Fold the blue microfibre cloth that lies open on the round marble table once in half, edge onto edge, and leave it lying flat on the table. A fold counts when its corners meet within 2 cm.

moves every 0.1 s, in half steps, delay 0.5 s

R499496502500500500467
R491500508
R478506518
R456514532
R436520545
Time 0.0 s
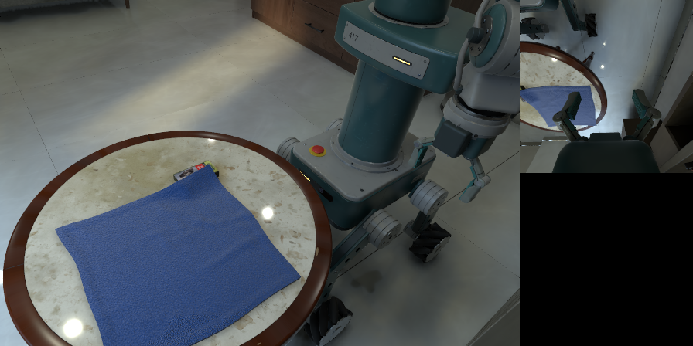C543 R567582338500600499559499419070

R425524552
R425526552500502500500
R427526550
R431522547
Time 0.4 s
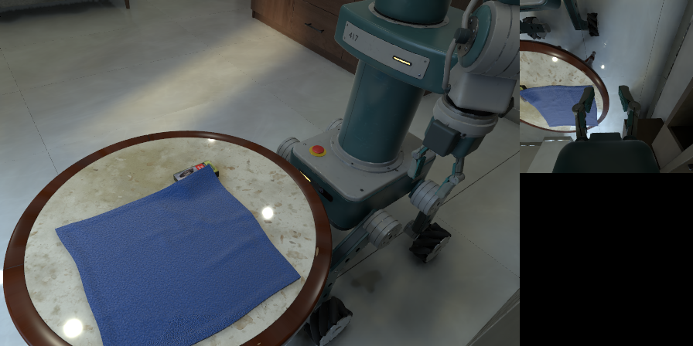C543 R563583341500600499559499419036

R435520547
R436522545
R438520543
R439520541
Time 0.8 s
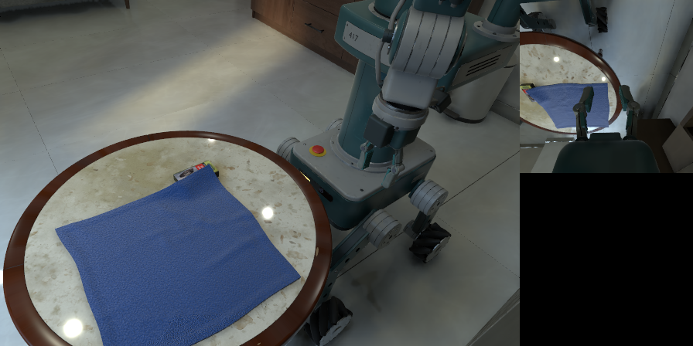C543 R547589351500600499558499419037

R444518539
R444518537
R447516536500502500500
R449516536
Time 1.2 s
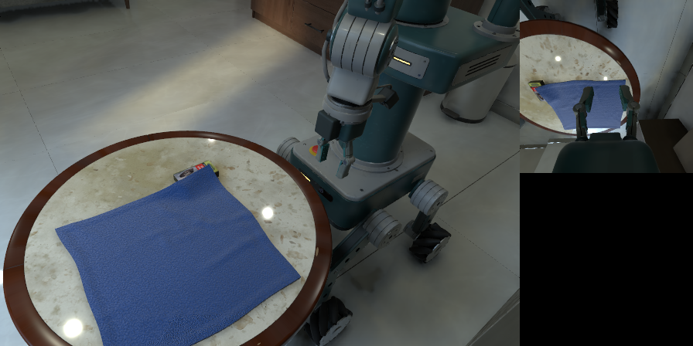C543 R535594359500600499558499419037

R451516535
R454514534
R456514532
R457514530
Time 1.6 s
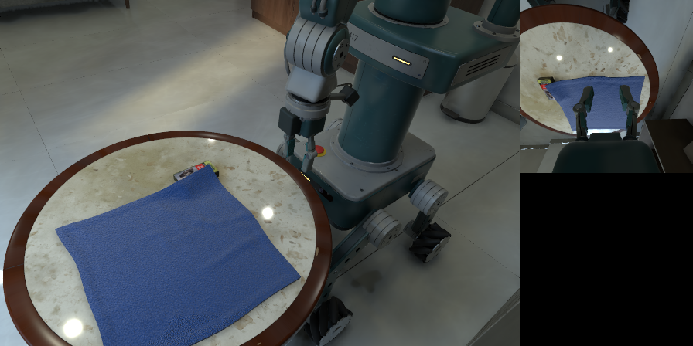C543 R520599369500600499558499419037

R457512528
R459512529
R460512527
R462512526
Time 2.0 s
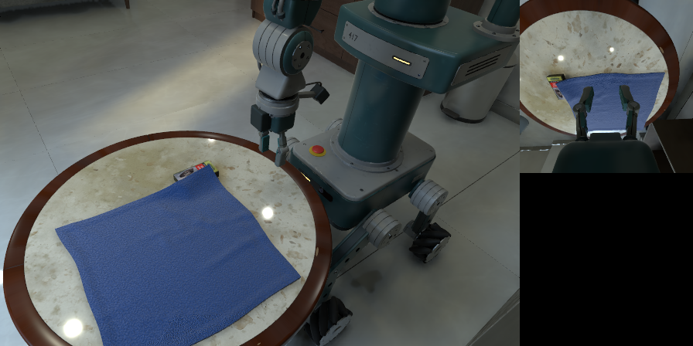C543 R510603376500600500558499418037

R465510525
R465510525
R466510523500502500500
R469510524
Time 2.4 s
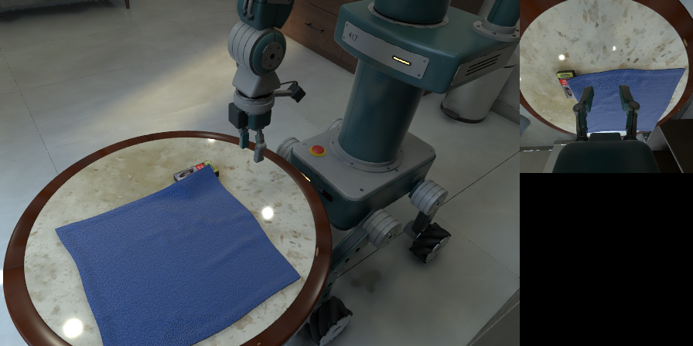C543 R500607382500600500558500418037

R470508522
R471508520
R471508520
R473508519
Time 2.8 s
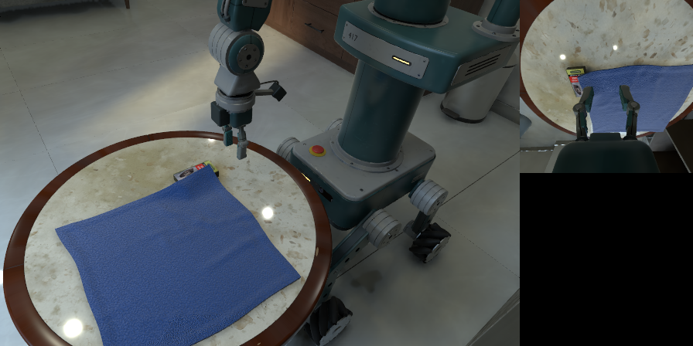C543 R492610387500600500557500418037

R473506519
R475506519
R483504514
R494500506
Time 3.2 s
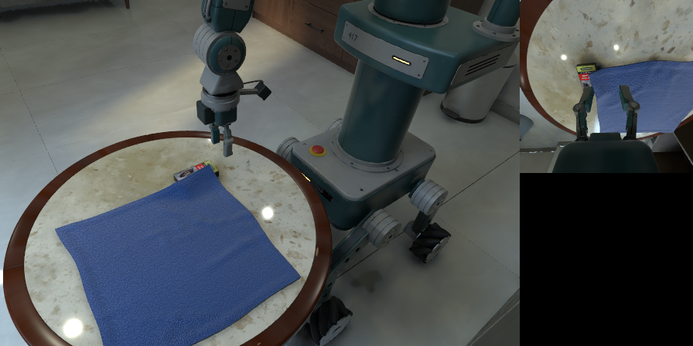C543 R486612391501600500557500418037

R499498502
hold
hold
hold
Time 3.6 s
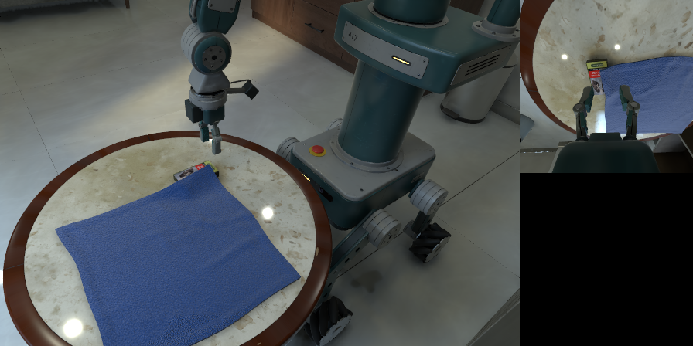C543 R480614395500600500557500418037

hold
R502494501
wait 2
R501500503
R497514503
R491534501
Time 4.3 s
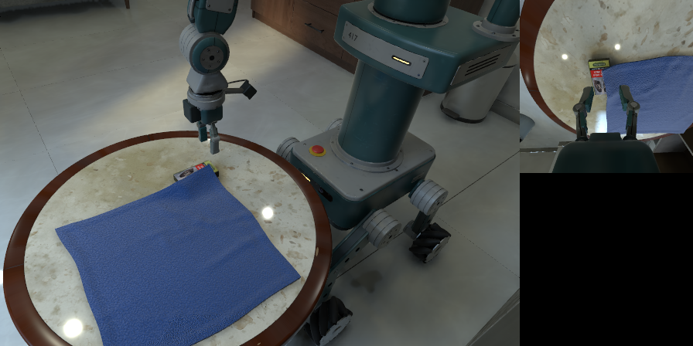C543 R480614396500600500557500418037

R491552501
R491560501
R495554503
R497544501
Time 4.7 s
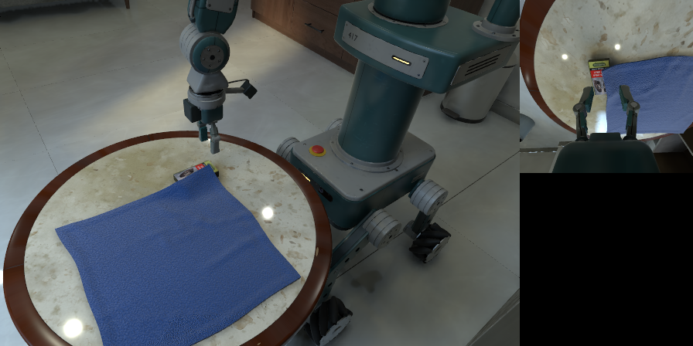C543 R480614396500600500557500418037

R499532502
R501522503
R502508501
R502504501
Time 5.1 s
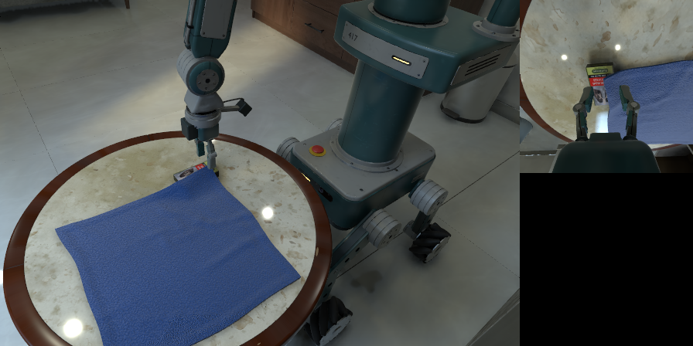C543 R478626396501600500557500418037

hold
hold
R503496499500500500488
R503490497500500500476
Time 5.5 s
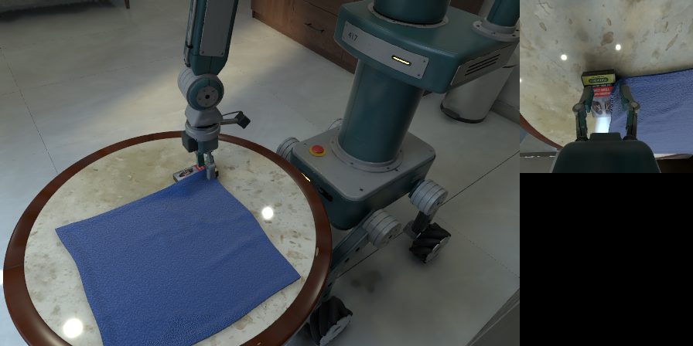C543 R477633396500600500557500418037

R505490497
R505492497498500499463
R503494497
R503494497
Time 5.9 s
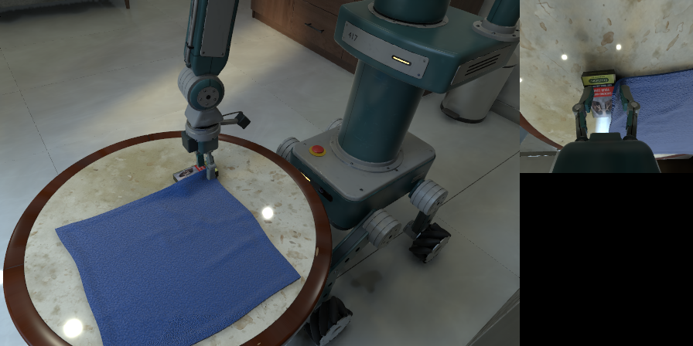C543 R477633396500600500557500418037

R503494497
R503492499
R499480504
R494466513
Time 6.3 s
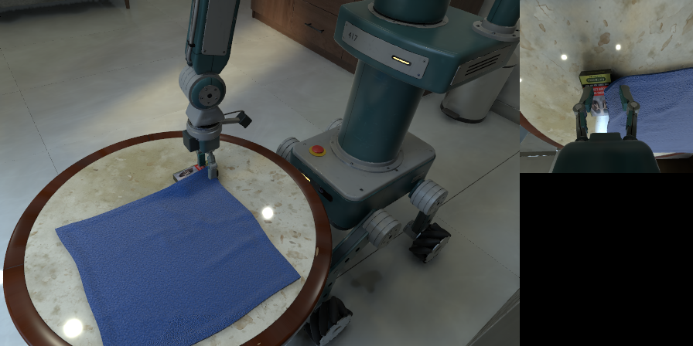C543 R478632395500600500557500418037

R484464531
R475468551
R469474566
R469474566
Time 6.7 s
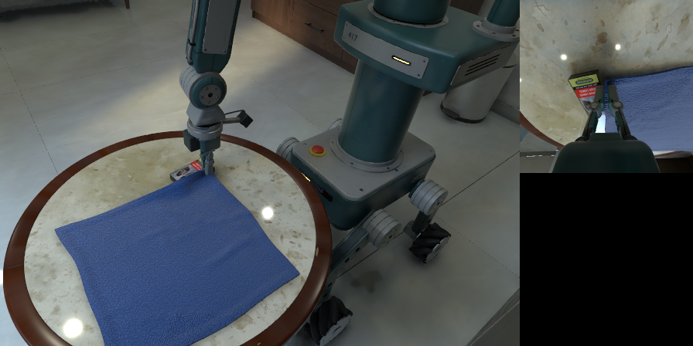C543 R479631395500600500557500418003

R486462538
R508446502
R524434476
R535430461
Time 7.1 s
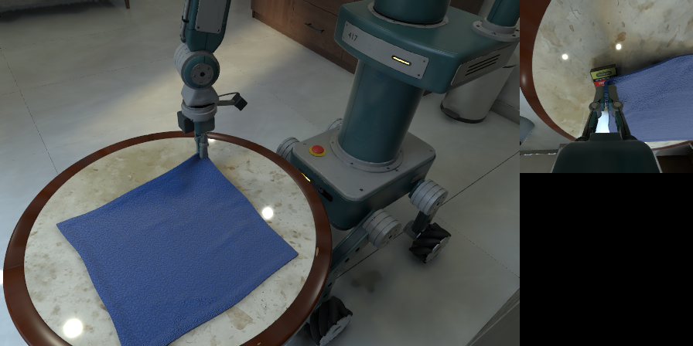C543 R474624402500600500557500418003

R545430451
R552436447500496500500
R557446447500486500500
R557458447501476498500
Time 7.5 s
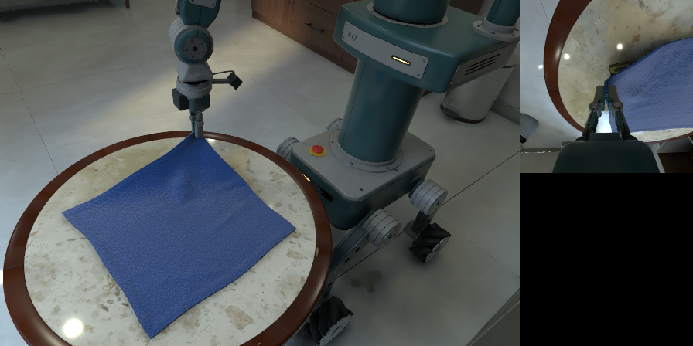C543 R473615408500600500557500418003

R551470451499474497500
R542480461498478499500
R526490479
R509496492500496500500
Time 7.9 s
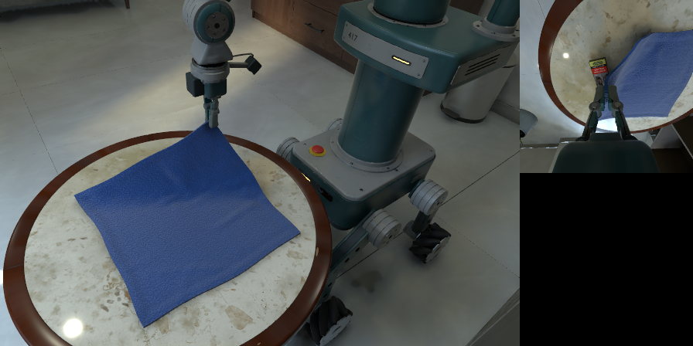C543 R483601397499600500559500419003

R502496501
hold
hold
R499498502
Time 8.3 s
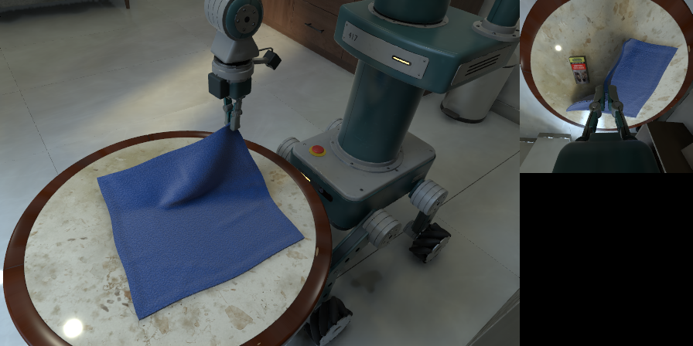C543 R493596387500600500572500430002

hold
hold
R516498495501502503500
R534500486505504504500
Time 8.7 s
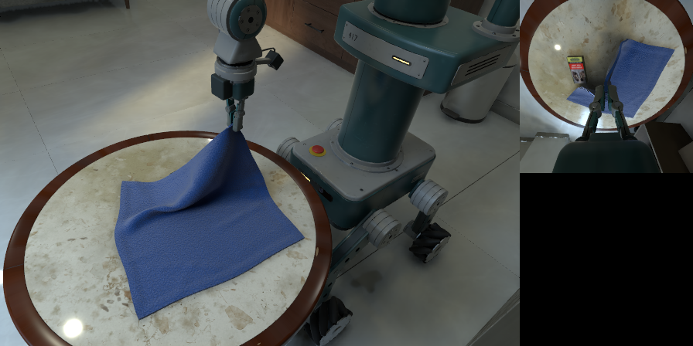C543 R493596387500600500572500431002

R550506476510506507500
R560512469513508511500
R566520464515510513500
R565526460515512513500
R561532459515512513500
R555540452517512514500
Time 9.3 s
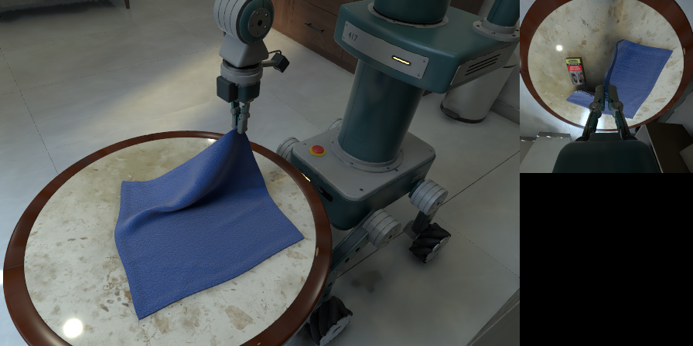C543 R495596386499600501571502430002

R549548451517512514500
R544554455513512512500
R535556461511510512500
R529556467510508509500
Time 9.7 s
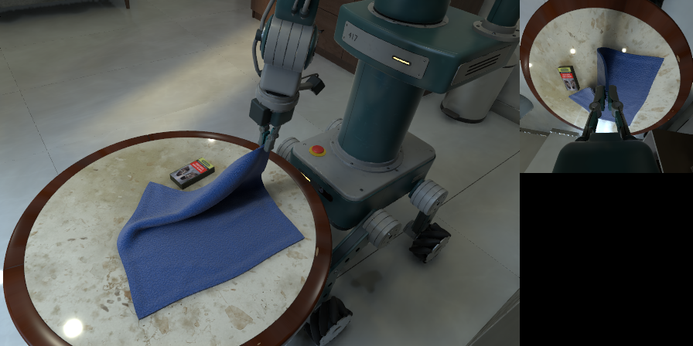C543 R510601377491599513565516426002

R523550474508506507500
R519544481506506506500
R516538484505504506500
R510532488
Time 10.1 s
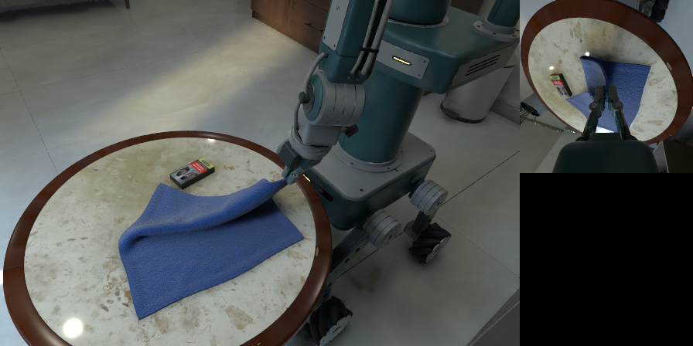C543 R521611367483595525556530423002

R504526493
R503520497
R503512499
R502504501
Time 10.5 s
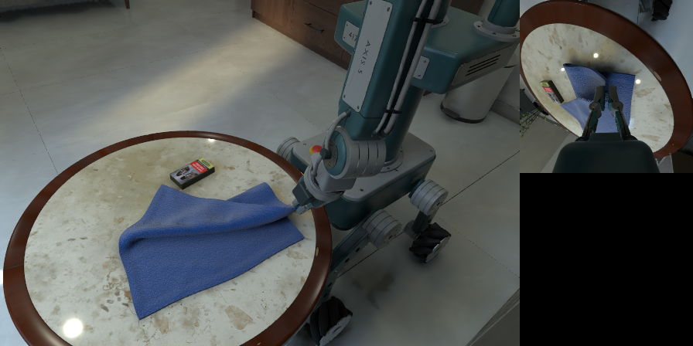C543 R526623360479592533550539423002

R500498500500502500500
hold
hold
hold
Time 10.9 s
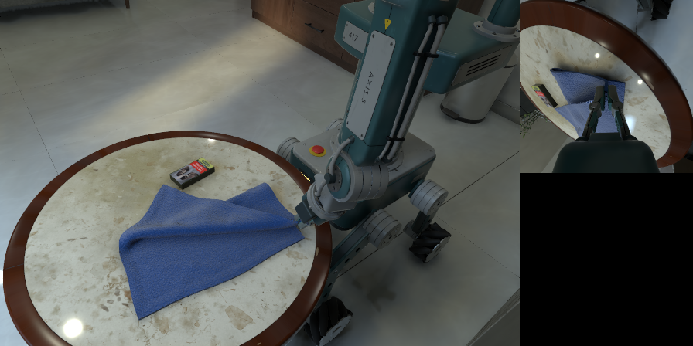C543 R528630358478592534549540423002

R501498503500500500523
hold
hold
R499496502
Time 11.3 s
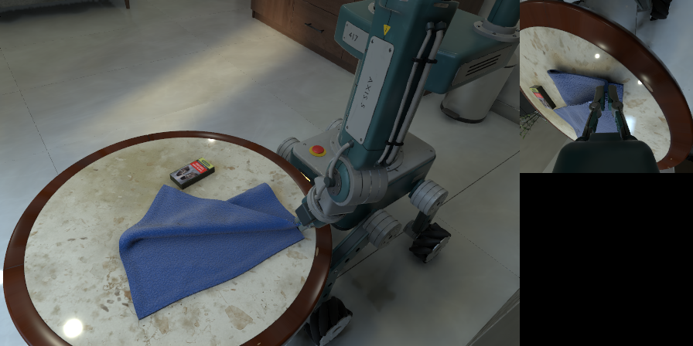C543 R528631358479592534549540423002

hold
R499484502
R499464502500500500504
R492446504498500499500
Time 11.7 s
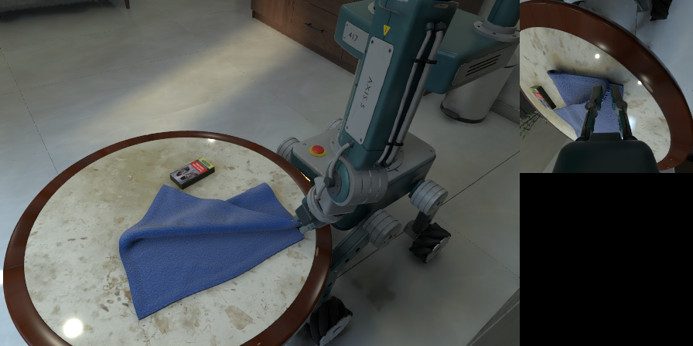C543 R528631358479592534549540423012

R481438509494502498500
R457444516491502495500
R435456526490504493500
R421474532488504492500
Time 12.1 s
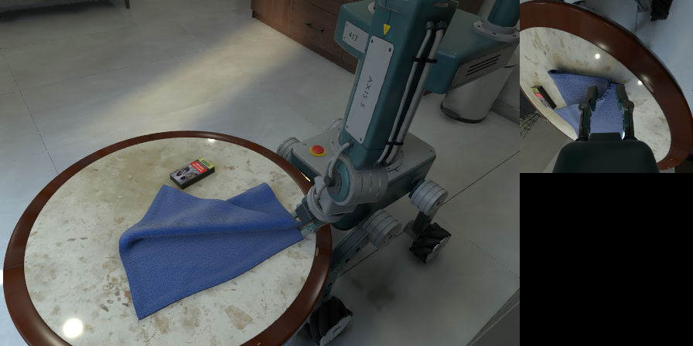C543 R528631358479591534549540423026

R413488536487504494500
R414498534487504494500
R419498531487504494500
R426498529487502494500
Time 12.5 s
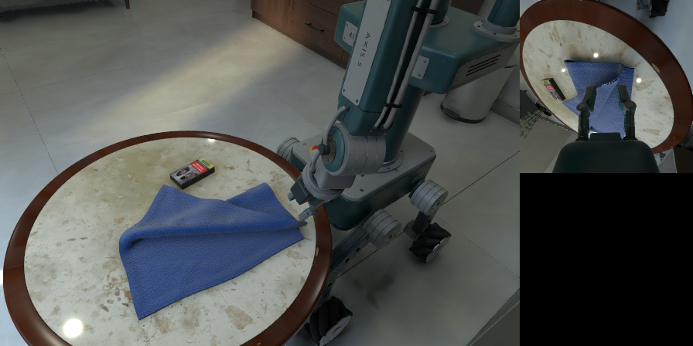C543 R523618360480593531549537421030

R429500526487502494500
R433500525489504494500
R440500525491504495500
R445500522493502496500
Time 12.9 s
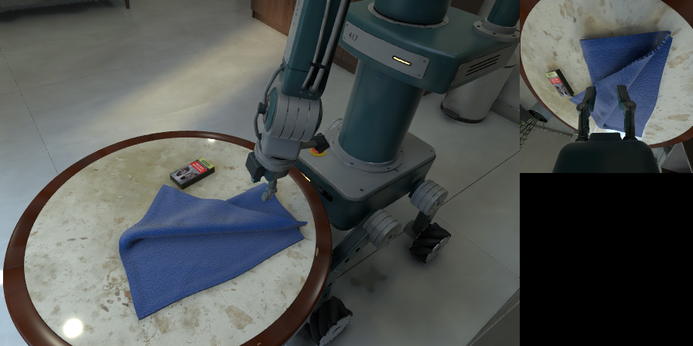C543 R505615367487596523548526416030

R445500520493502496500
R450500520493502496500
R452502518492502498500
R455502517492502498500
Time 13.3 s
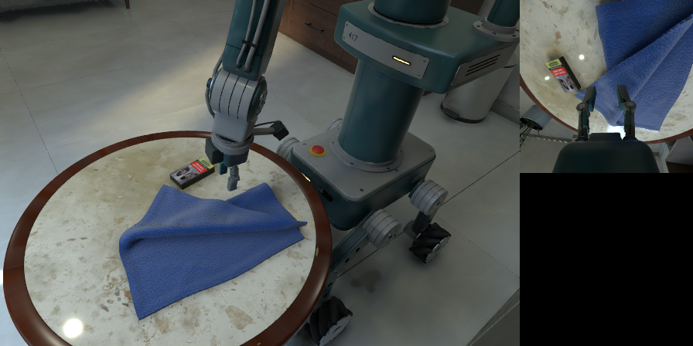C543 R489616372492599514547517413030

R457500516492502498500
R461500517494502498500
R464500516495502496500
R466500514
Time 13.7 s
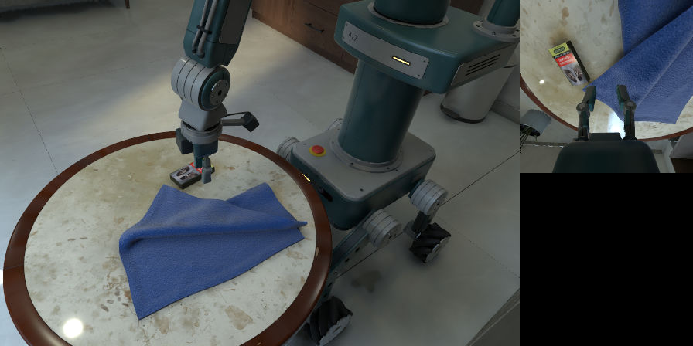C543 R477616377495599509546510412030

R467500513496500499500
R469502513494500498500
R470502514494502498500
R481500509
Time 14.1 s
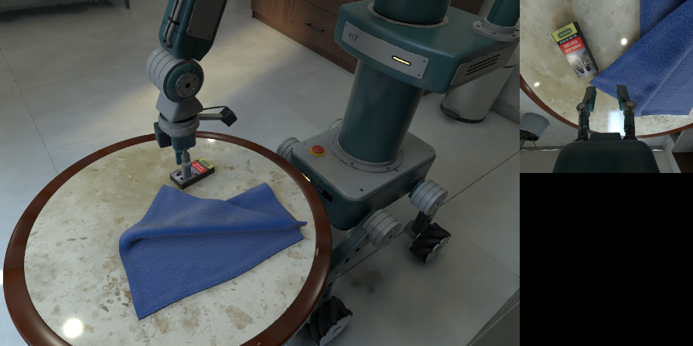C543 R468617380497600504545505411030

R492498504
hold
hold
R497512503500498500500
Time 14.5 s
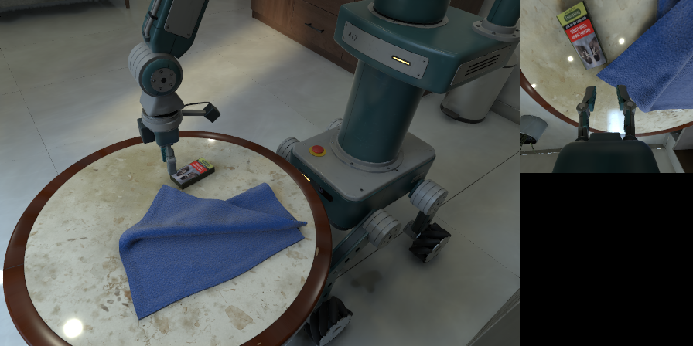C543 R461618383500600501545501411030

R491530508500494500500
R491548510500492500500
R491554508500492500500
R496550505500494500500
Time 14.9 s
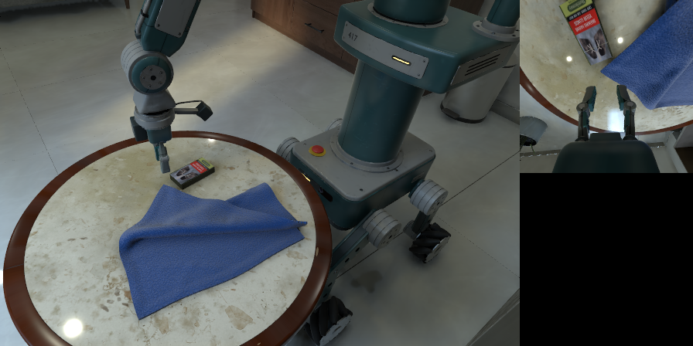C543 R458619384500600500544500410030

R499540504500496500500
R501530503
R500520500
R500508500
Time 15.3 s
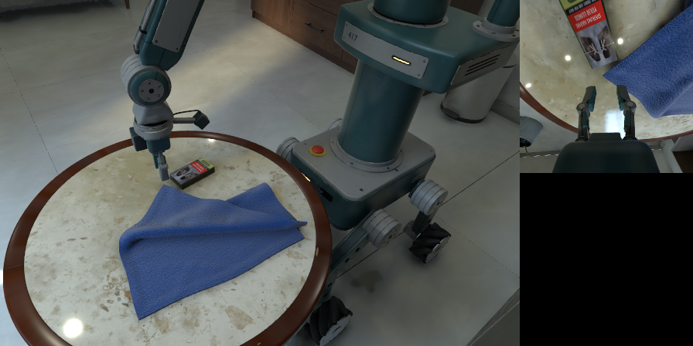C543 R456627385500600500548500412030

hold
hold
R503502499499500502491
R505500497499500502482
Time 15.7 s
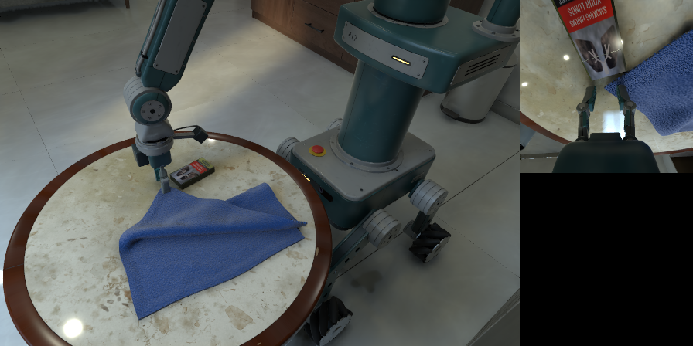C543 R456635386501600500550500413030

R506500495
R506500495500500500476
R506500495
R505500497
R505498497
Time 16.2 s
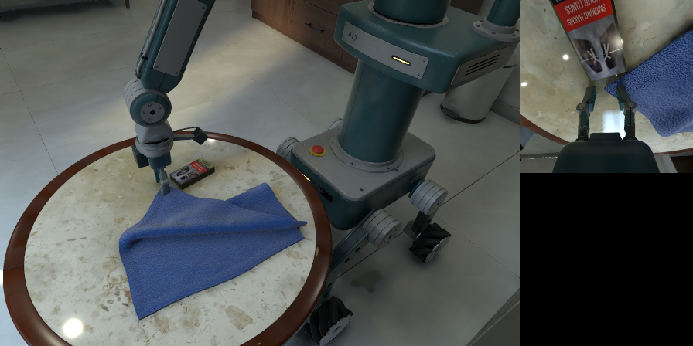C543 R456636385500600500550500414030

R506494495
R504480493
R503462490
R503446484501500503500
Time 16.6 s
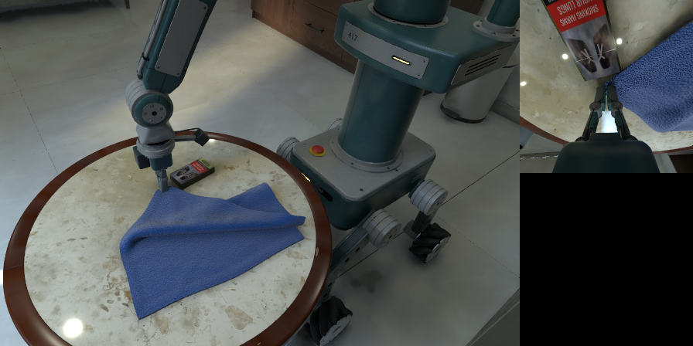C543 R456635384500600499550499414001

R503440478501500504500
R503436470501500504500
R506434462500500506500
R507432445501500509500
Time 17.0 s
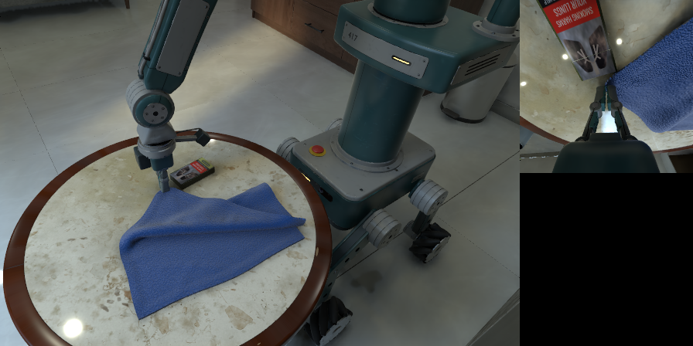C543 R457634383500600500550500414001

R508436433500500513500
R510444428500500515500
R510454430500500515500
R509464432500500513500
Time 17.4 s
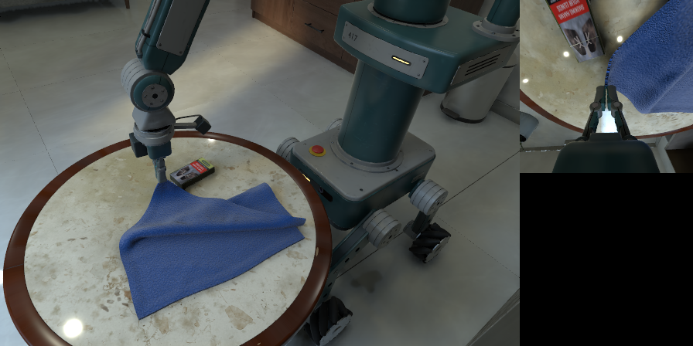C543 R457624379498600500550501414001

R510474436500500513500
R509480440501500511500
R509486446499500510500
R506492468
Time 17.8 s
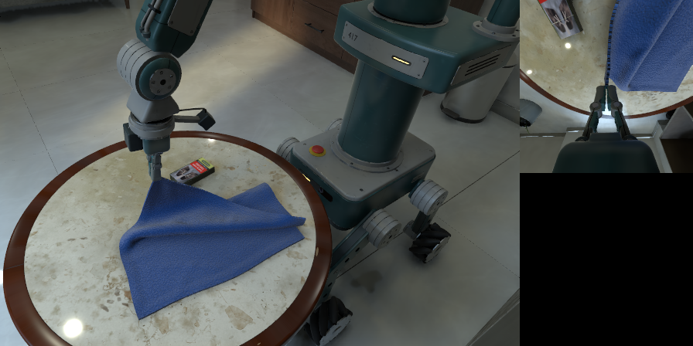C543 R459609365489599500550506414001

R501496490499500502500
R499496502
hold
hold
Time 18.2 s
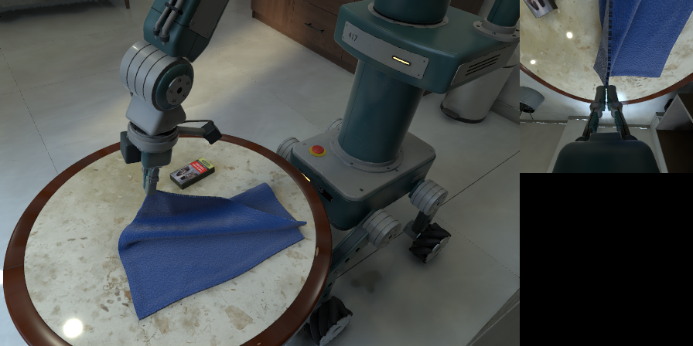C543 R461603350480598501549511414001

hold
hold
hold
R499498504
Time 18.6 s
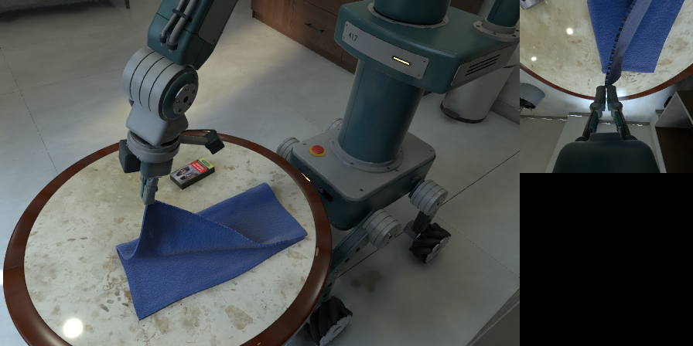C543 R462603346477597500549512413001

hold
hold
hold
hold
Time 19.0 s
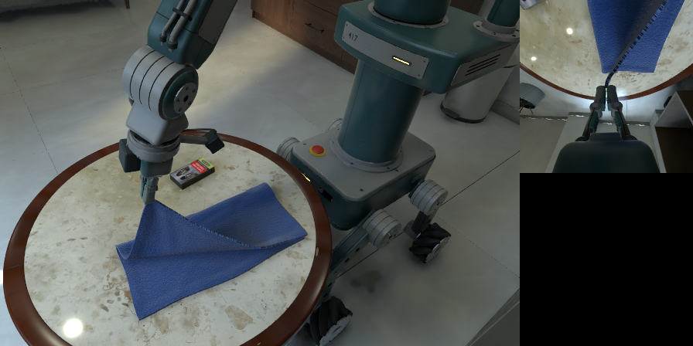C543 R462603346477597500549512413001

hold
hold
hold
hold
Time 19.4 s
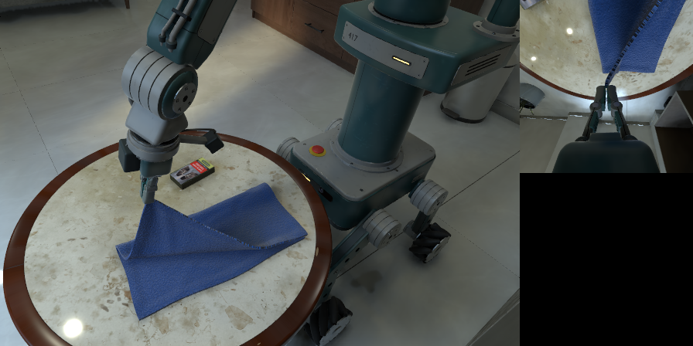C543 R461603346477597500549512414001

R501496503
hold
hold
R501496498
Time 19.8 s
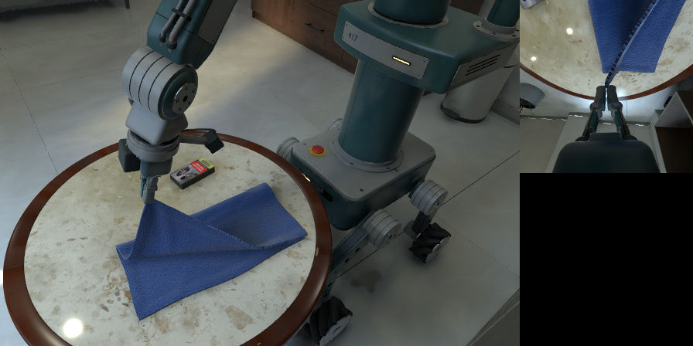C543 R461603346477597500549512413001

R503498484500500506500
R509502465500500513500
R512512441500502521500
R513522425500502527500
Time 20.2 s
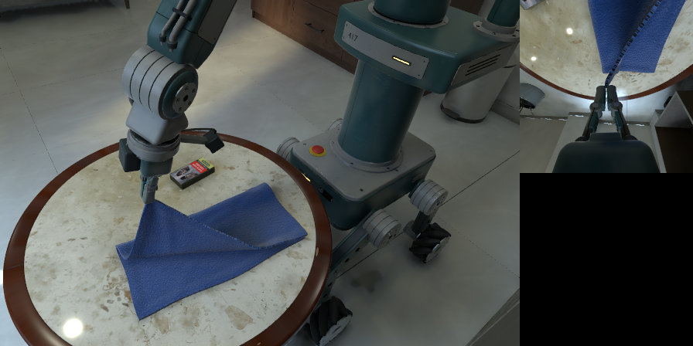C543 R462603346477597500549512413001

R516538423499500529500
R514548429499500529500
R508552442500500527500
R502552453498500525500
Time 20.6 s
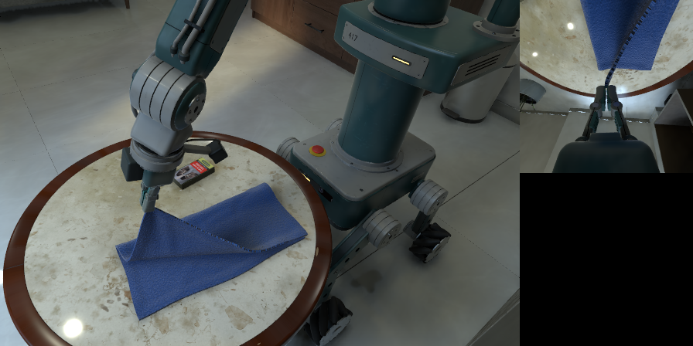C543 R463603341471596501548515413001

R496548465498500518500
R493544475500500515500
R490536480499500510500
R490532484499500508500
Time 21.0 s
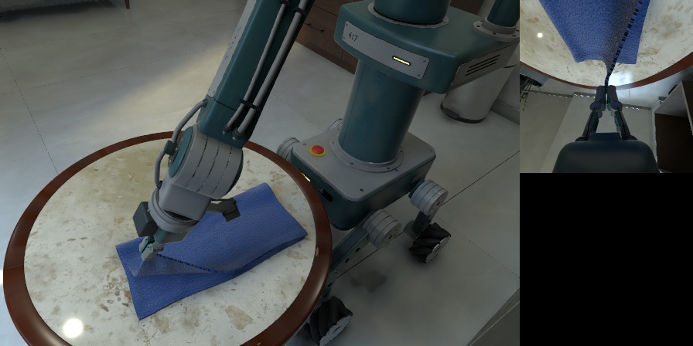C543 R466613324452588501543524413001

R490526491498500506500
R492522493499500504500
R493514496499500504500
R495512496
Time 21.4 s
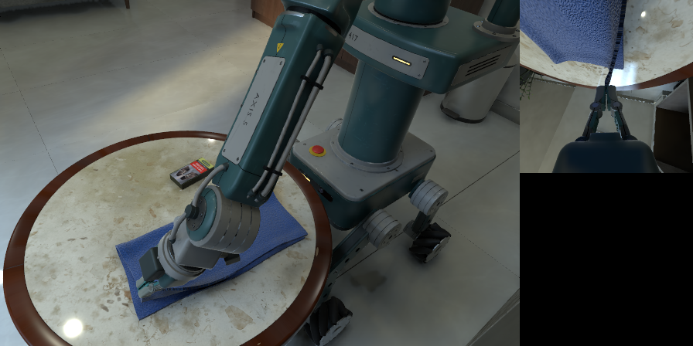C543 R465623317442581501540530413001

hold
hold
hold
hold
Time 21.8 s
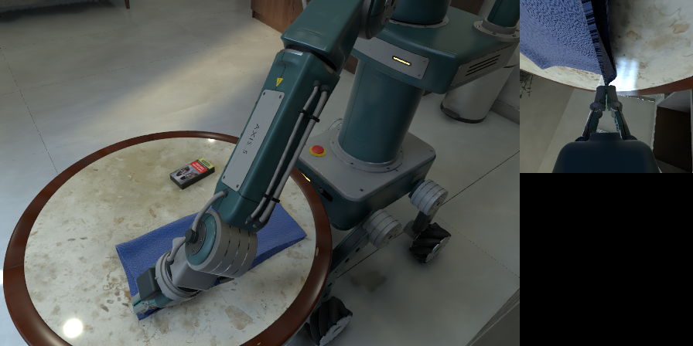C543 R463629314439579501538531413000

R501496503500500500526
hold
hold
hold
hold
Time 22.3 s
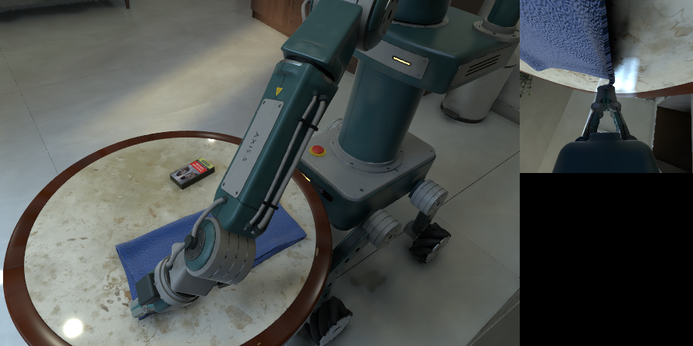C543 R462631314438579501538531413000

hold
R501486503
R504466501
R513446504499504497500
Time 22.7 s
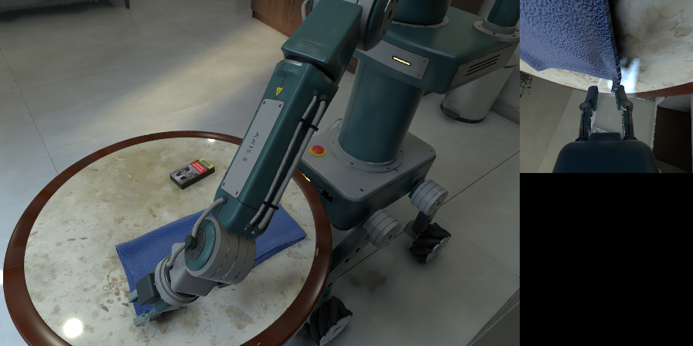C543 R462631314438579501538531413024

R525434514497512491500
R540434525493520483500
R554444534490524478500
R563456539491526476500
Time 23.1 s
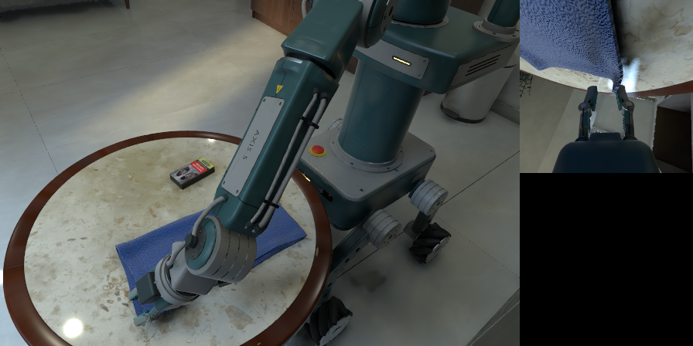C543 R462629314438579501538531413026

R566466542491528476500
R571472541491530476500
R573474542491528476500
R571478539491526476500
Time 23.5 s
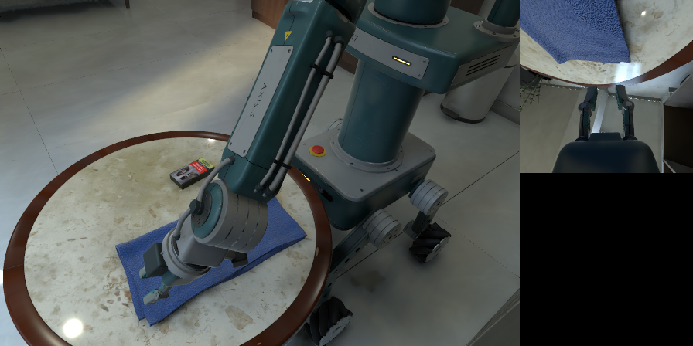C543 R469617317445584503532524408026

R568482538493524477500
R564484535494522479500
R561486532493520481500
R558488529495518484500
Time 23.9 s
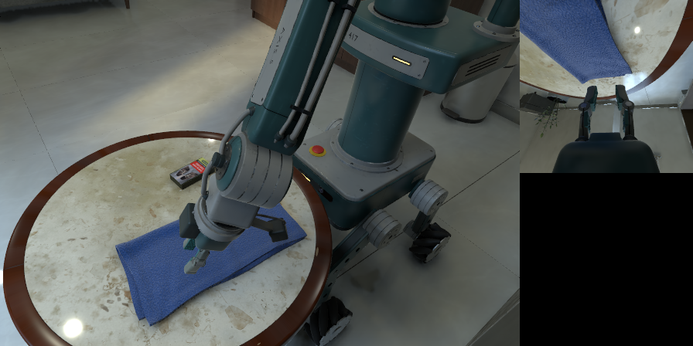C543 R483610325461592506515513402026

R554490528494516486500
R550492526494516486500
R545494523495514488500
R543494522495514488500
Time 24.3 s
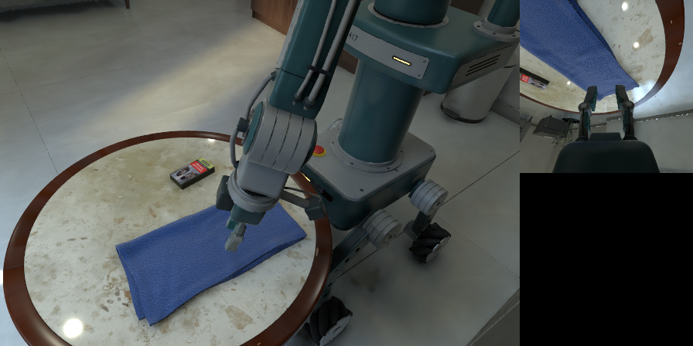C543 R497607333477597506500506400026

R541494522495512488500
R540496521497510491500
R536496518496508492500
R534496517497508491500
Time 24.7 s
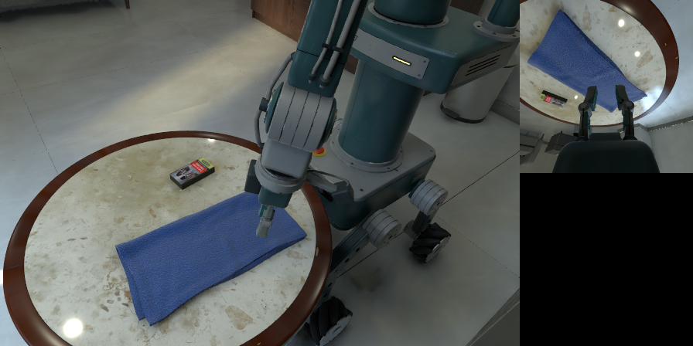C543 R509606338488599504489502401026

R532496518497510491500
R523496514
R510496507
hold
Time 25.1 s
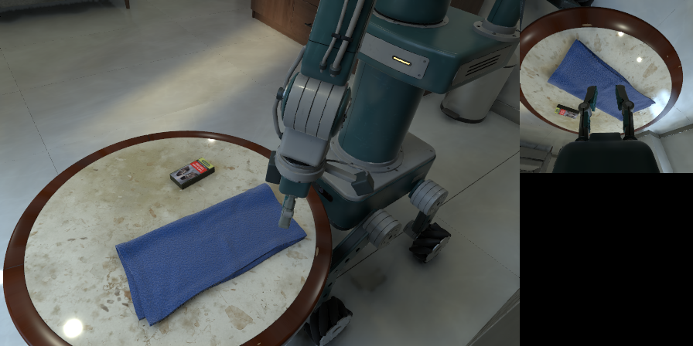C543 R517605342495600502480501402026

hold
R482502496500494500500
R463508492499486502500
R439516487499478504500
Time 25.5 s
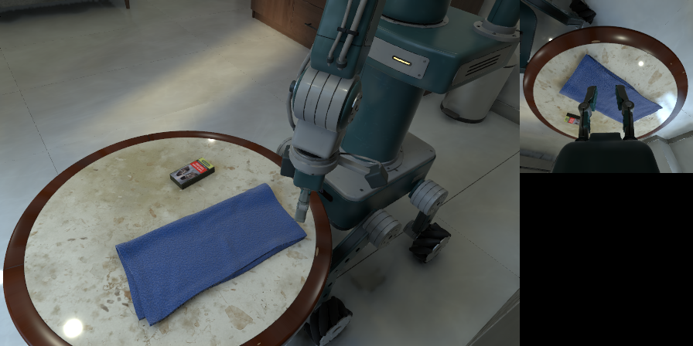C543 R523605345500600500476500403026

R423520484498472506500
R419520483498470506500
R421518484498470506500
R426518483498472506500
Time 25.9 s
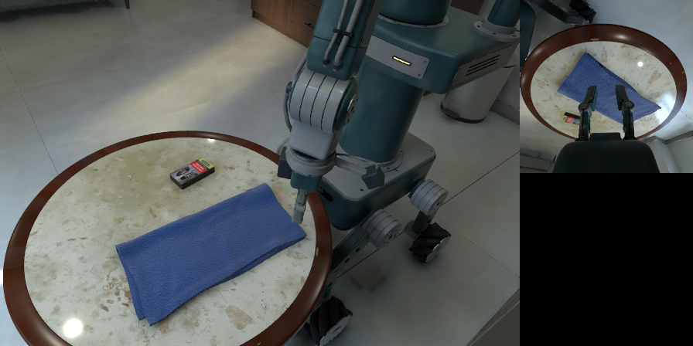C543 R520606344499600500479500402026

R430518484498474506500
R435516486498476506500
R439514487498478506500
R443512488498478506500
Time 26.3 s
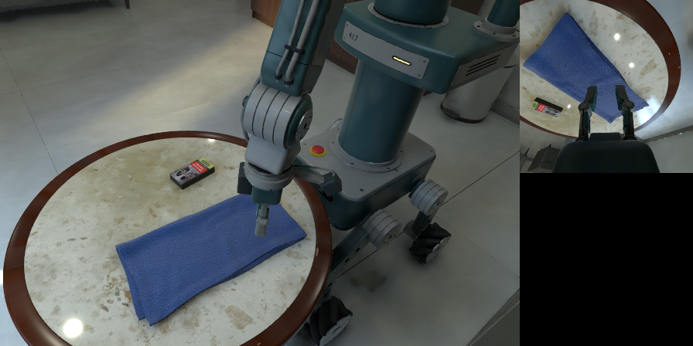C543 R507610341496600499496499400026

R445512487498480506500
R449512488499480504500
R451510489499482504500
R455508490499484504500
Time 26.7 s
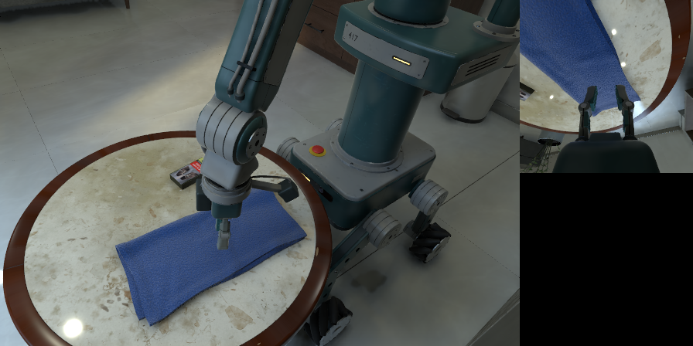C543 R491614337493600497516498401026

R457508491499484504500
R460510494499484504500
R463508492499486504500
R464506493499488504500
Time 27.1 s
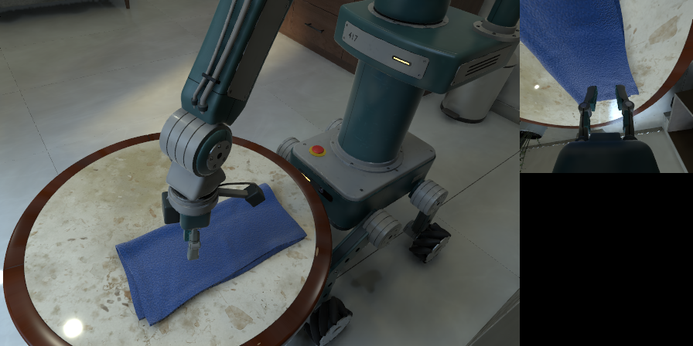C543 R478618334490599495533499406026

R466506494499488502500
R468506494499488502500
R473504493499490504500
R484502497497494501500
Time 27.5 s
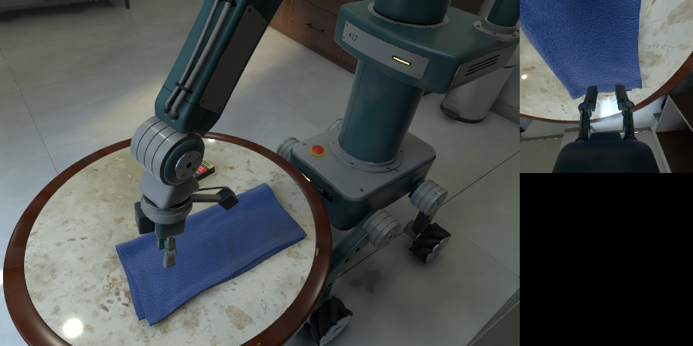C543 R469621332488599494544499410026

hold
hold
hold
R497510501
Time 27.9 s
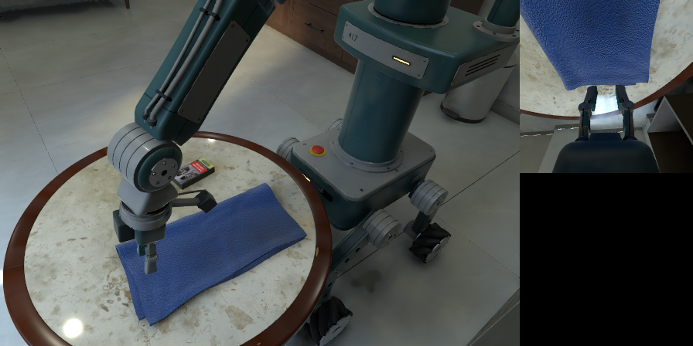C543 R461623330487599493552500414026

R495526503
R496538505
R499538504
R501530503
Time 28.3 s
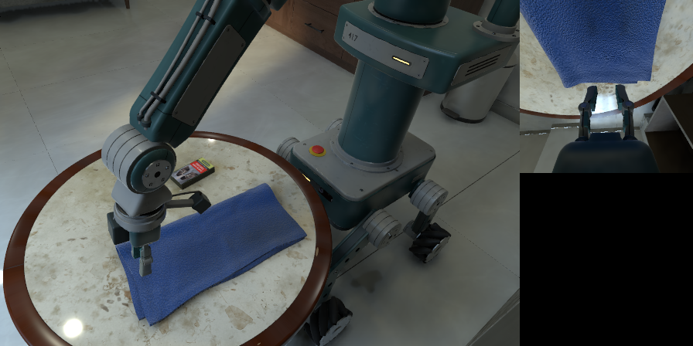C543 R460623330487599491553499415026

R501518503
R499508502
hold
hold
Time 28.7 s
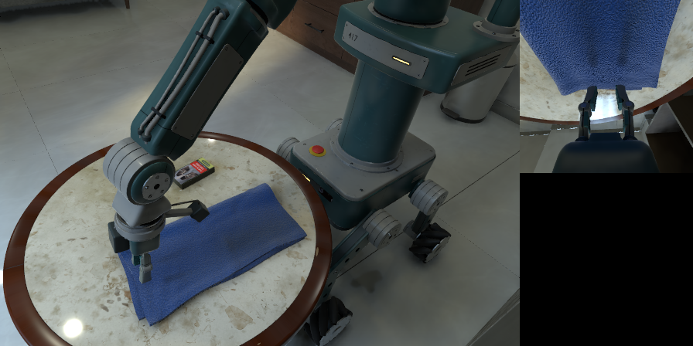C543 R459630330487599492553500415026

hold
R497496503
R494496506
R491498510
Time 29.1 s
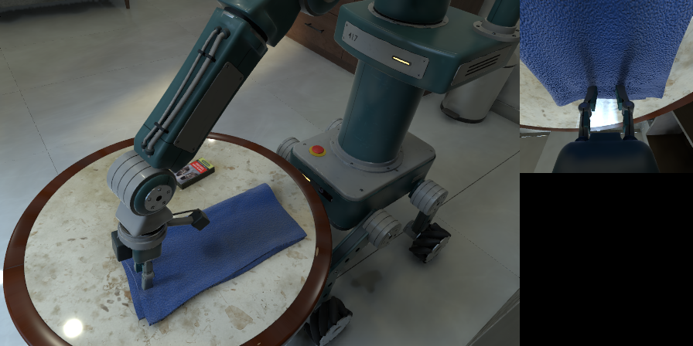C543 R459634330487599491553500415026

R490498512
R488498511
R488498511
R491498510
R493496508
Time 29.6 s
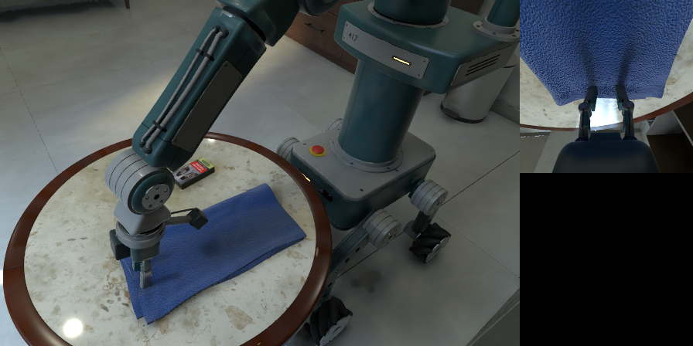C543 R458634330487599491553500415026

hold
R499498504
hold
hold
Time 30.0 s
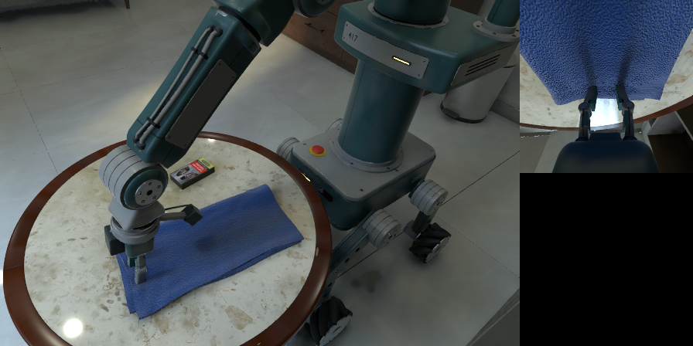C543 R456634333487599491553499415026

R495494509
R489492515
R485492520
R485494520
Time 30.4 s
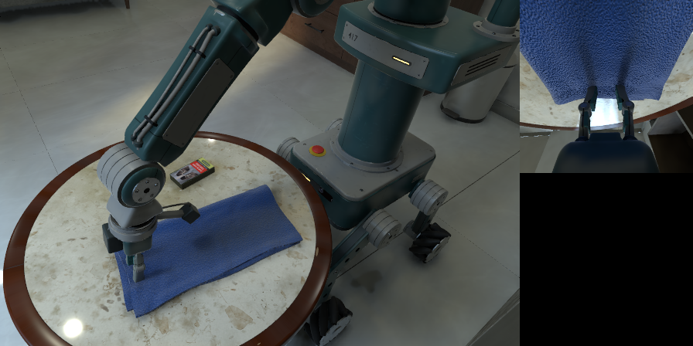C543 R455634333487599491553499415026

R483496520
R481496521
R480496523
R483496522
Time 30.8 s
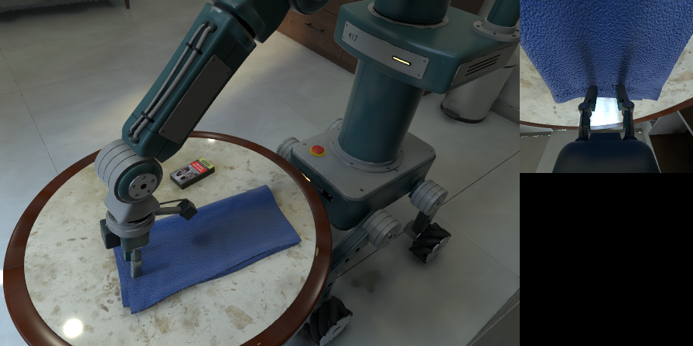C543 R453633335487599491553500415026

R486496519
R488496519
R488498517
R489496513
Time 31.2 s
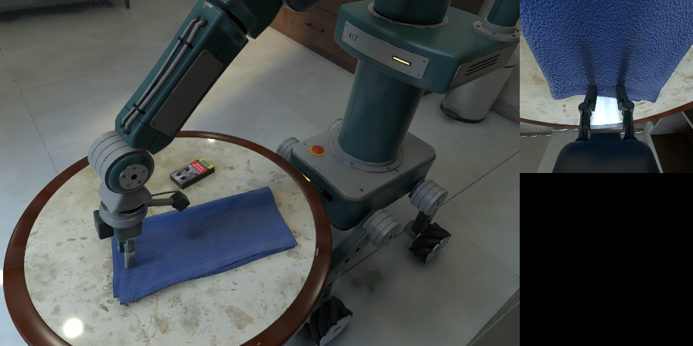C543 R449633340487599491553500415026

R495496509
hold
hold
hold
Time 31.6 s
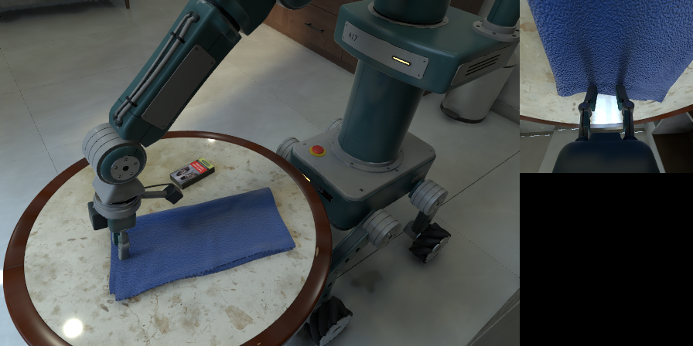C543 R446633344487599491553500415026

R500480500500500500504
R500464500501500503500
R500458494499504510500
R505464485498508518500
R511468466498510527500
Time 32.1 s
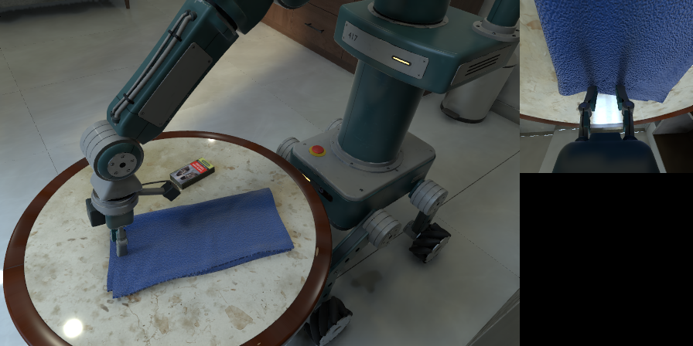C543 R445633345487599491553500415026

R516474450499512531500
R517482447499512531500
R518490449497512530500
R519498454497514530500
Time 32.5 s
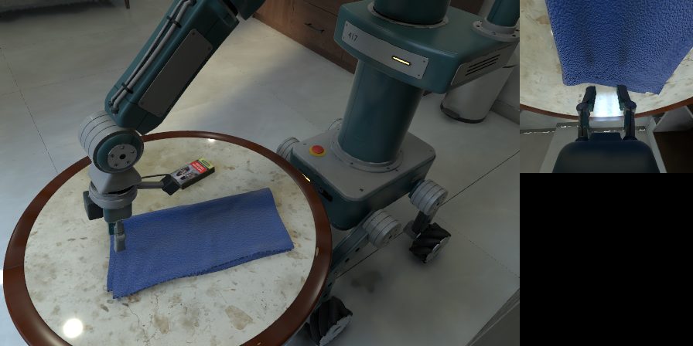C543 R445629344485599492553501415030

R520502456497514530500
R516502461496510526500
R513504471497508522500
R507502485
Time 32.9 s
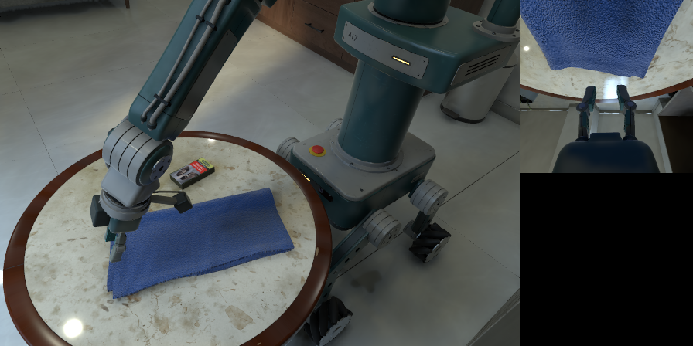C543 R447623336466594492545509411030

R503498497499502504500
hold
R499496502
hold
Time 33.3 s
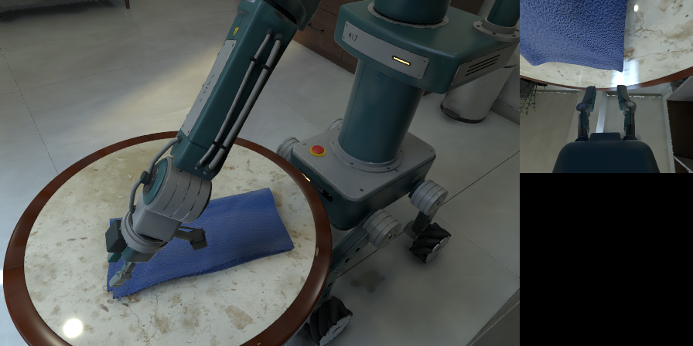C543 R452624325444583495533516407030

R499500502
R497512501
R494524500
R494534500
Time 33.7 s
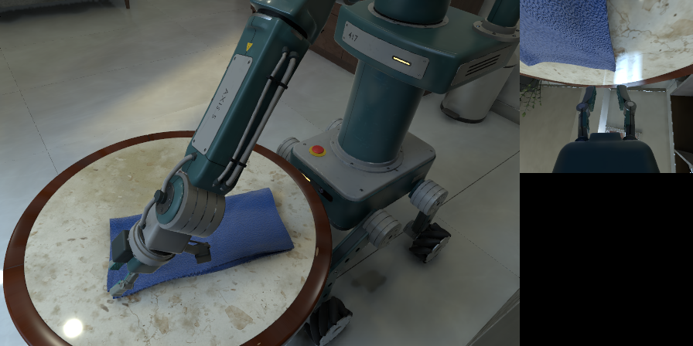C543 R453624323440580495530517406030

R496538499
R500532500
R499518502
R501506503
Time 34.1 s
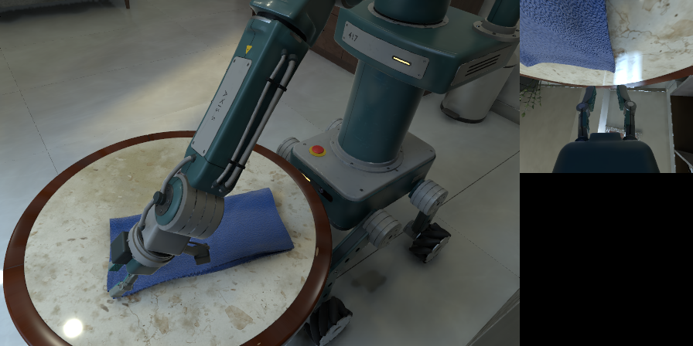C543 R452626322440580495530517406030

hold
hold
R500500506500500500491
R499498508500500500482
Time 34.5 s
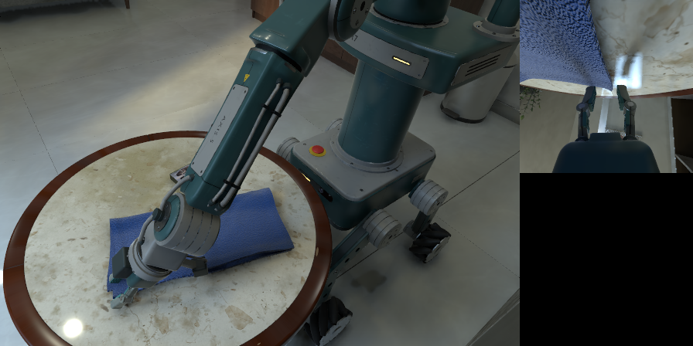C543 R451634322440580496530517406030

R498496512
R499494510500500500493
R499496510500500500494
R498494508
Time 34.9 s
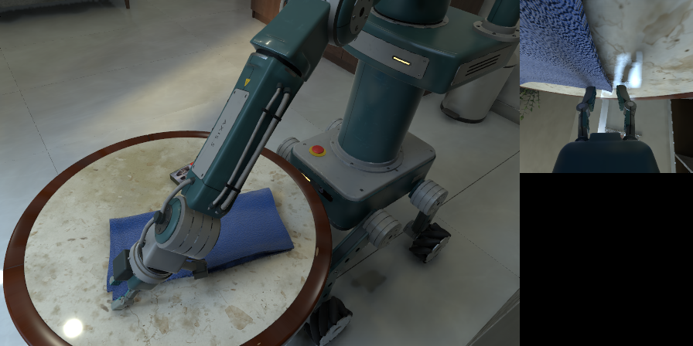C543 R451634322440580495530517406030

R498496508
R500492506
R502482507
R504470508
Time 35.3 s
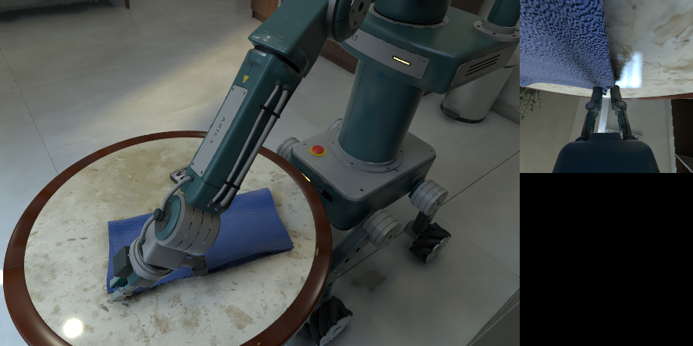C543 R451634323440580495530517406007

R503464509
R503464511
R505468512
R505470512
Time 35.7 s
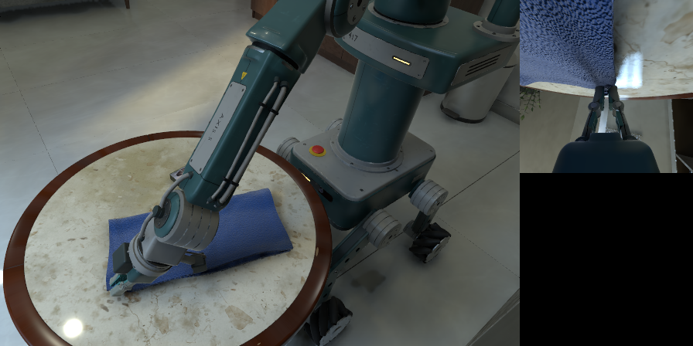C543 R450634324440580495530517406004

R504472514
R504474514
R505484510
R503492505
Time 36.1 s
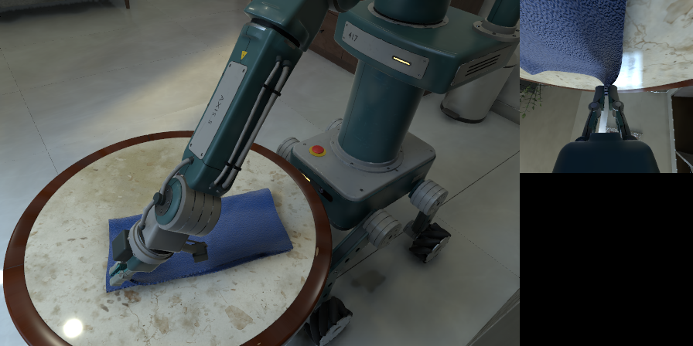C543 R451628326440580495530517406004

hold
hold
hold
R493482515501502490500
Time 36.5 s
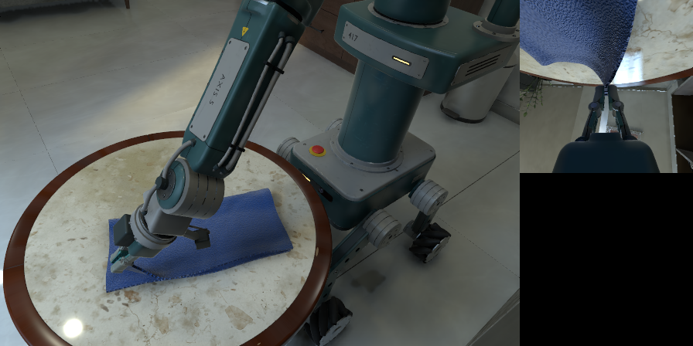C543 R452622328440580495530517406004

R489464528503502478500
R489448541501502469500
R494446551501502465500
R500444559501504463500
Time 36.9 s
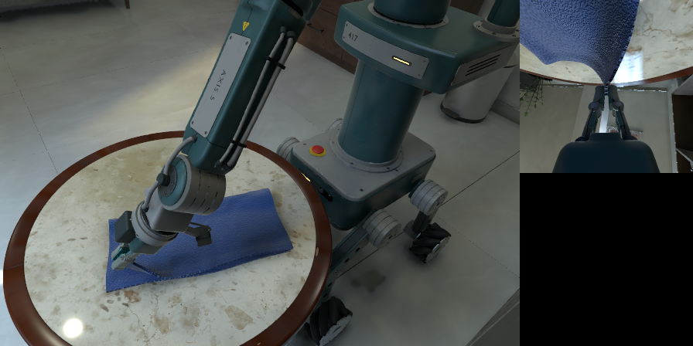C543 R452622329440580495530517406004

R509450566502504461500
R512458575501502463500
R512470581501502465500
R511482583501502469500
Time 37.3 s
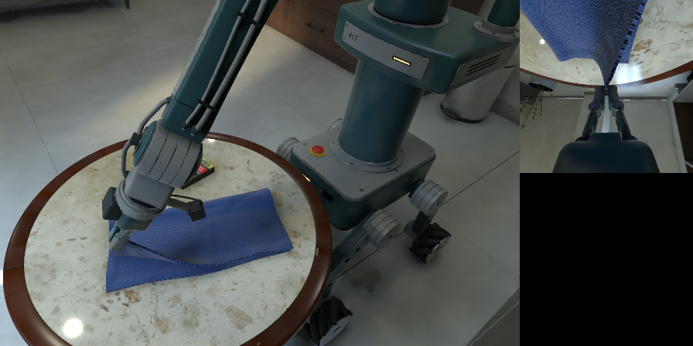C543 R450614335454589497531513406004

R511494579500502473500
R508506568500502479500
R507514557500502485500
R508516547501502490500
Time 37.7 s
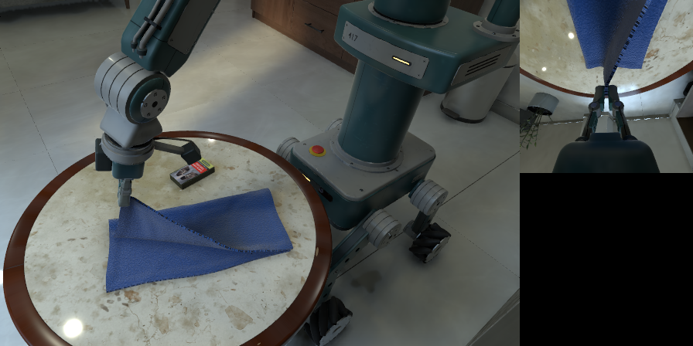C543 R452605350479598499532506405004

R506514535502500494500
R504508520501500496500
hold
hold
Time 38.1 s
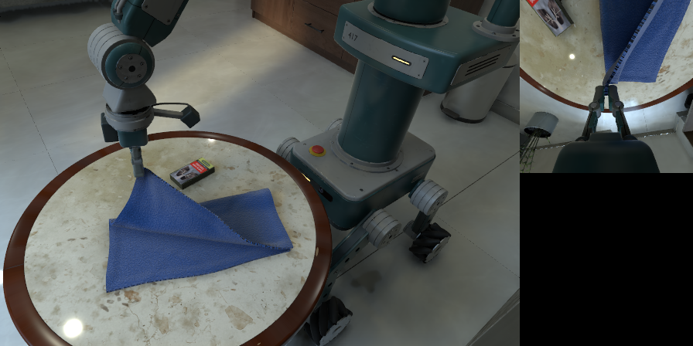C543 R454605365496600499531501405004

hold
hold
hold
hold
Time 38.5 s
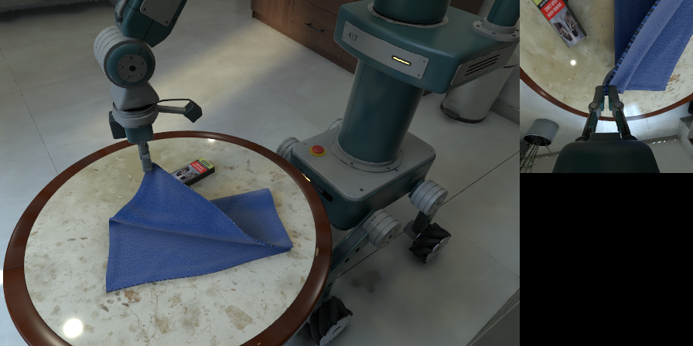C543 R454608371500600500530500405004

R501498498
hold
R502496501
hold
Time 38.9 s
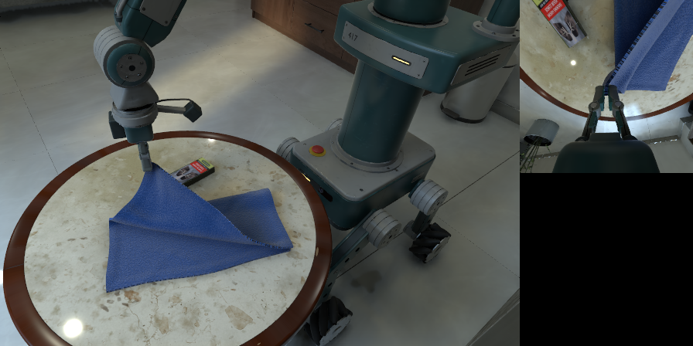C543 R454608371500600500530500405004

hold
hold
hold
hold
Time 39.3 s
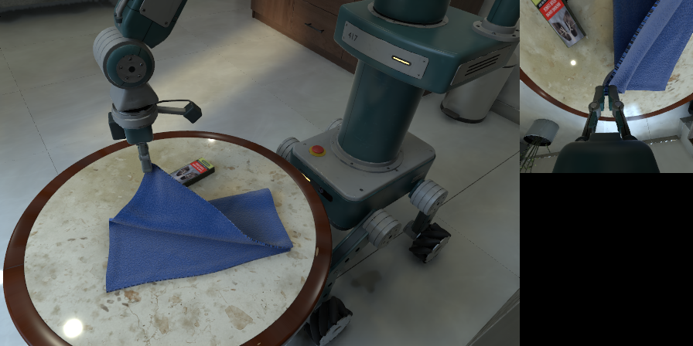C543 R454609371500600500530500405004

hold
hold
hold
hold
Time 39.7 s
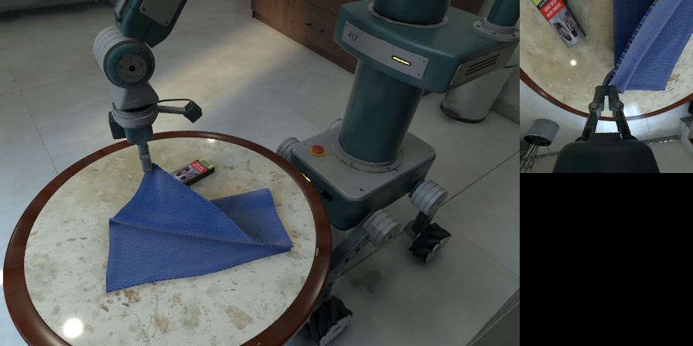C543 R455608371500600500530500405004

hold
hold
hold
hold
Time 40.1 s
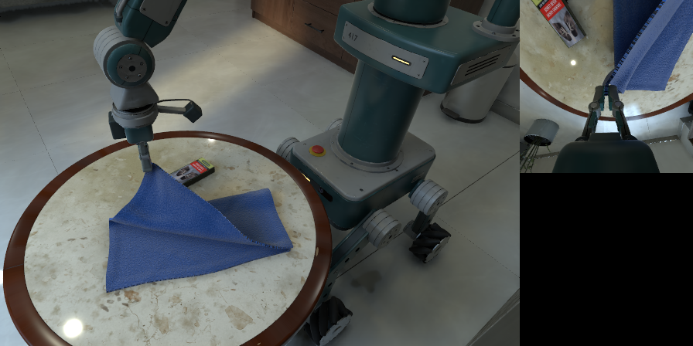C543 R455608371500600500530500405004

hold
hold
hold
hold
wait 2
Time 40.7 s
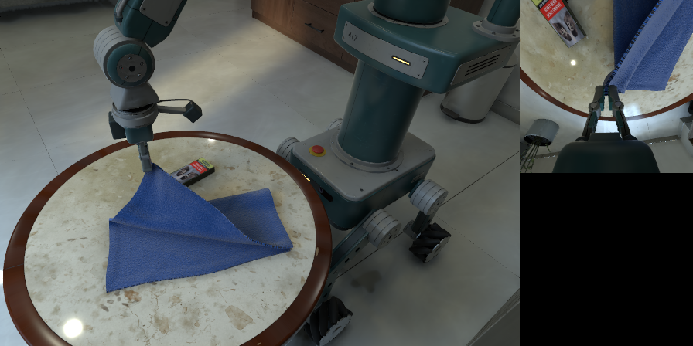C543 R455608371500600500530500405004

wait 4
R497512516492500498500
R493528529483500495500
R492546539475500492500
R490556539471500491500
R492556533471500491500
R495550523475500494500
R497542516480500496500
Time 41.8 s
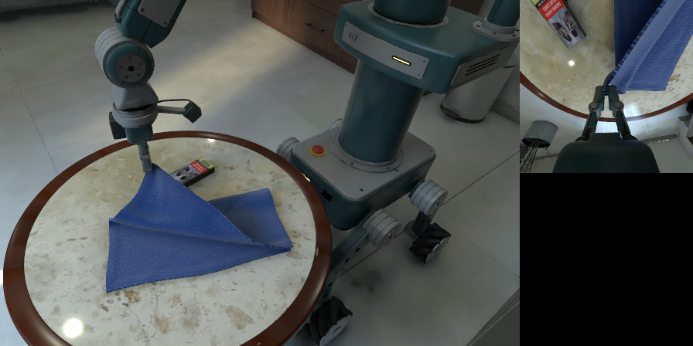C543 R454611373502600496530496405004

R501536511487500496500
R500526506490500497500
R501518504494500498522
R499508502
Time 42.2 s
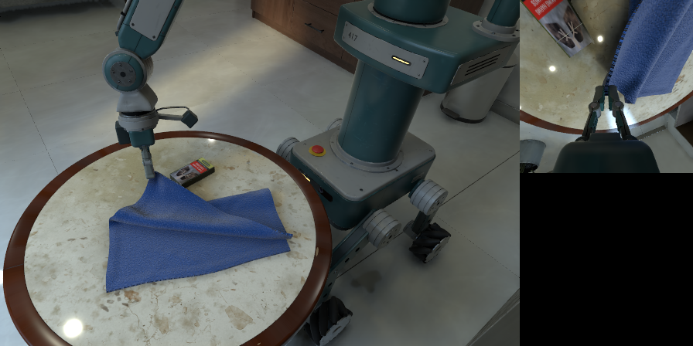C543 R452622380508597477530476408004

hold
hold
R502494501
R501476503
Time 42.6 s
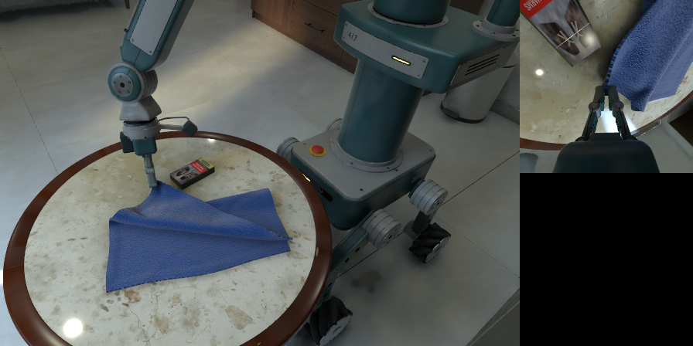C543 R452630382511594468529467410004

R501456504500500500504
R508440501502500501500
R524434491506500502500
R547438477508500502500
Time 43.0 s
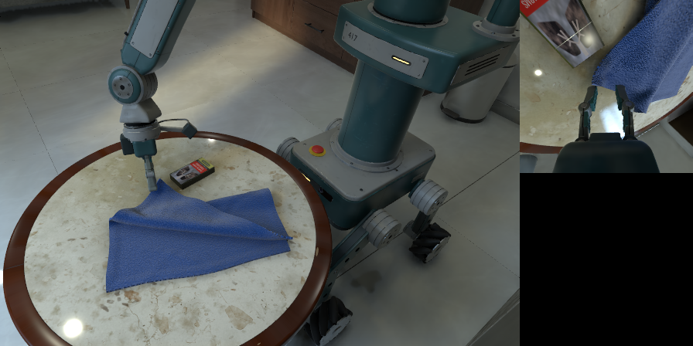C543 R452631382511594468529466410026

R567450467510500503500
R580472460511500504500
R587490458513500504500
R587498458513500504500
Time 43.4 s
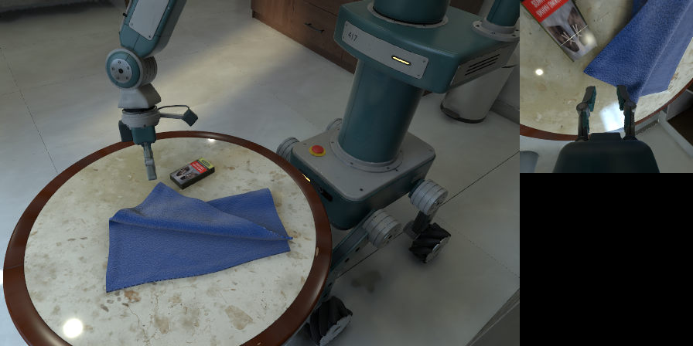C543 R453622382510594469529467410030

R581498463511500504500
R576498465511500504500
R571498468510500501500
R566500471508500501500
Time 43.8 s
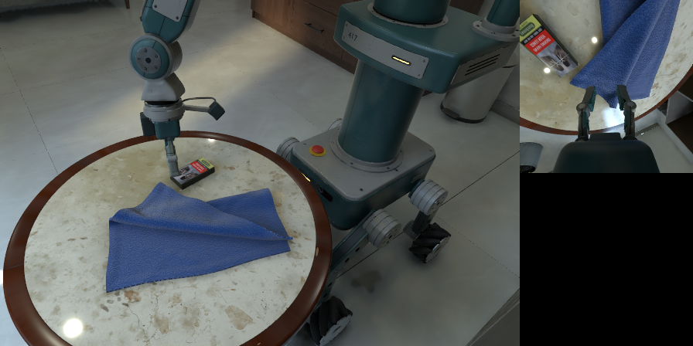C543 R467614374507597476529475408030

R560502475508500502500
R558500476508498502500
R553500477508498502500
R549500478506500502500
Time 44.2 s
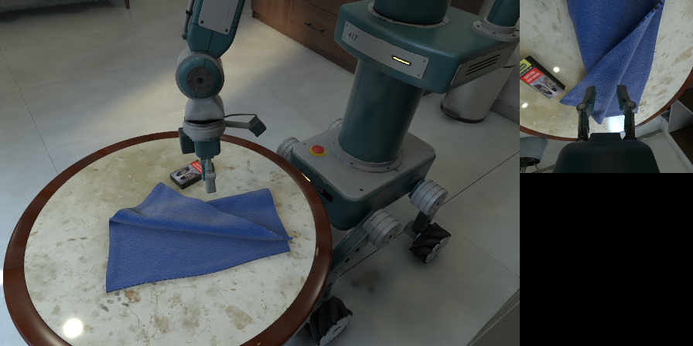C543 R485614366504599485530484406030

R546502481506500502500
R545502483506500502500
R543500484504500501500
R539500483504500501500
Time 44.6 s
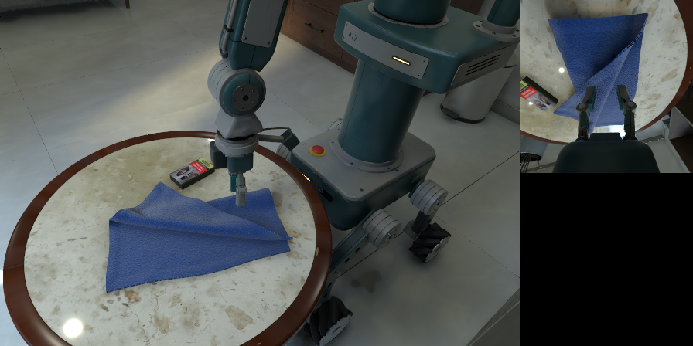C543 R498615360503600491531490405030

R536502484504500501500
R536502486504500501500
R533500487504500501500
R533500489504500501500
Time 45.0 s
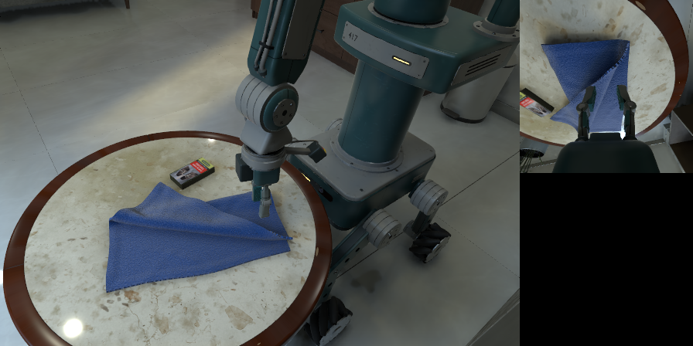C543 R508616355502600495531495405030

R528502490
R516500495
R506498500500500500500
hold
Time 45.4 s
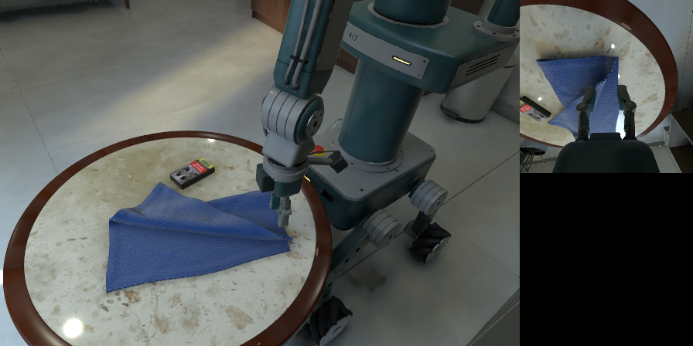C543 R516617351501600498531498405030

hold
R497514501500500500503
R497530503500500500503
R499544504
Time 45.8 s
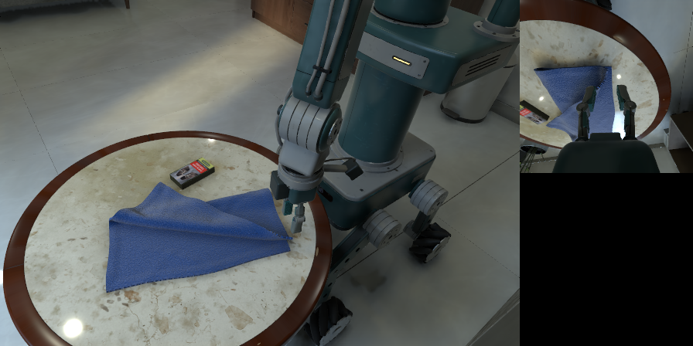C543 R520617349500600500531500405030

R499546502
R499542502
R499532502
R499524502
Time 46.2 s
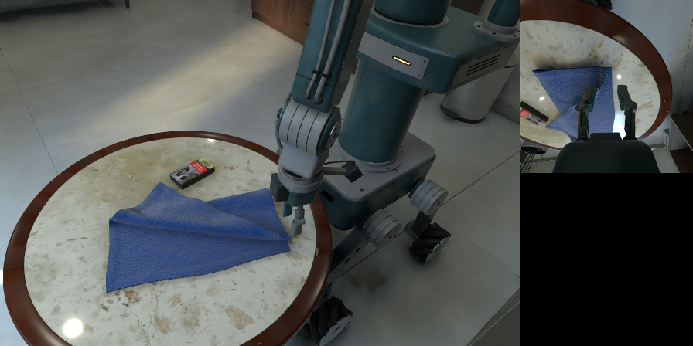C543 R520620350500600500531500405033

R501518503
hold
R500500500
hold
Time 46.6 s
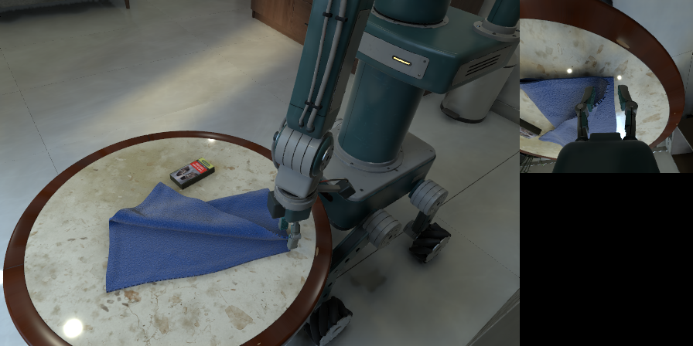C543 R520630350500600500531500405033

hold
hold
R501496504500500500489
R500496506500500500479
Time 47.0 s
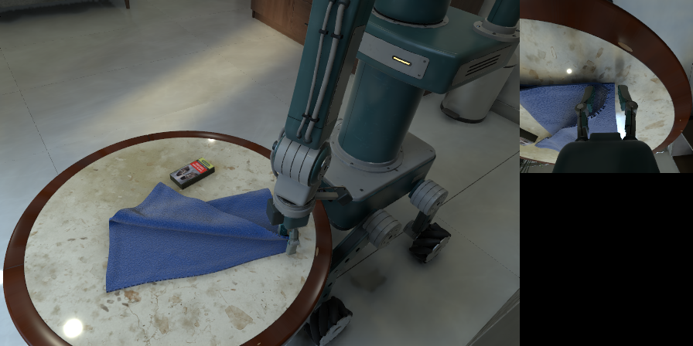C543 R520633350500600500531500405033

hold
R499494504500500500476
R499494504
hold
R499496504
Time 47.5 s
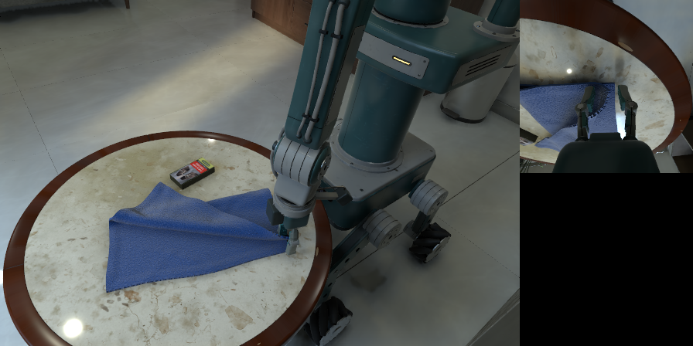C543 R520633350500600500531500405033

R499492504
R498478506
R497462510
R495450515
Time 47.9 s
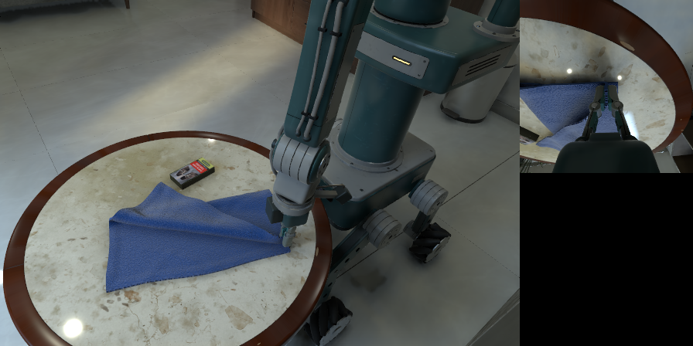C543 R520633350500600500531500405002

R491444520
R489440528
R487436536
R484432545
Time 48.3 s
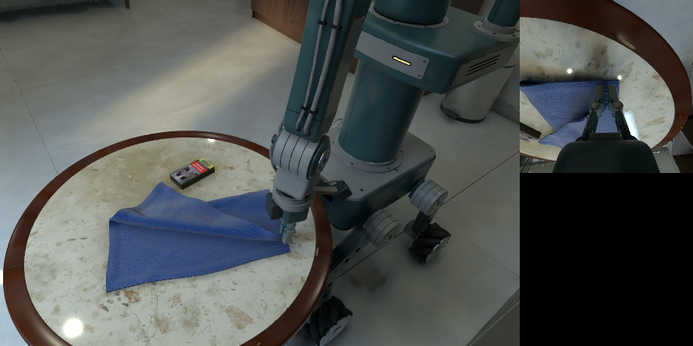C543 R519630351500600500531500405002

R479430554
R475434566
R475442572
R478456571
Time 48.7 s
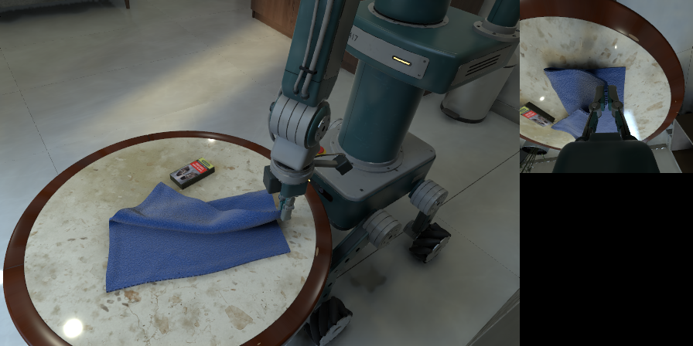C543 R518618356500600500531500405002

R480468563
R483478553500500500500
R489486543
R494492525
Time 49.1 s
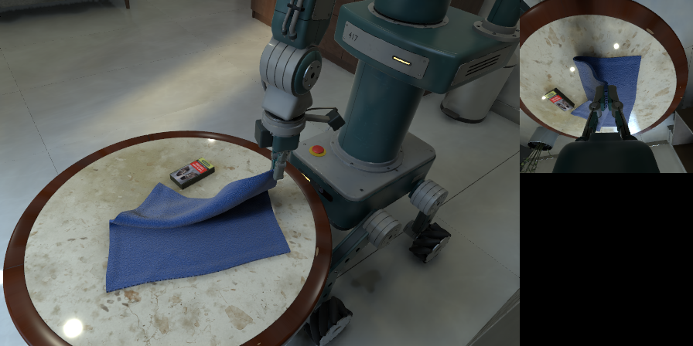C543 R513604368500600500531500405002

hold
hold
hold
hold
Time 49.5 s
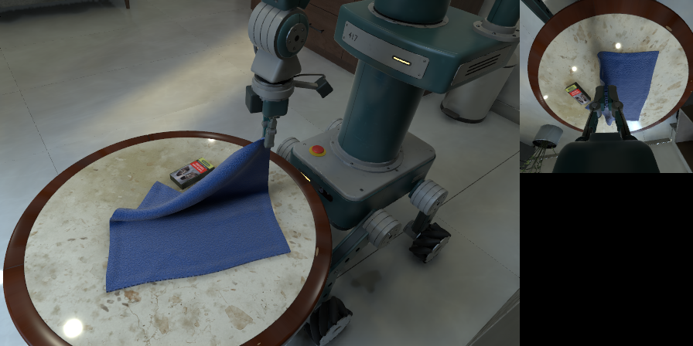C543 R509598381500600500531500405002

hold
hold
R505504483506500502500
R512514462511500504500
R517528438519500506500
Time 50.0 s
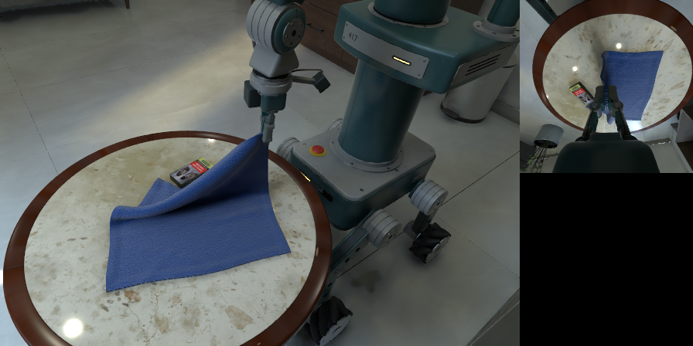C543 R508598383500600500531500405002

R522542423525500508500
R525554422526500510500
R522562431526500510500
R517564445522500509500
R516562450519500506500
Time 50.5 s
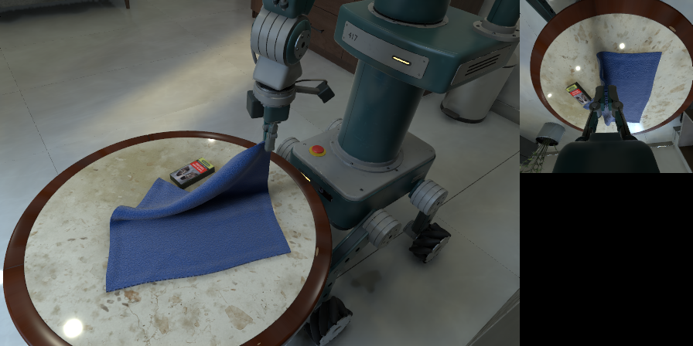C543 R510600377499600506530506405002

R513554458515500505500
R511544466513500504500
R508536475509500505500
R506532481507500504500
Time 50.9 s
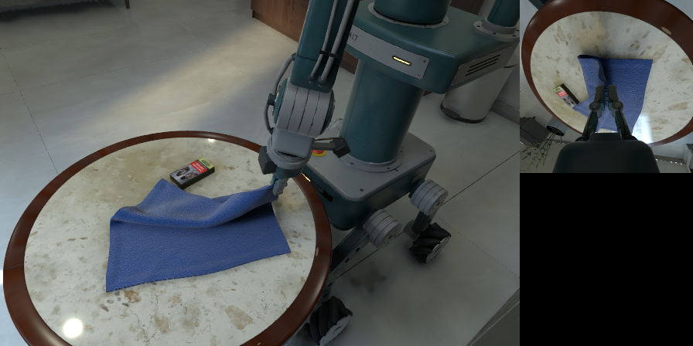C543 R514613361492596525530526408002

R506524487
R504518493502500501500
R501508498
hold
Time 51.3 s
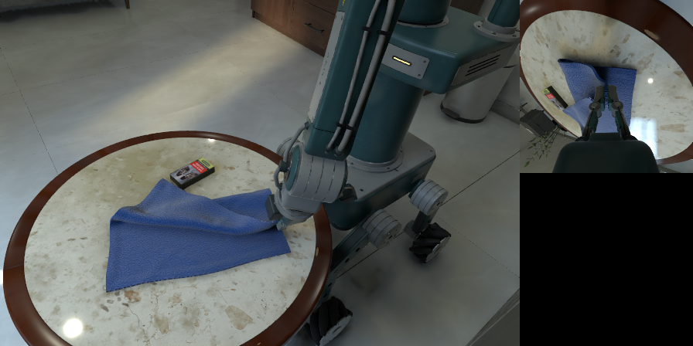C543 R517625352489593536528538412002

hold
hold
R499496502500500500523
hold
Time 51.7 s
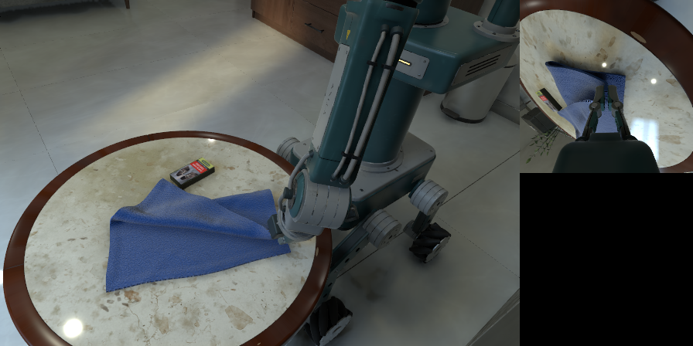C543 R518631349488591539528541413002

hold
hold
hold
hold
R502486501
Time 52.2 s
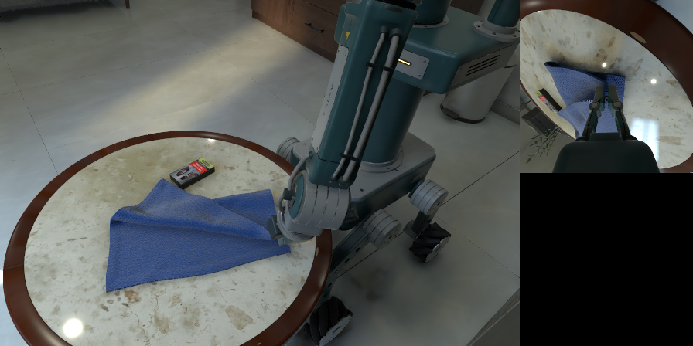C543 R518631349488591539528541413006

R503468497
R498450499498500499504
R487438508494500498500
R466438523490500497500
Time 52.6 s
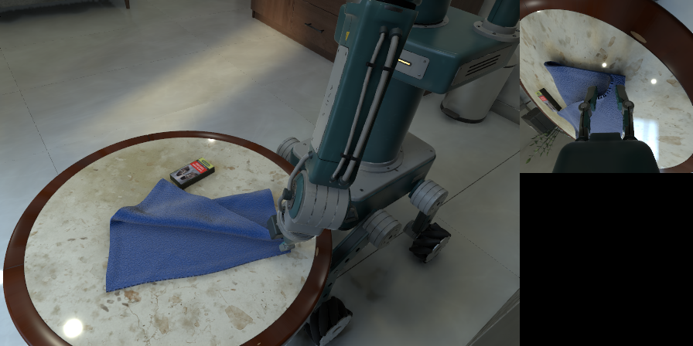C543 R518630349488591539528541413026

R444448537489500496500
R428466549487502496500
R420484552487502496500
R420496552485502495500
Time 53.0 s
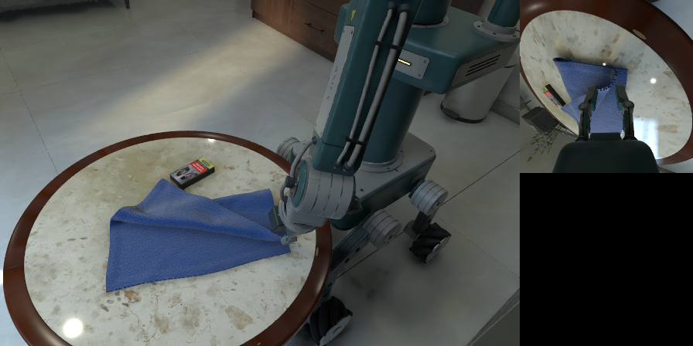C543 R518625349488592538528540413026

R424498549485500495500
R429498545487500496500
R434500542489502496500
R437500539490502497500
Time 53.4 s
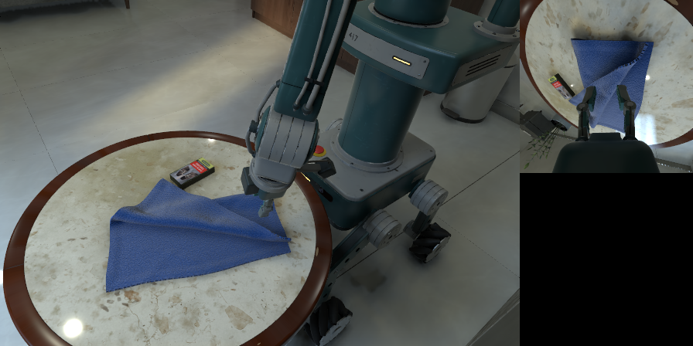C543 R507614356490595530528532410029

R440500538490500497500
R445500533490500497500
R448502532490500499500
R451500529492500499500
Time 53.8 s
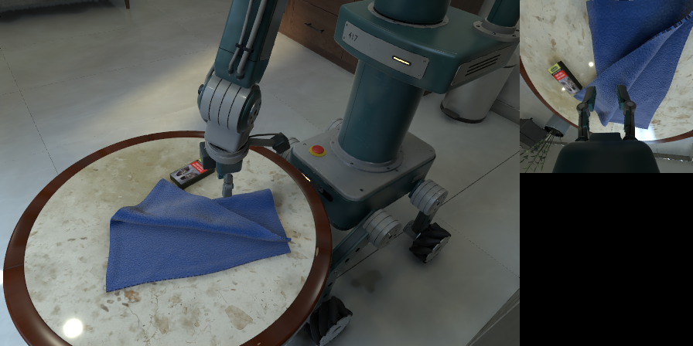C543 R490614366494598520529521407029

R455500530492502498500
R458502527492502498500
R459502525492500498500
R462502521494500498500
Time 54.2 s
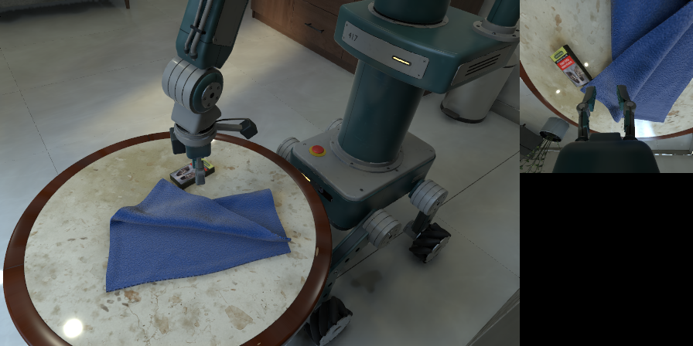C543 R476615375497599512528513405029

R464500522494500500500
R468502521494500500500
R469502519496500499500
R469502518496500499500
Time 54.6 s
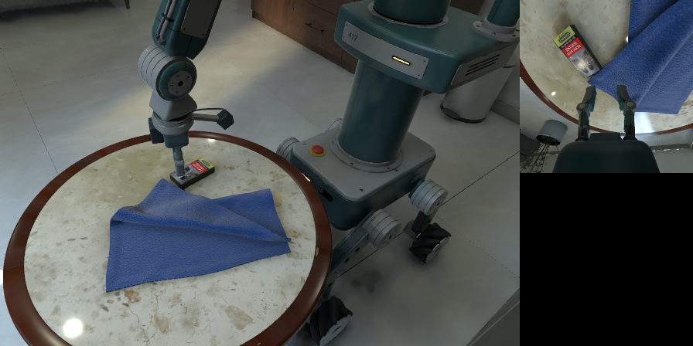C543 R466616381498600507528507404029

R472500516496500499500
R479500514496502499500
hold
hold
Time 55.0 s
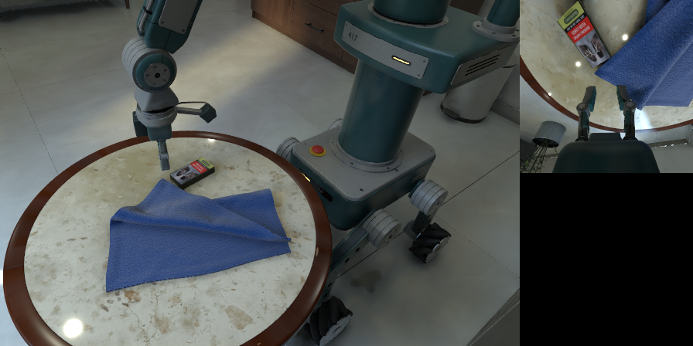C543 R458617385499600502528502404029

hold
R506514502500498500500
R510532501500496500500
R514550502500496500500
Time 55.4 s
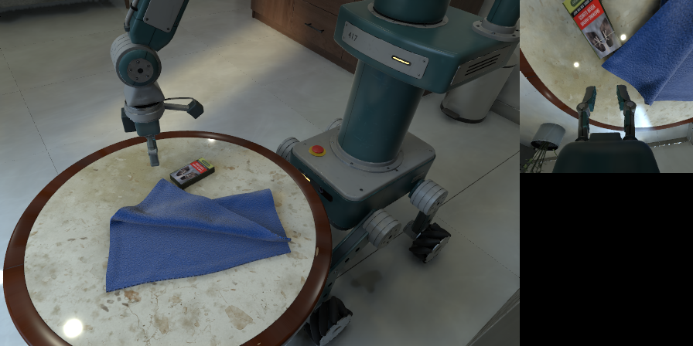C543 R452618388501600500527500404029

R512556502499496502500
R508552501
R504542501500498500500
R500530500
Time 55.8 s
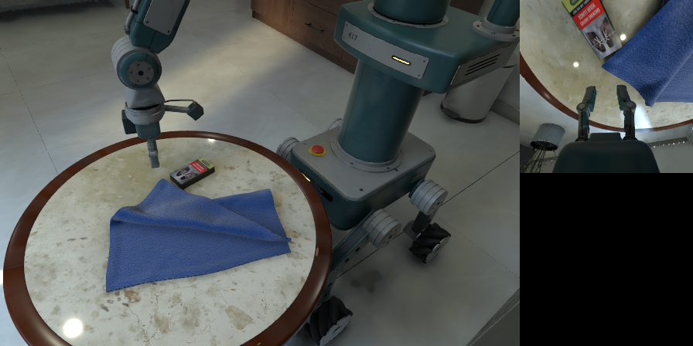C543 R453620388501600500528500404029

R502520501
R502508501
hold
R501502503
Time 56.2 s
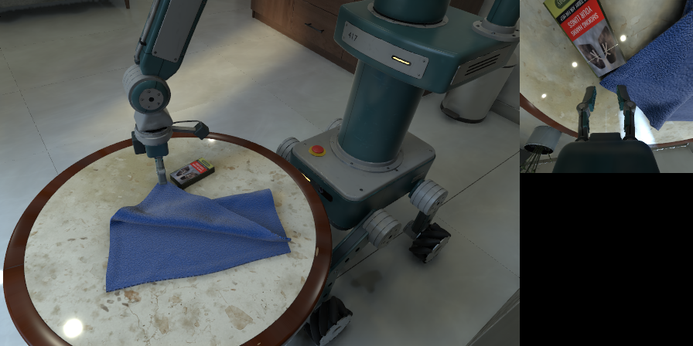C543 R455632388500600500531500405029

hold
R501502503500500500490
R503502499
R503502497502500501490
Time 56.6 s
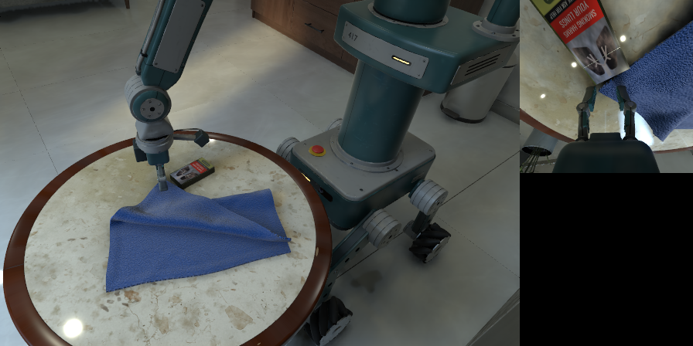C543 R455635388500600500531500405030

R503502497502500501490
R505502497500500500491
R506502495500500500494
R506502495
R505500497
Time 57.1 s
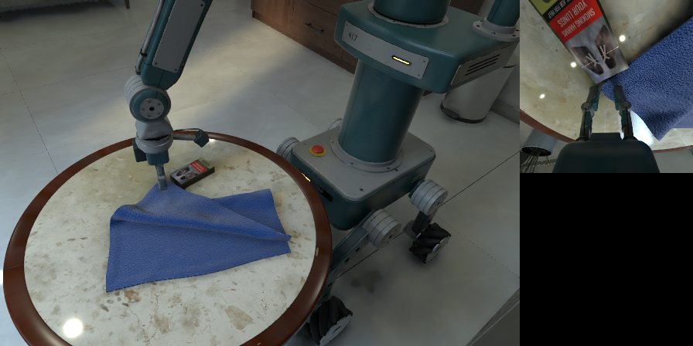C543 R455635388500600499531499405018

R504498499
R504494501
R503488503
R503484503
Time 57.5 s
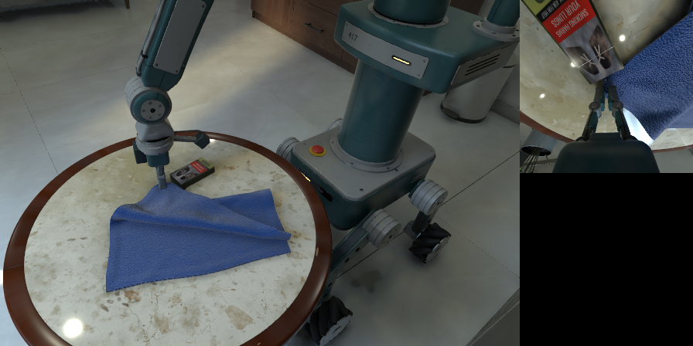C543 R455635386500600499531499405003

R501482504
R502474507
R505462510
R507442513
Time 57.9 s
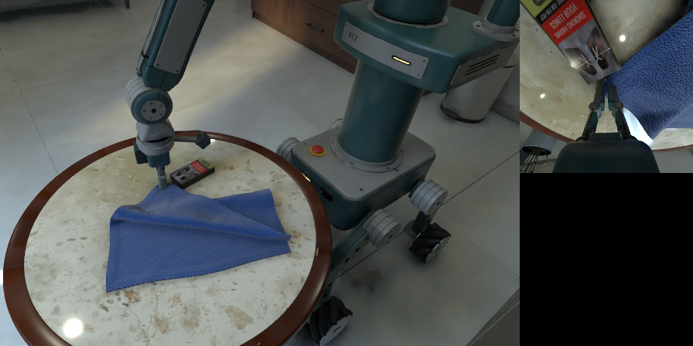C543 R456635386500600500531500405003

R507430517
R504436514
R504458508
R501498496502500501500
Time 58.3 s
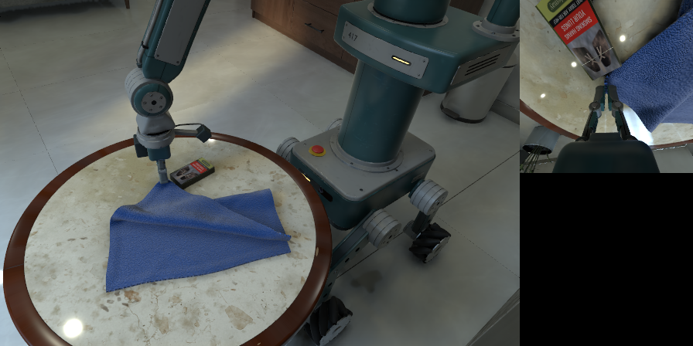C543 R456630387500600500531500405003

R495534488501500503500
R495552484
R493550481
R493550481
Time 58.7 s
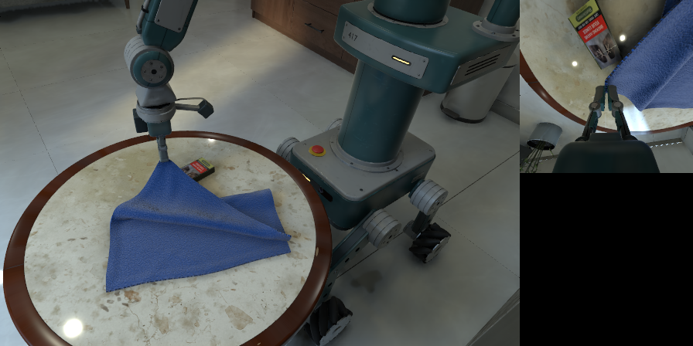C543 R457618390500600500531500405003

R493550481499500502500
R495552482
R493552481
R493556481
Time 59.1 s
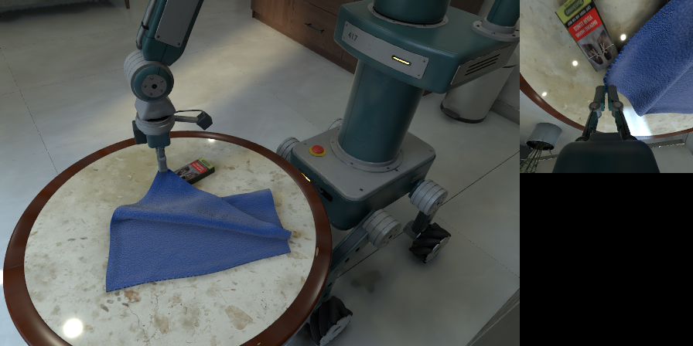C543 R456626387499600500531501405003

R500580481
R500500500500500500500
R506500508
hold
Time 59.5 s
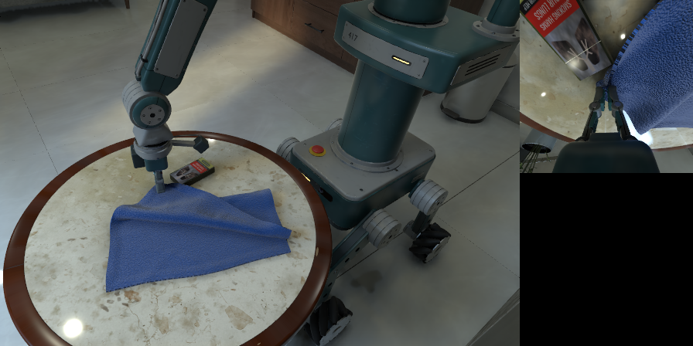C543 R454635383498600500531501405003

hold
hold
R501502503
R501500503
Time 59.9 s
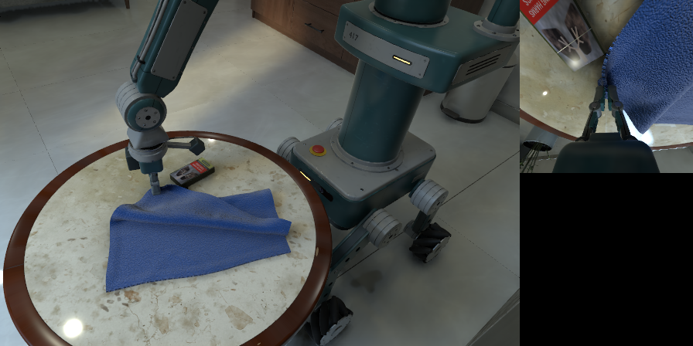C543 R453633381498600502531503405003

R501498503
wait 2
R502480507
R505458512
R510442516
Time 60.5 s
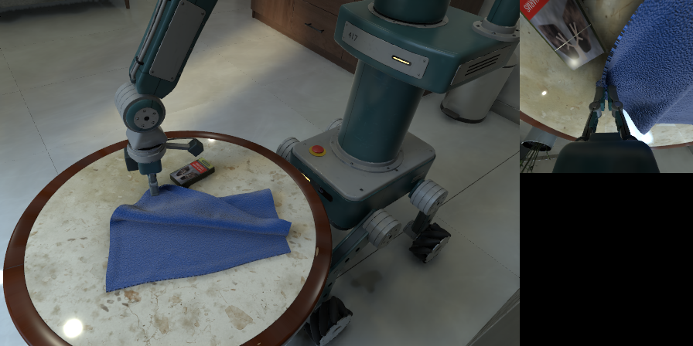C543 R452635381498600501531502405003

R520438517499500502500
R529436520
R534434517501500503500
R521432492500502506500
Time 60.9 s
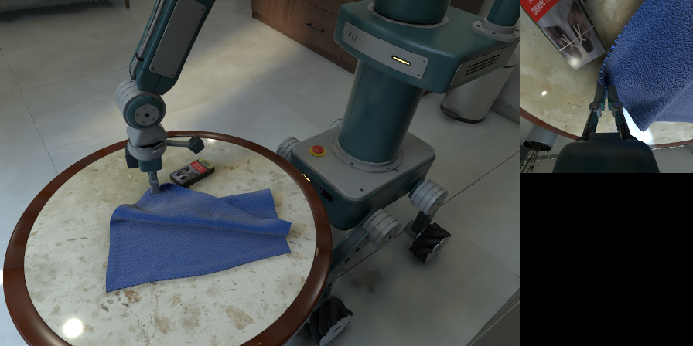C543 R453634381498600501531502405003

R504434459501502511500
R490446432500502513500
R487460416500502515500
R487472416500500513500
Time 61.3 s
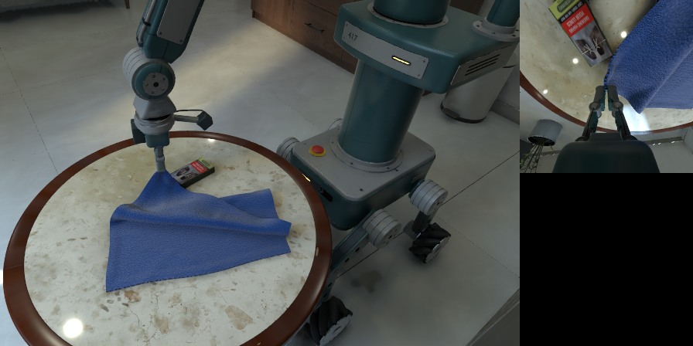C543 R456621385497600501531502405003

R486480424500500513500
R489488436501502511500
R491492449499502508500
R494494471
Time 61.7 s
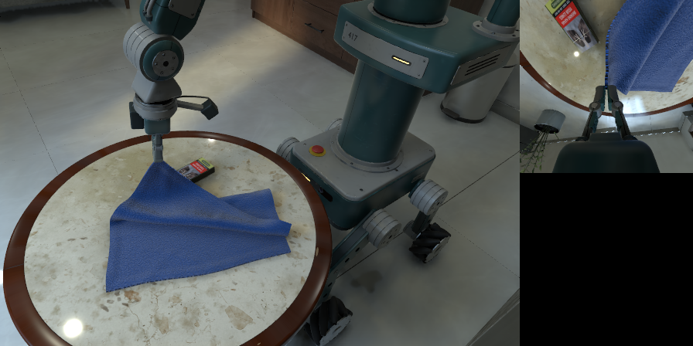C543 R458608377490599501529504405003

R499496491499500502500
hold
hold
hold
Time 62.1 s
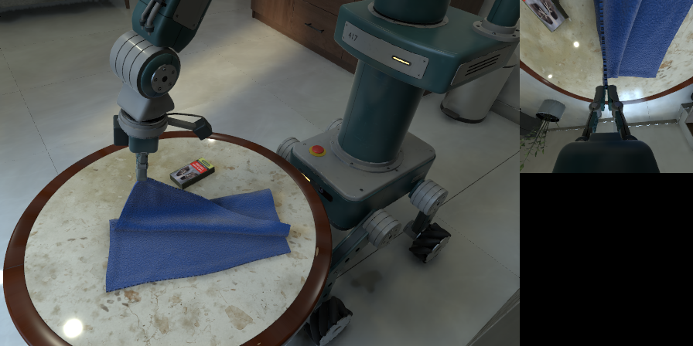C543 R455604361481598502528507404003

hold
hold
R501498504
hold
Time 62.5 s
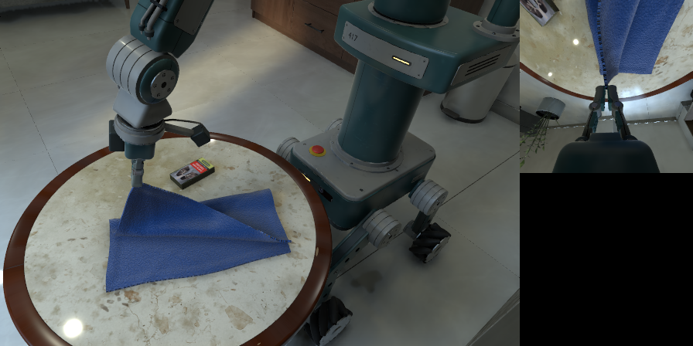C543 R455604356479598501528507404003

hold
hold
hold
hold
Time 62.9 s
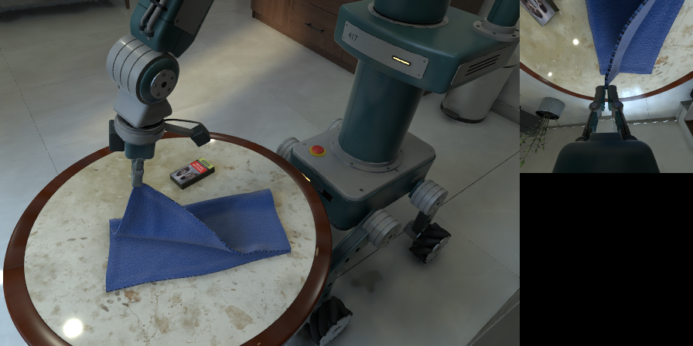C543 R455604357479598501528507404003

hold
hold
hold
hold
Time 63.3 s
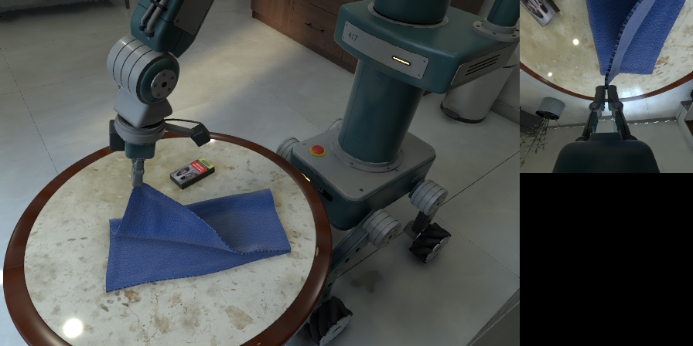C543 R455604357479598501528507404003

R499498483498500506500
R495500463498500512500
R493508437498502520500
R489518421496502526500
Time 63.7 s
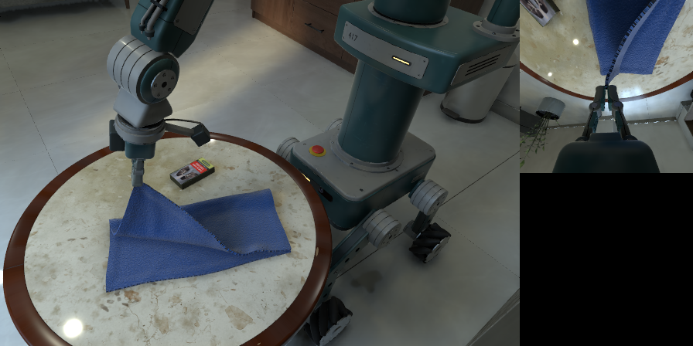C543 R455604357479598501528507404003

R490534419495500530500
R489546427493500529500
R490552438494502525500
R488550450495502523500
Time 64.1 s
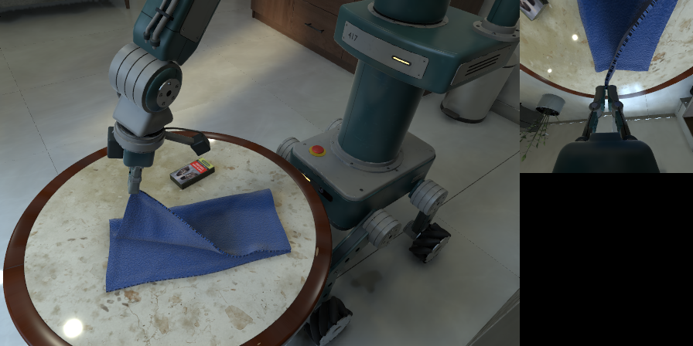C543 R454605353475597501527508404003

R491544462496500520500
R493540468497500516500
R491534474496500511500
R493530481497500510500
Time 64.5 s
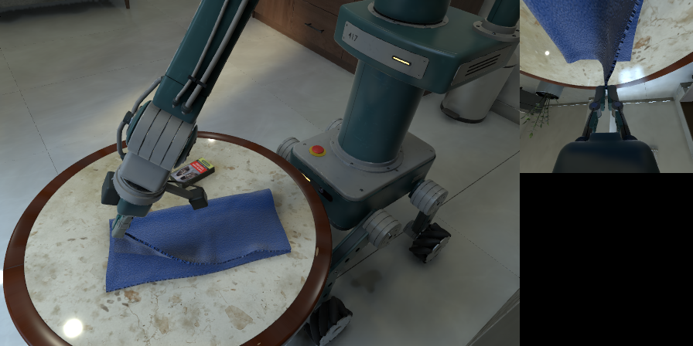C543 R452613335455589498524510404003

R494524486498500508500
R495520488498500506500
R497514491499500504500
R498510493499500504500
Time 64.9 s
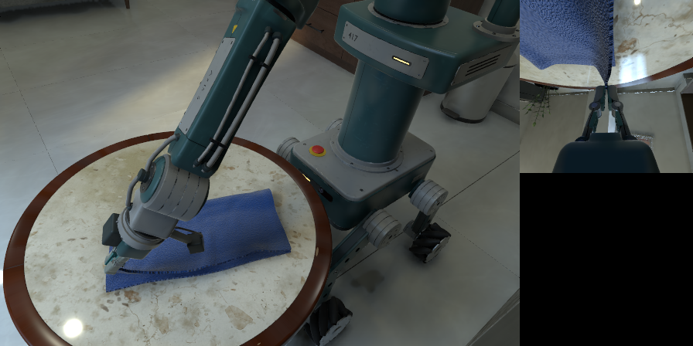C543 R450623326444583496522511403003

R499504497
hold
hold
hold
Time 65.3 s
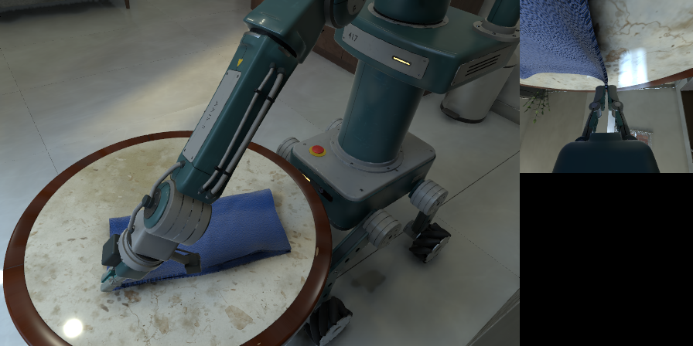C543 R448629323440580495522511403003

hold
R499496502500500500521
hold
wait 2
R501492503
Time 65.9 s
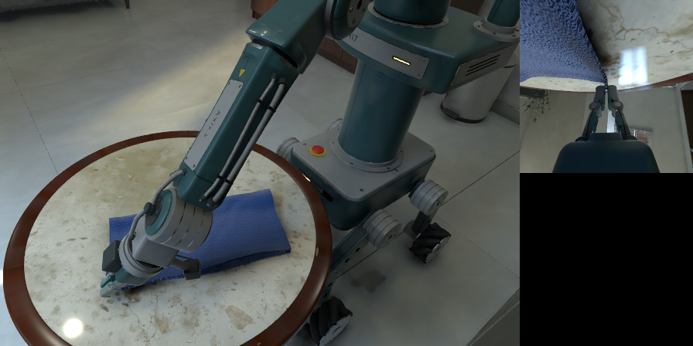C543 R448631322439579495522511403003

R506476502
R507458504
R503446518499500489500
R494448538500498479500
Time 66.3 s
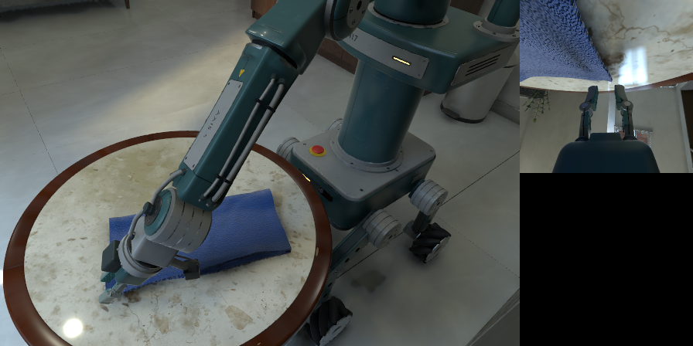C543 R448631322439579495522511403024

R481460559503498471500
R476478576502498467500
R476490583503496465500
R480498577503496465500
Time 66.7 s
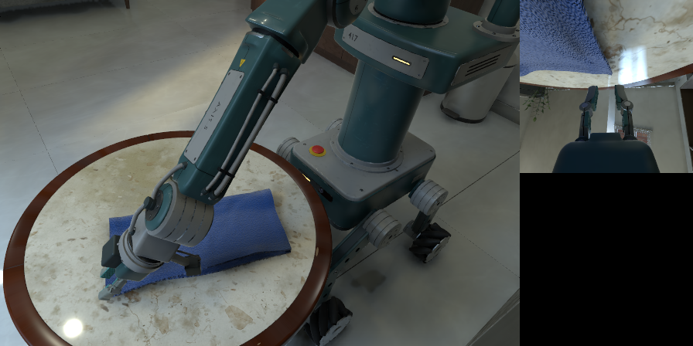C543 R449626322439579495522511403024

R485504569501496469500
R487504561500498475500
R490504551500498479500
R492506546502498482500
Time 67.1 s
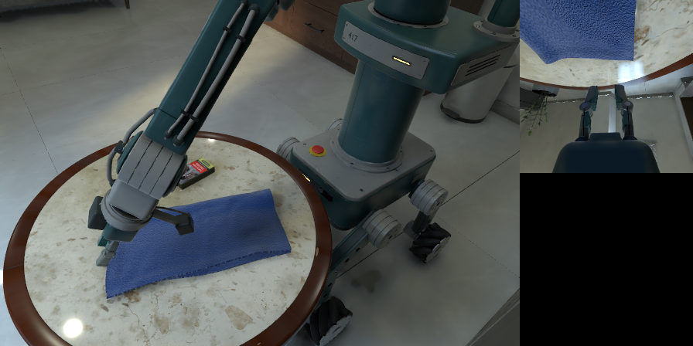C543 R446619333454589495525508403024

R494506540501498484500
R495506534500498485500
R497502522
hold
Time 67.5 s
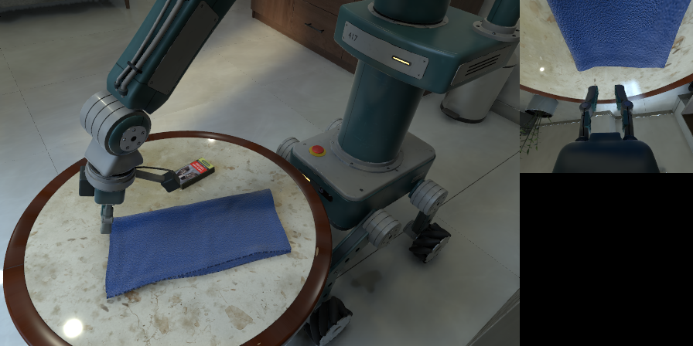C543 R442619346473596495529503404024

hold
hold
R518486497500506500500
R536476492501512498500
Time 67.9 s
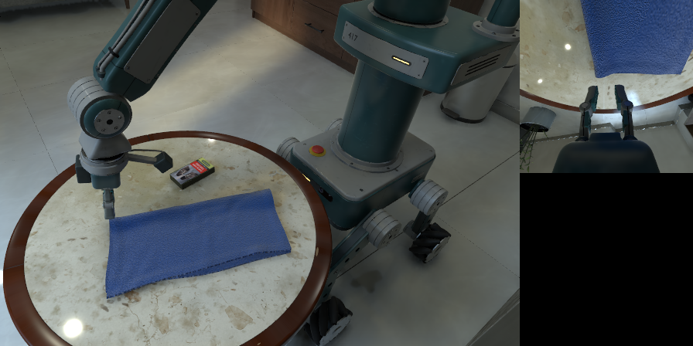C543 R440621356487599496530500405024

R559462485499518496500
R581456484499526496500
R593456479499530496500
R597462478500530494500
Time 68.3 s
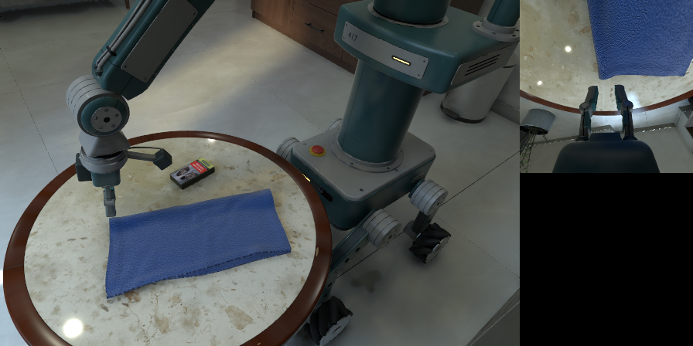C543 R440622357488599496530500405024

R595468480502528494500
R590472480501528496500
R586478481499526496500
R581480484499524496500
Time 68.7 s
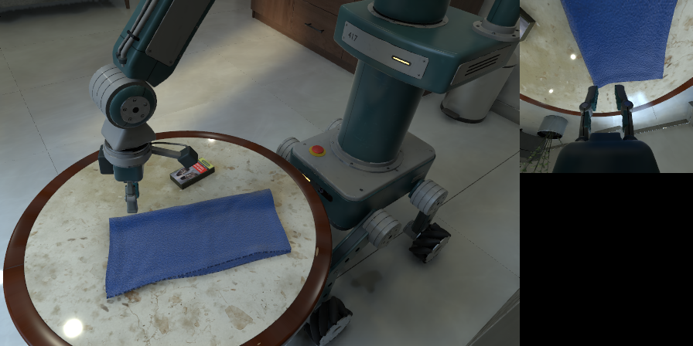C543 R454614354490599497515499401024

R574482486499522496500
R567484486499520496500
R561488486499518496500
R559490487499516496500
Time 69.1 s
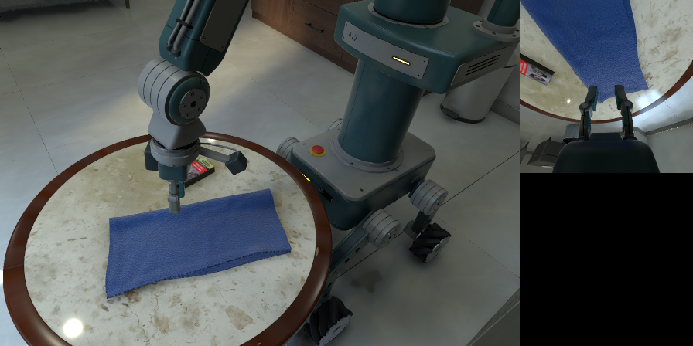C543 R474608349493600499493499400024

R554490490501514496500
R549490490501514498500
R545492489499514497500
R545494491499512497500
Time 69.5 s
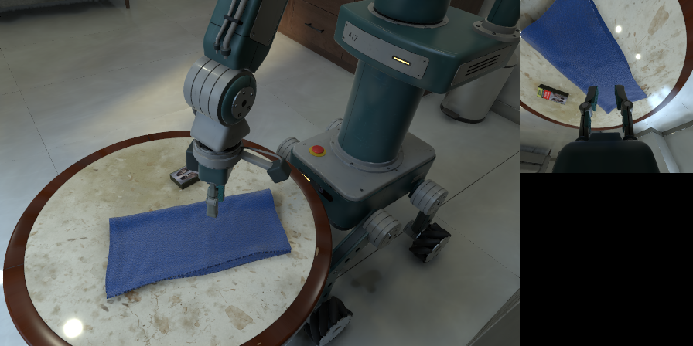C543 R490605345496600499477498403024

R540494494499510497500
R538494493501510498500
R533496494501510498500
R531496495501508498500
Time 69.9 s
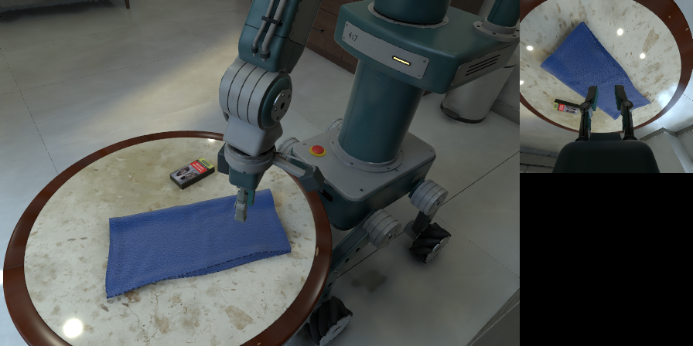C543 R501604342497600500467499406024

R518496497499506497500
R506496500
R501498503500500500500
hold
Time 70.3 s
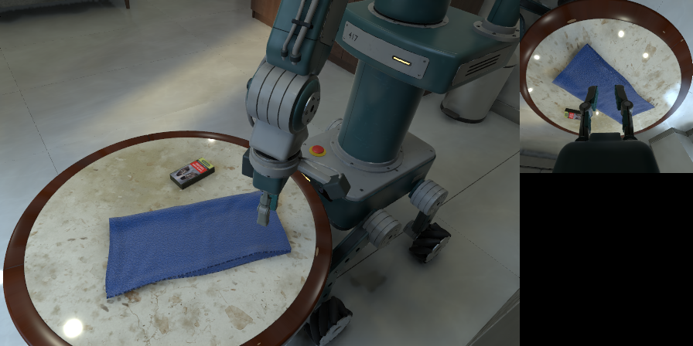C543 R510603340499600500459500409024

hold
hold
hold
hold
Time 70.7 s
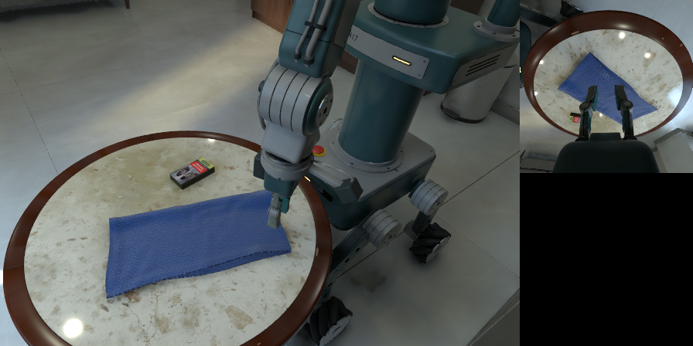C543 R513603339500600500456500410024

hold
hold
hold
hold
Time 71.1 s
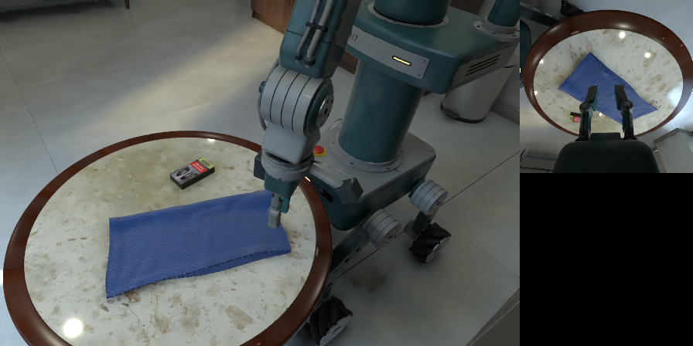C543 R513603339500600500456500410024

hold
hold
hold
hold
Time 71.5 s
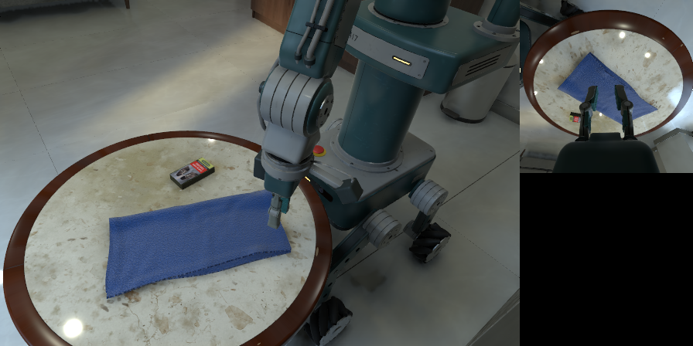C543 R513603339500600500456500410024

done
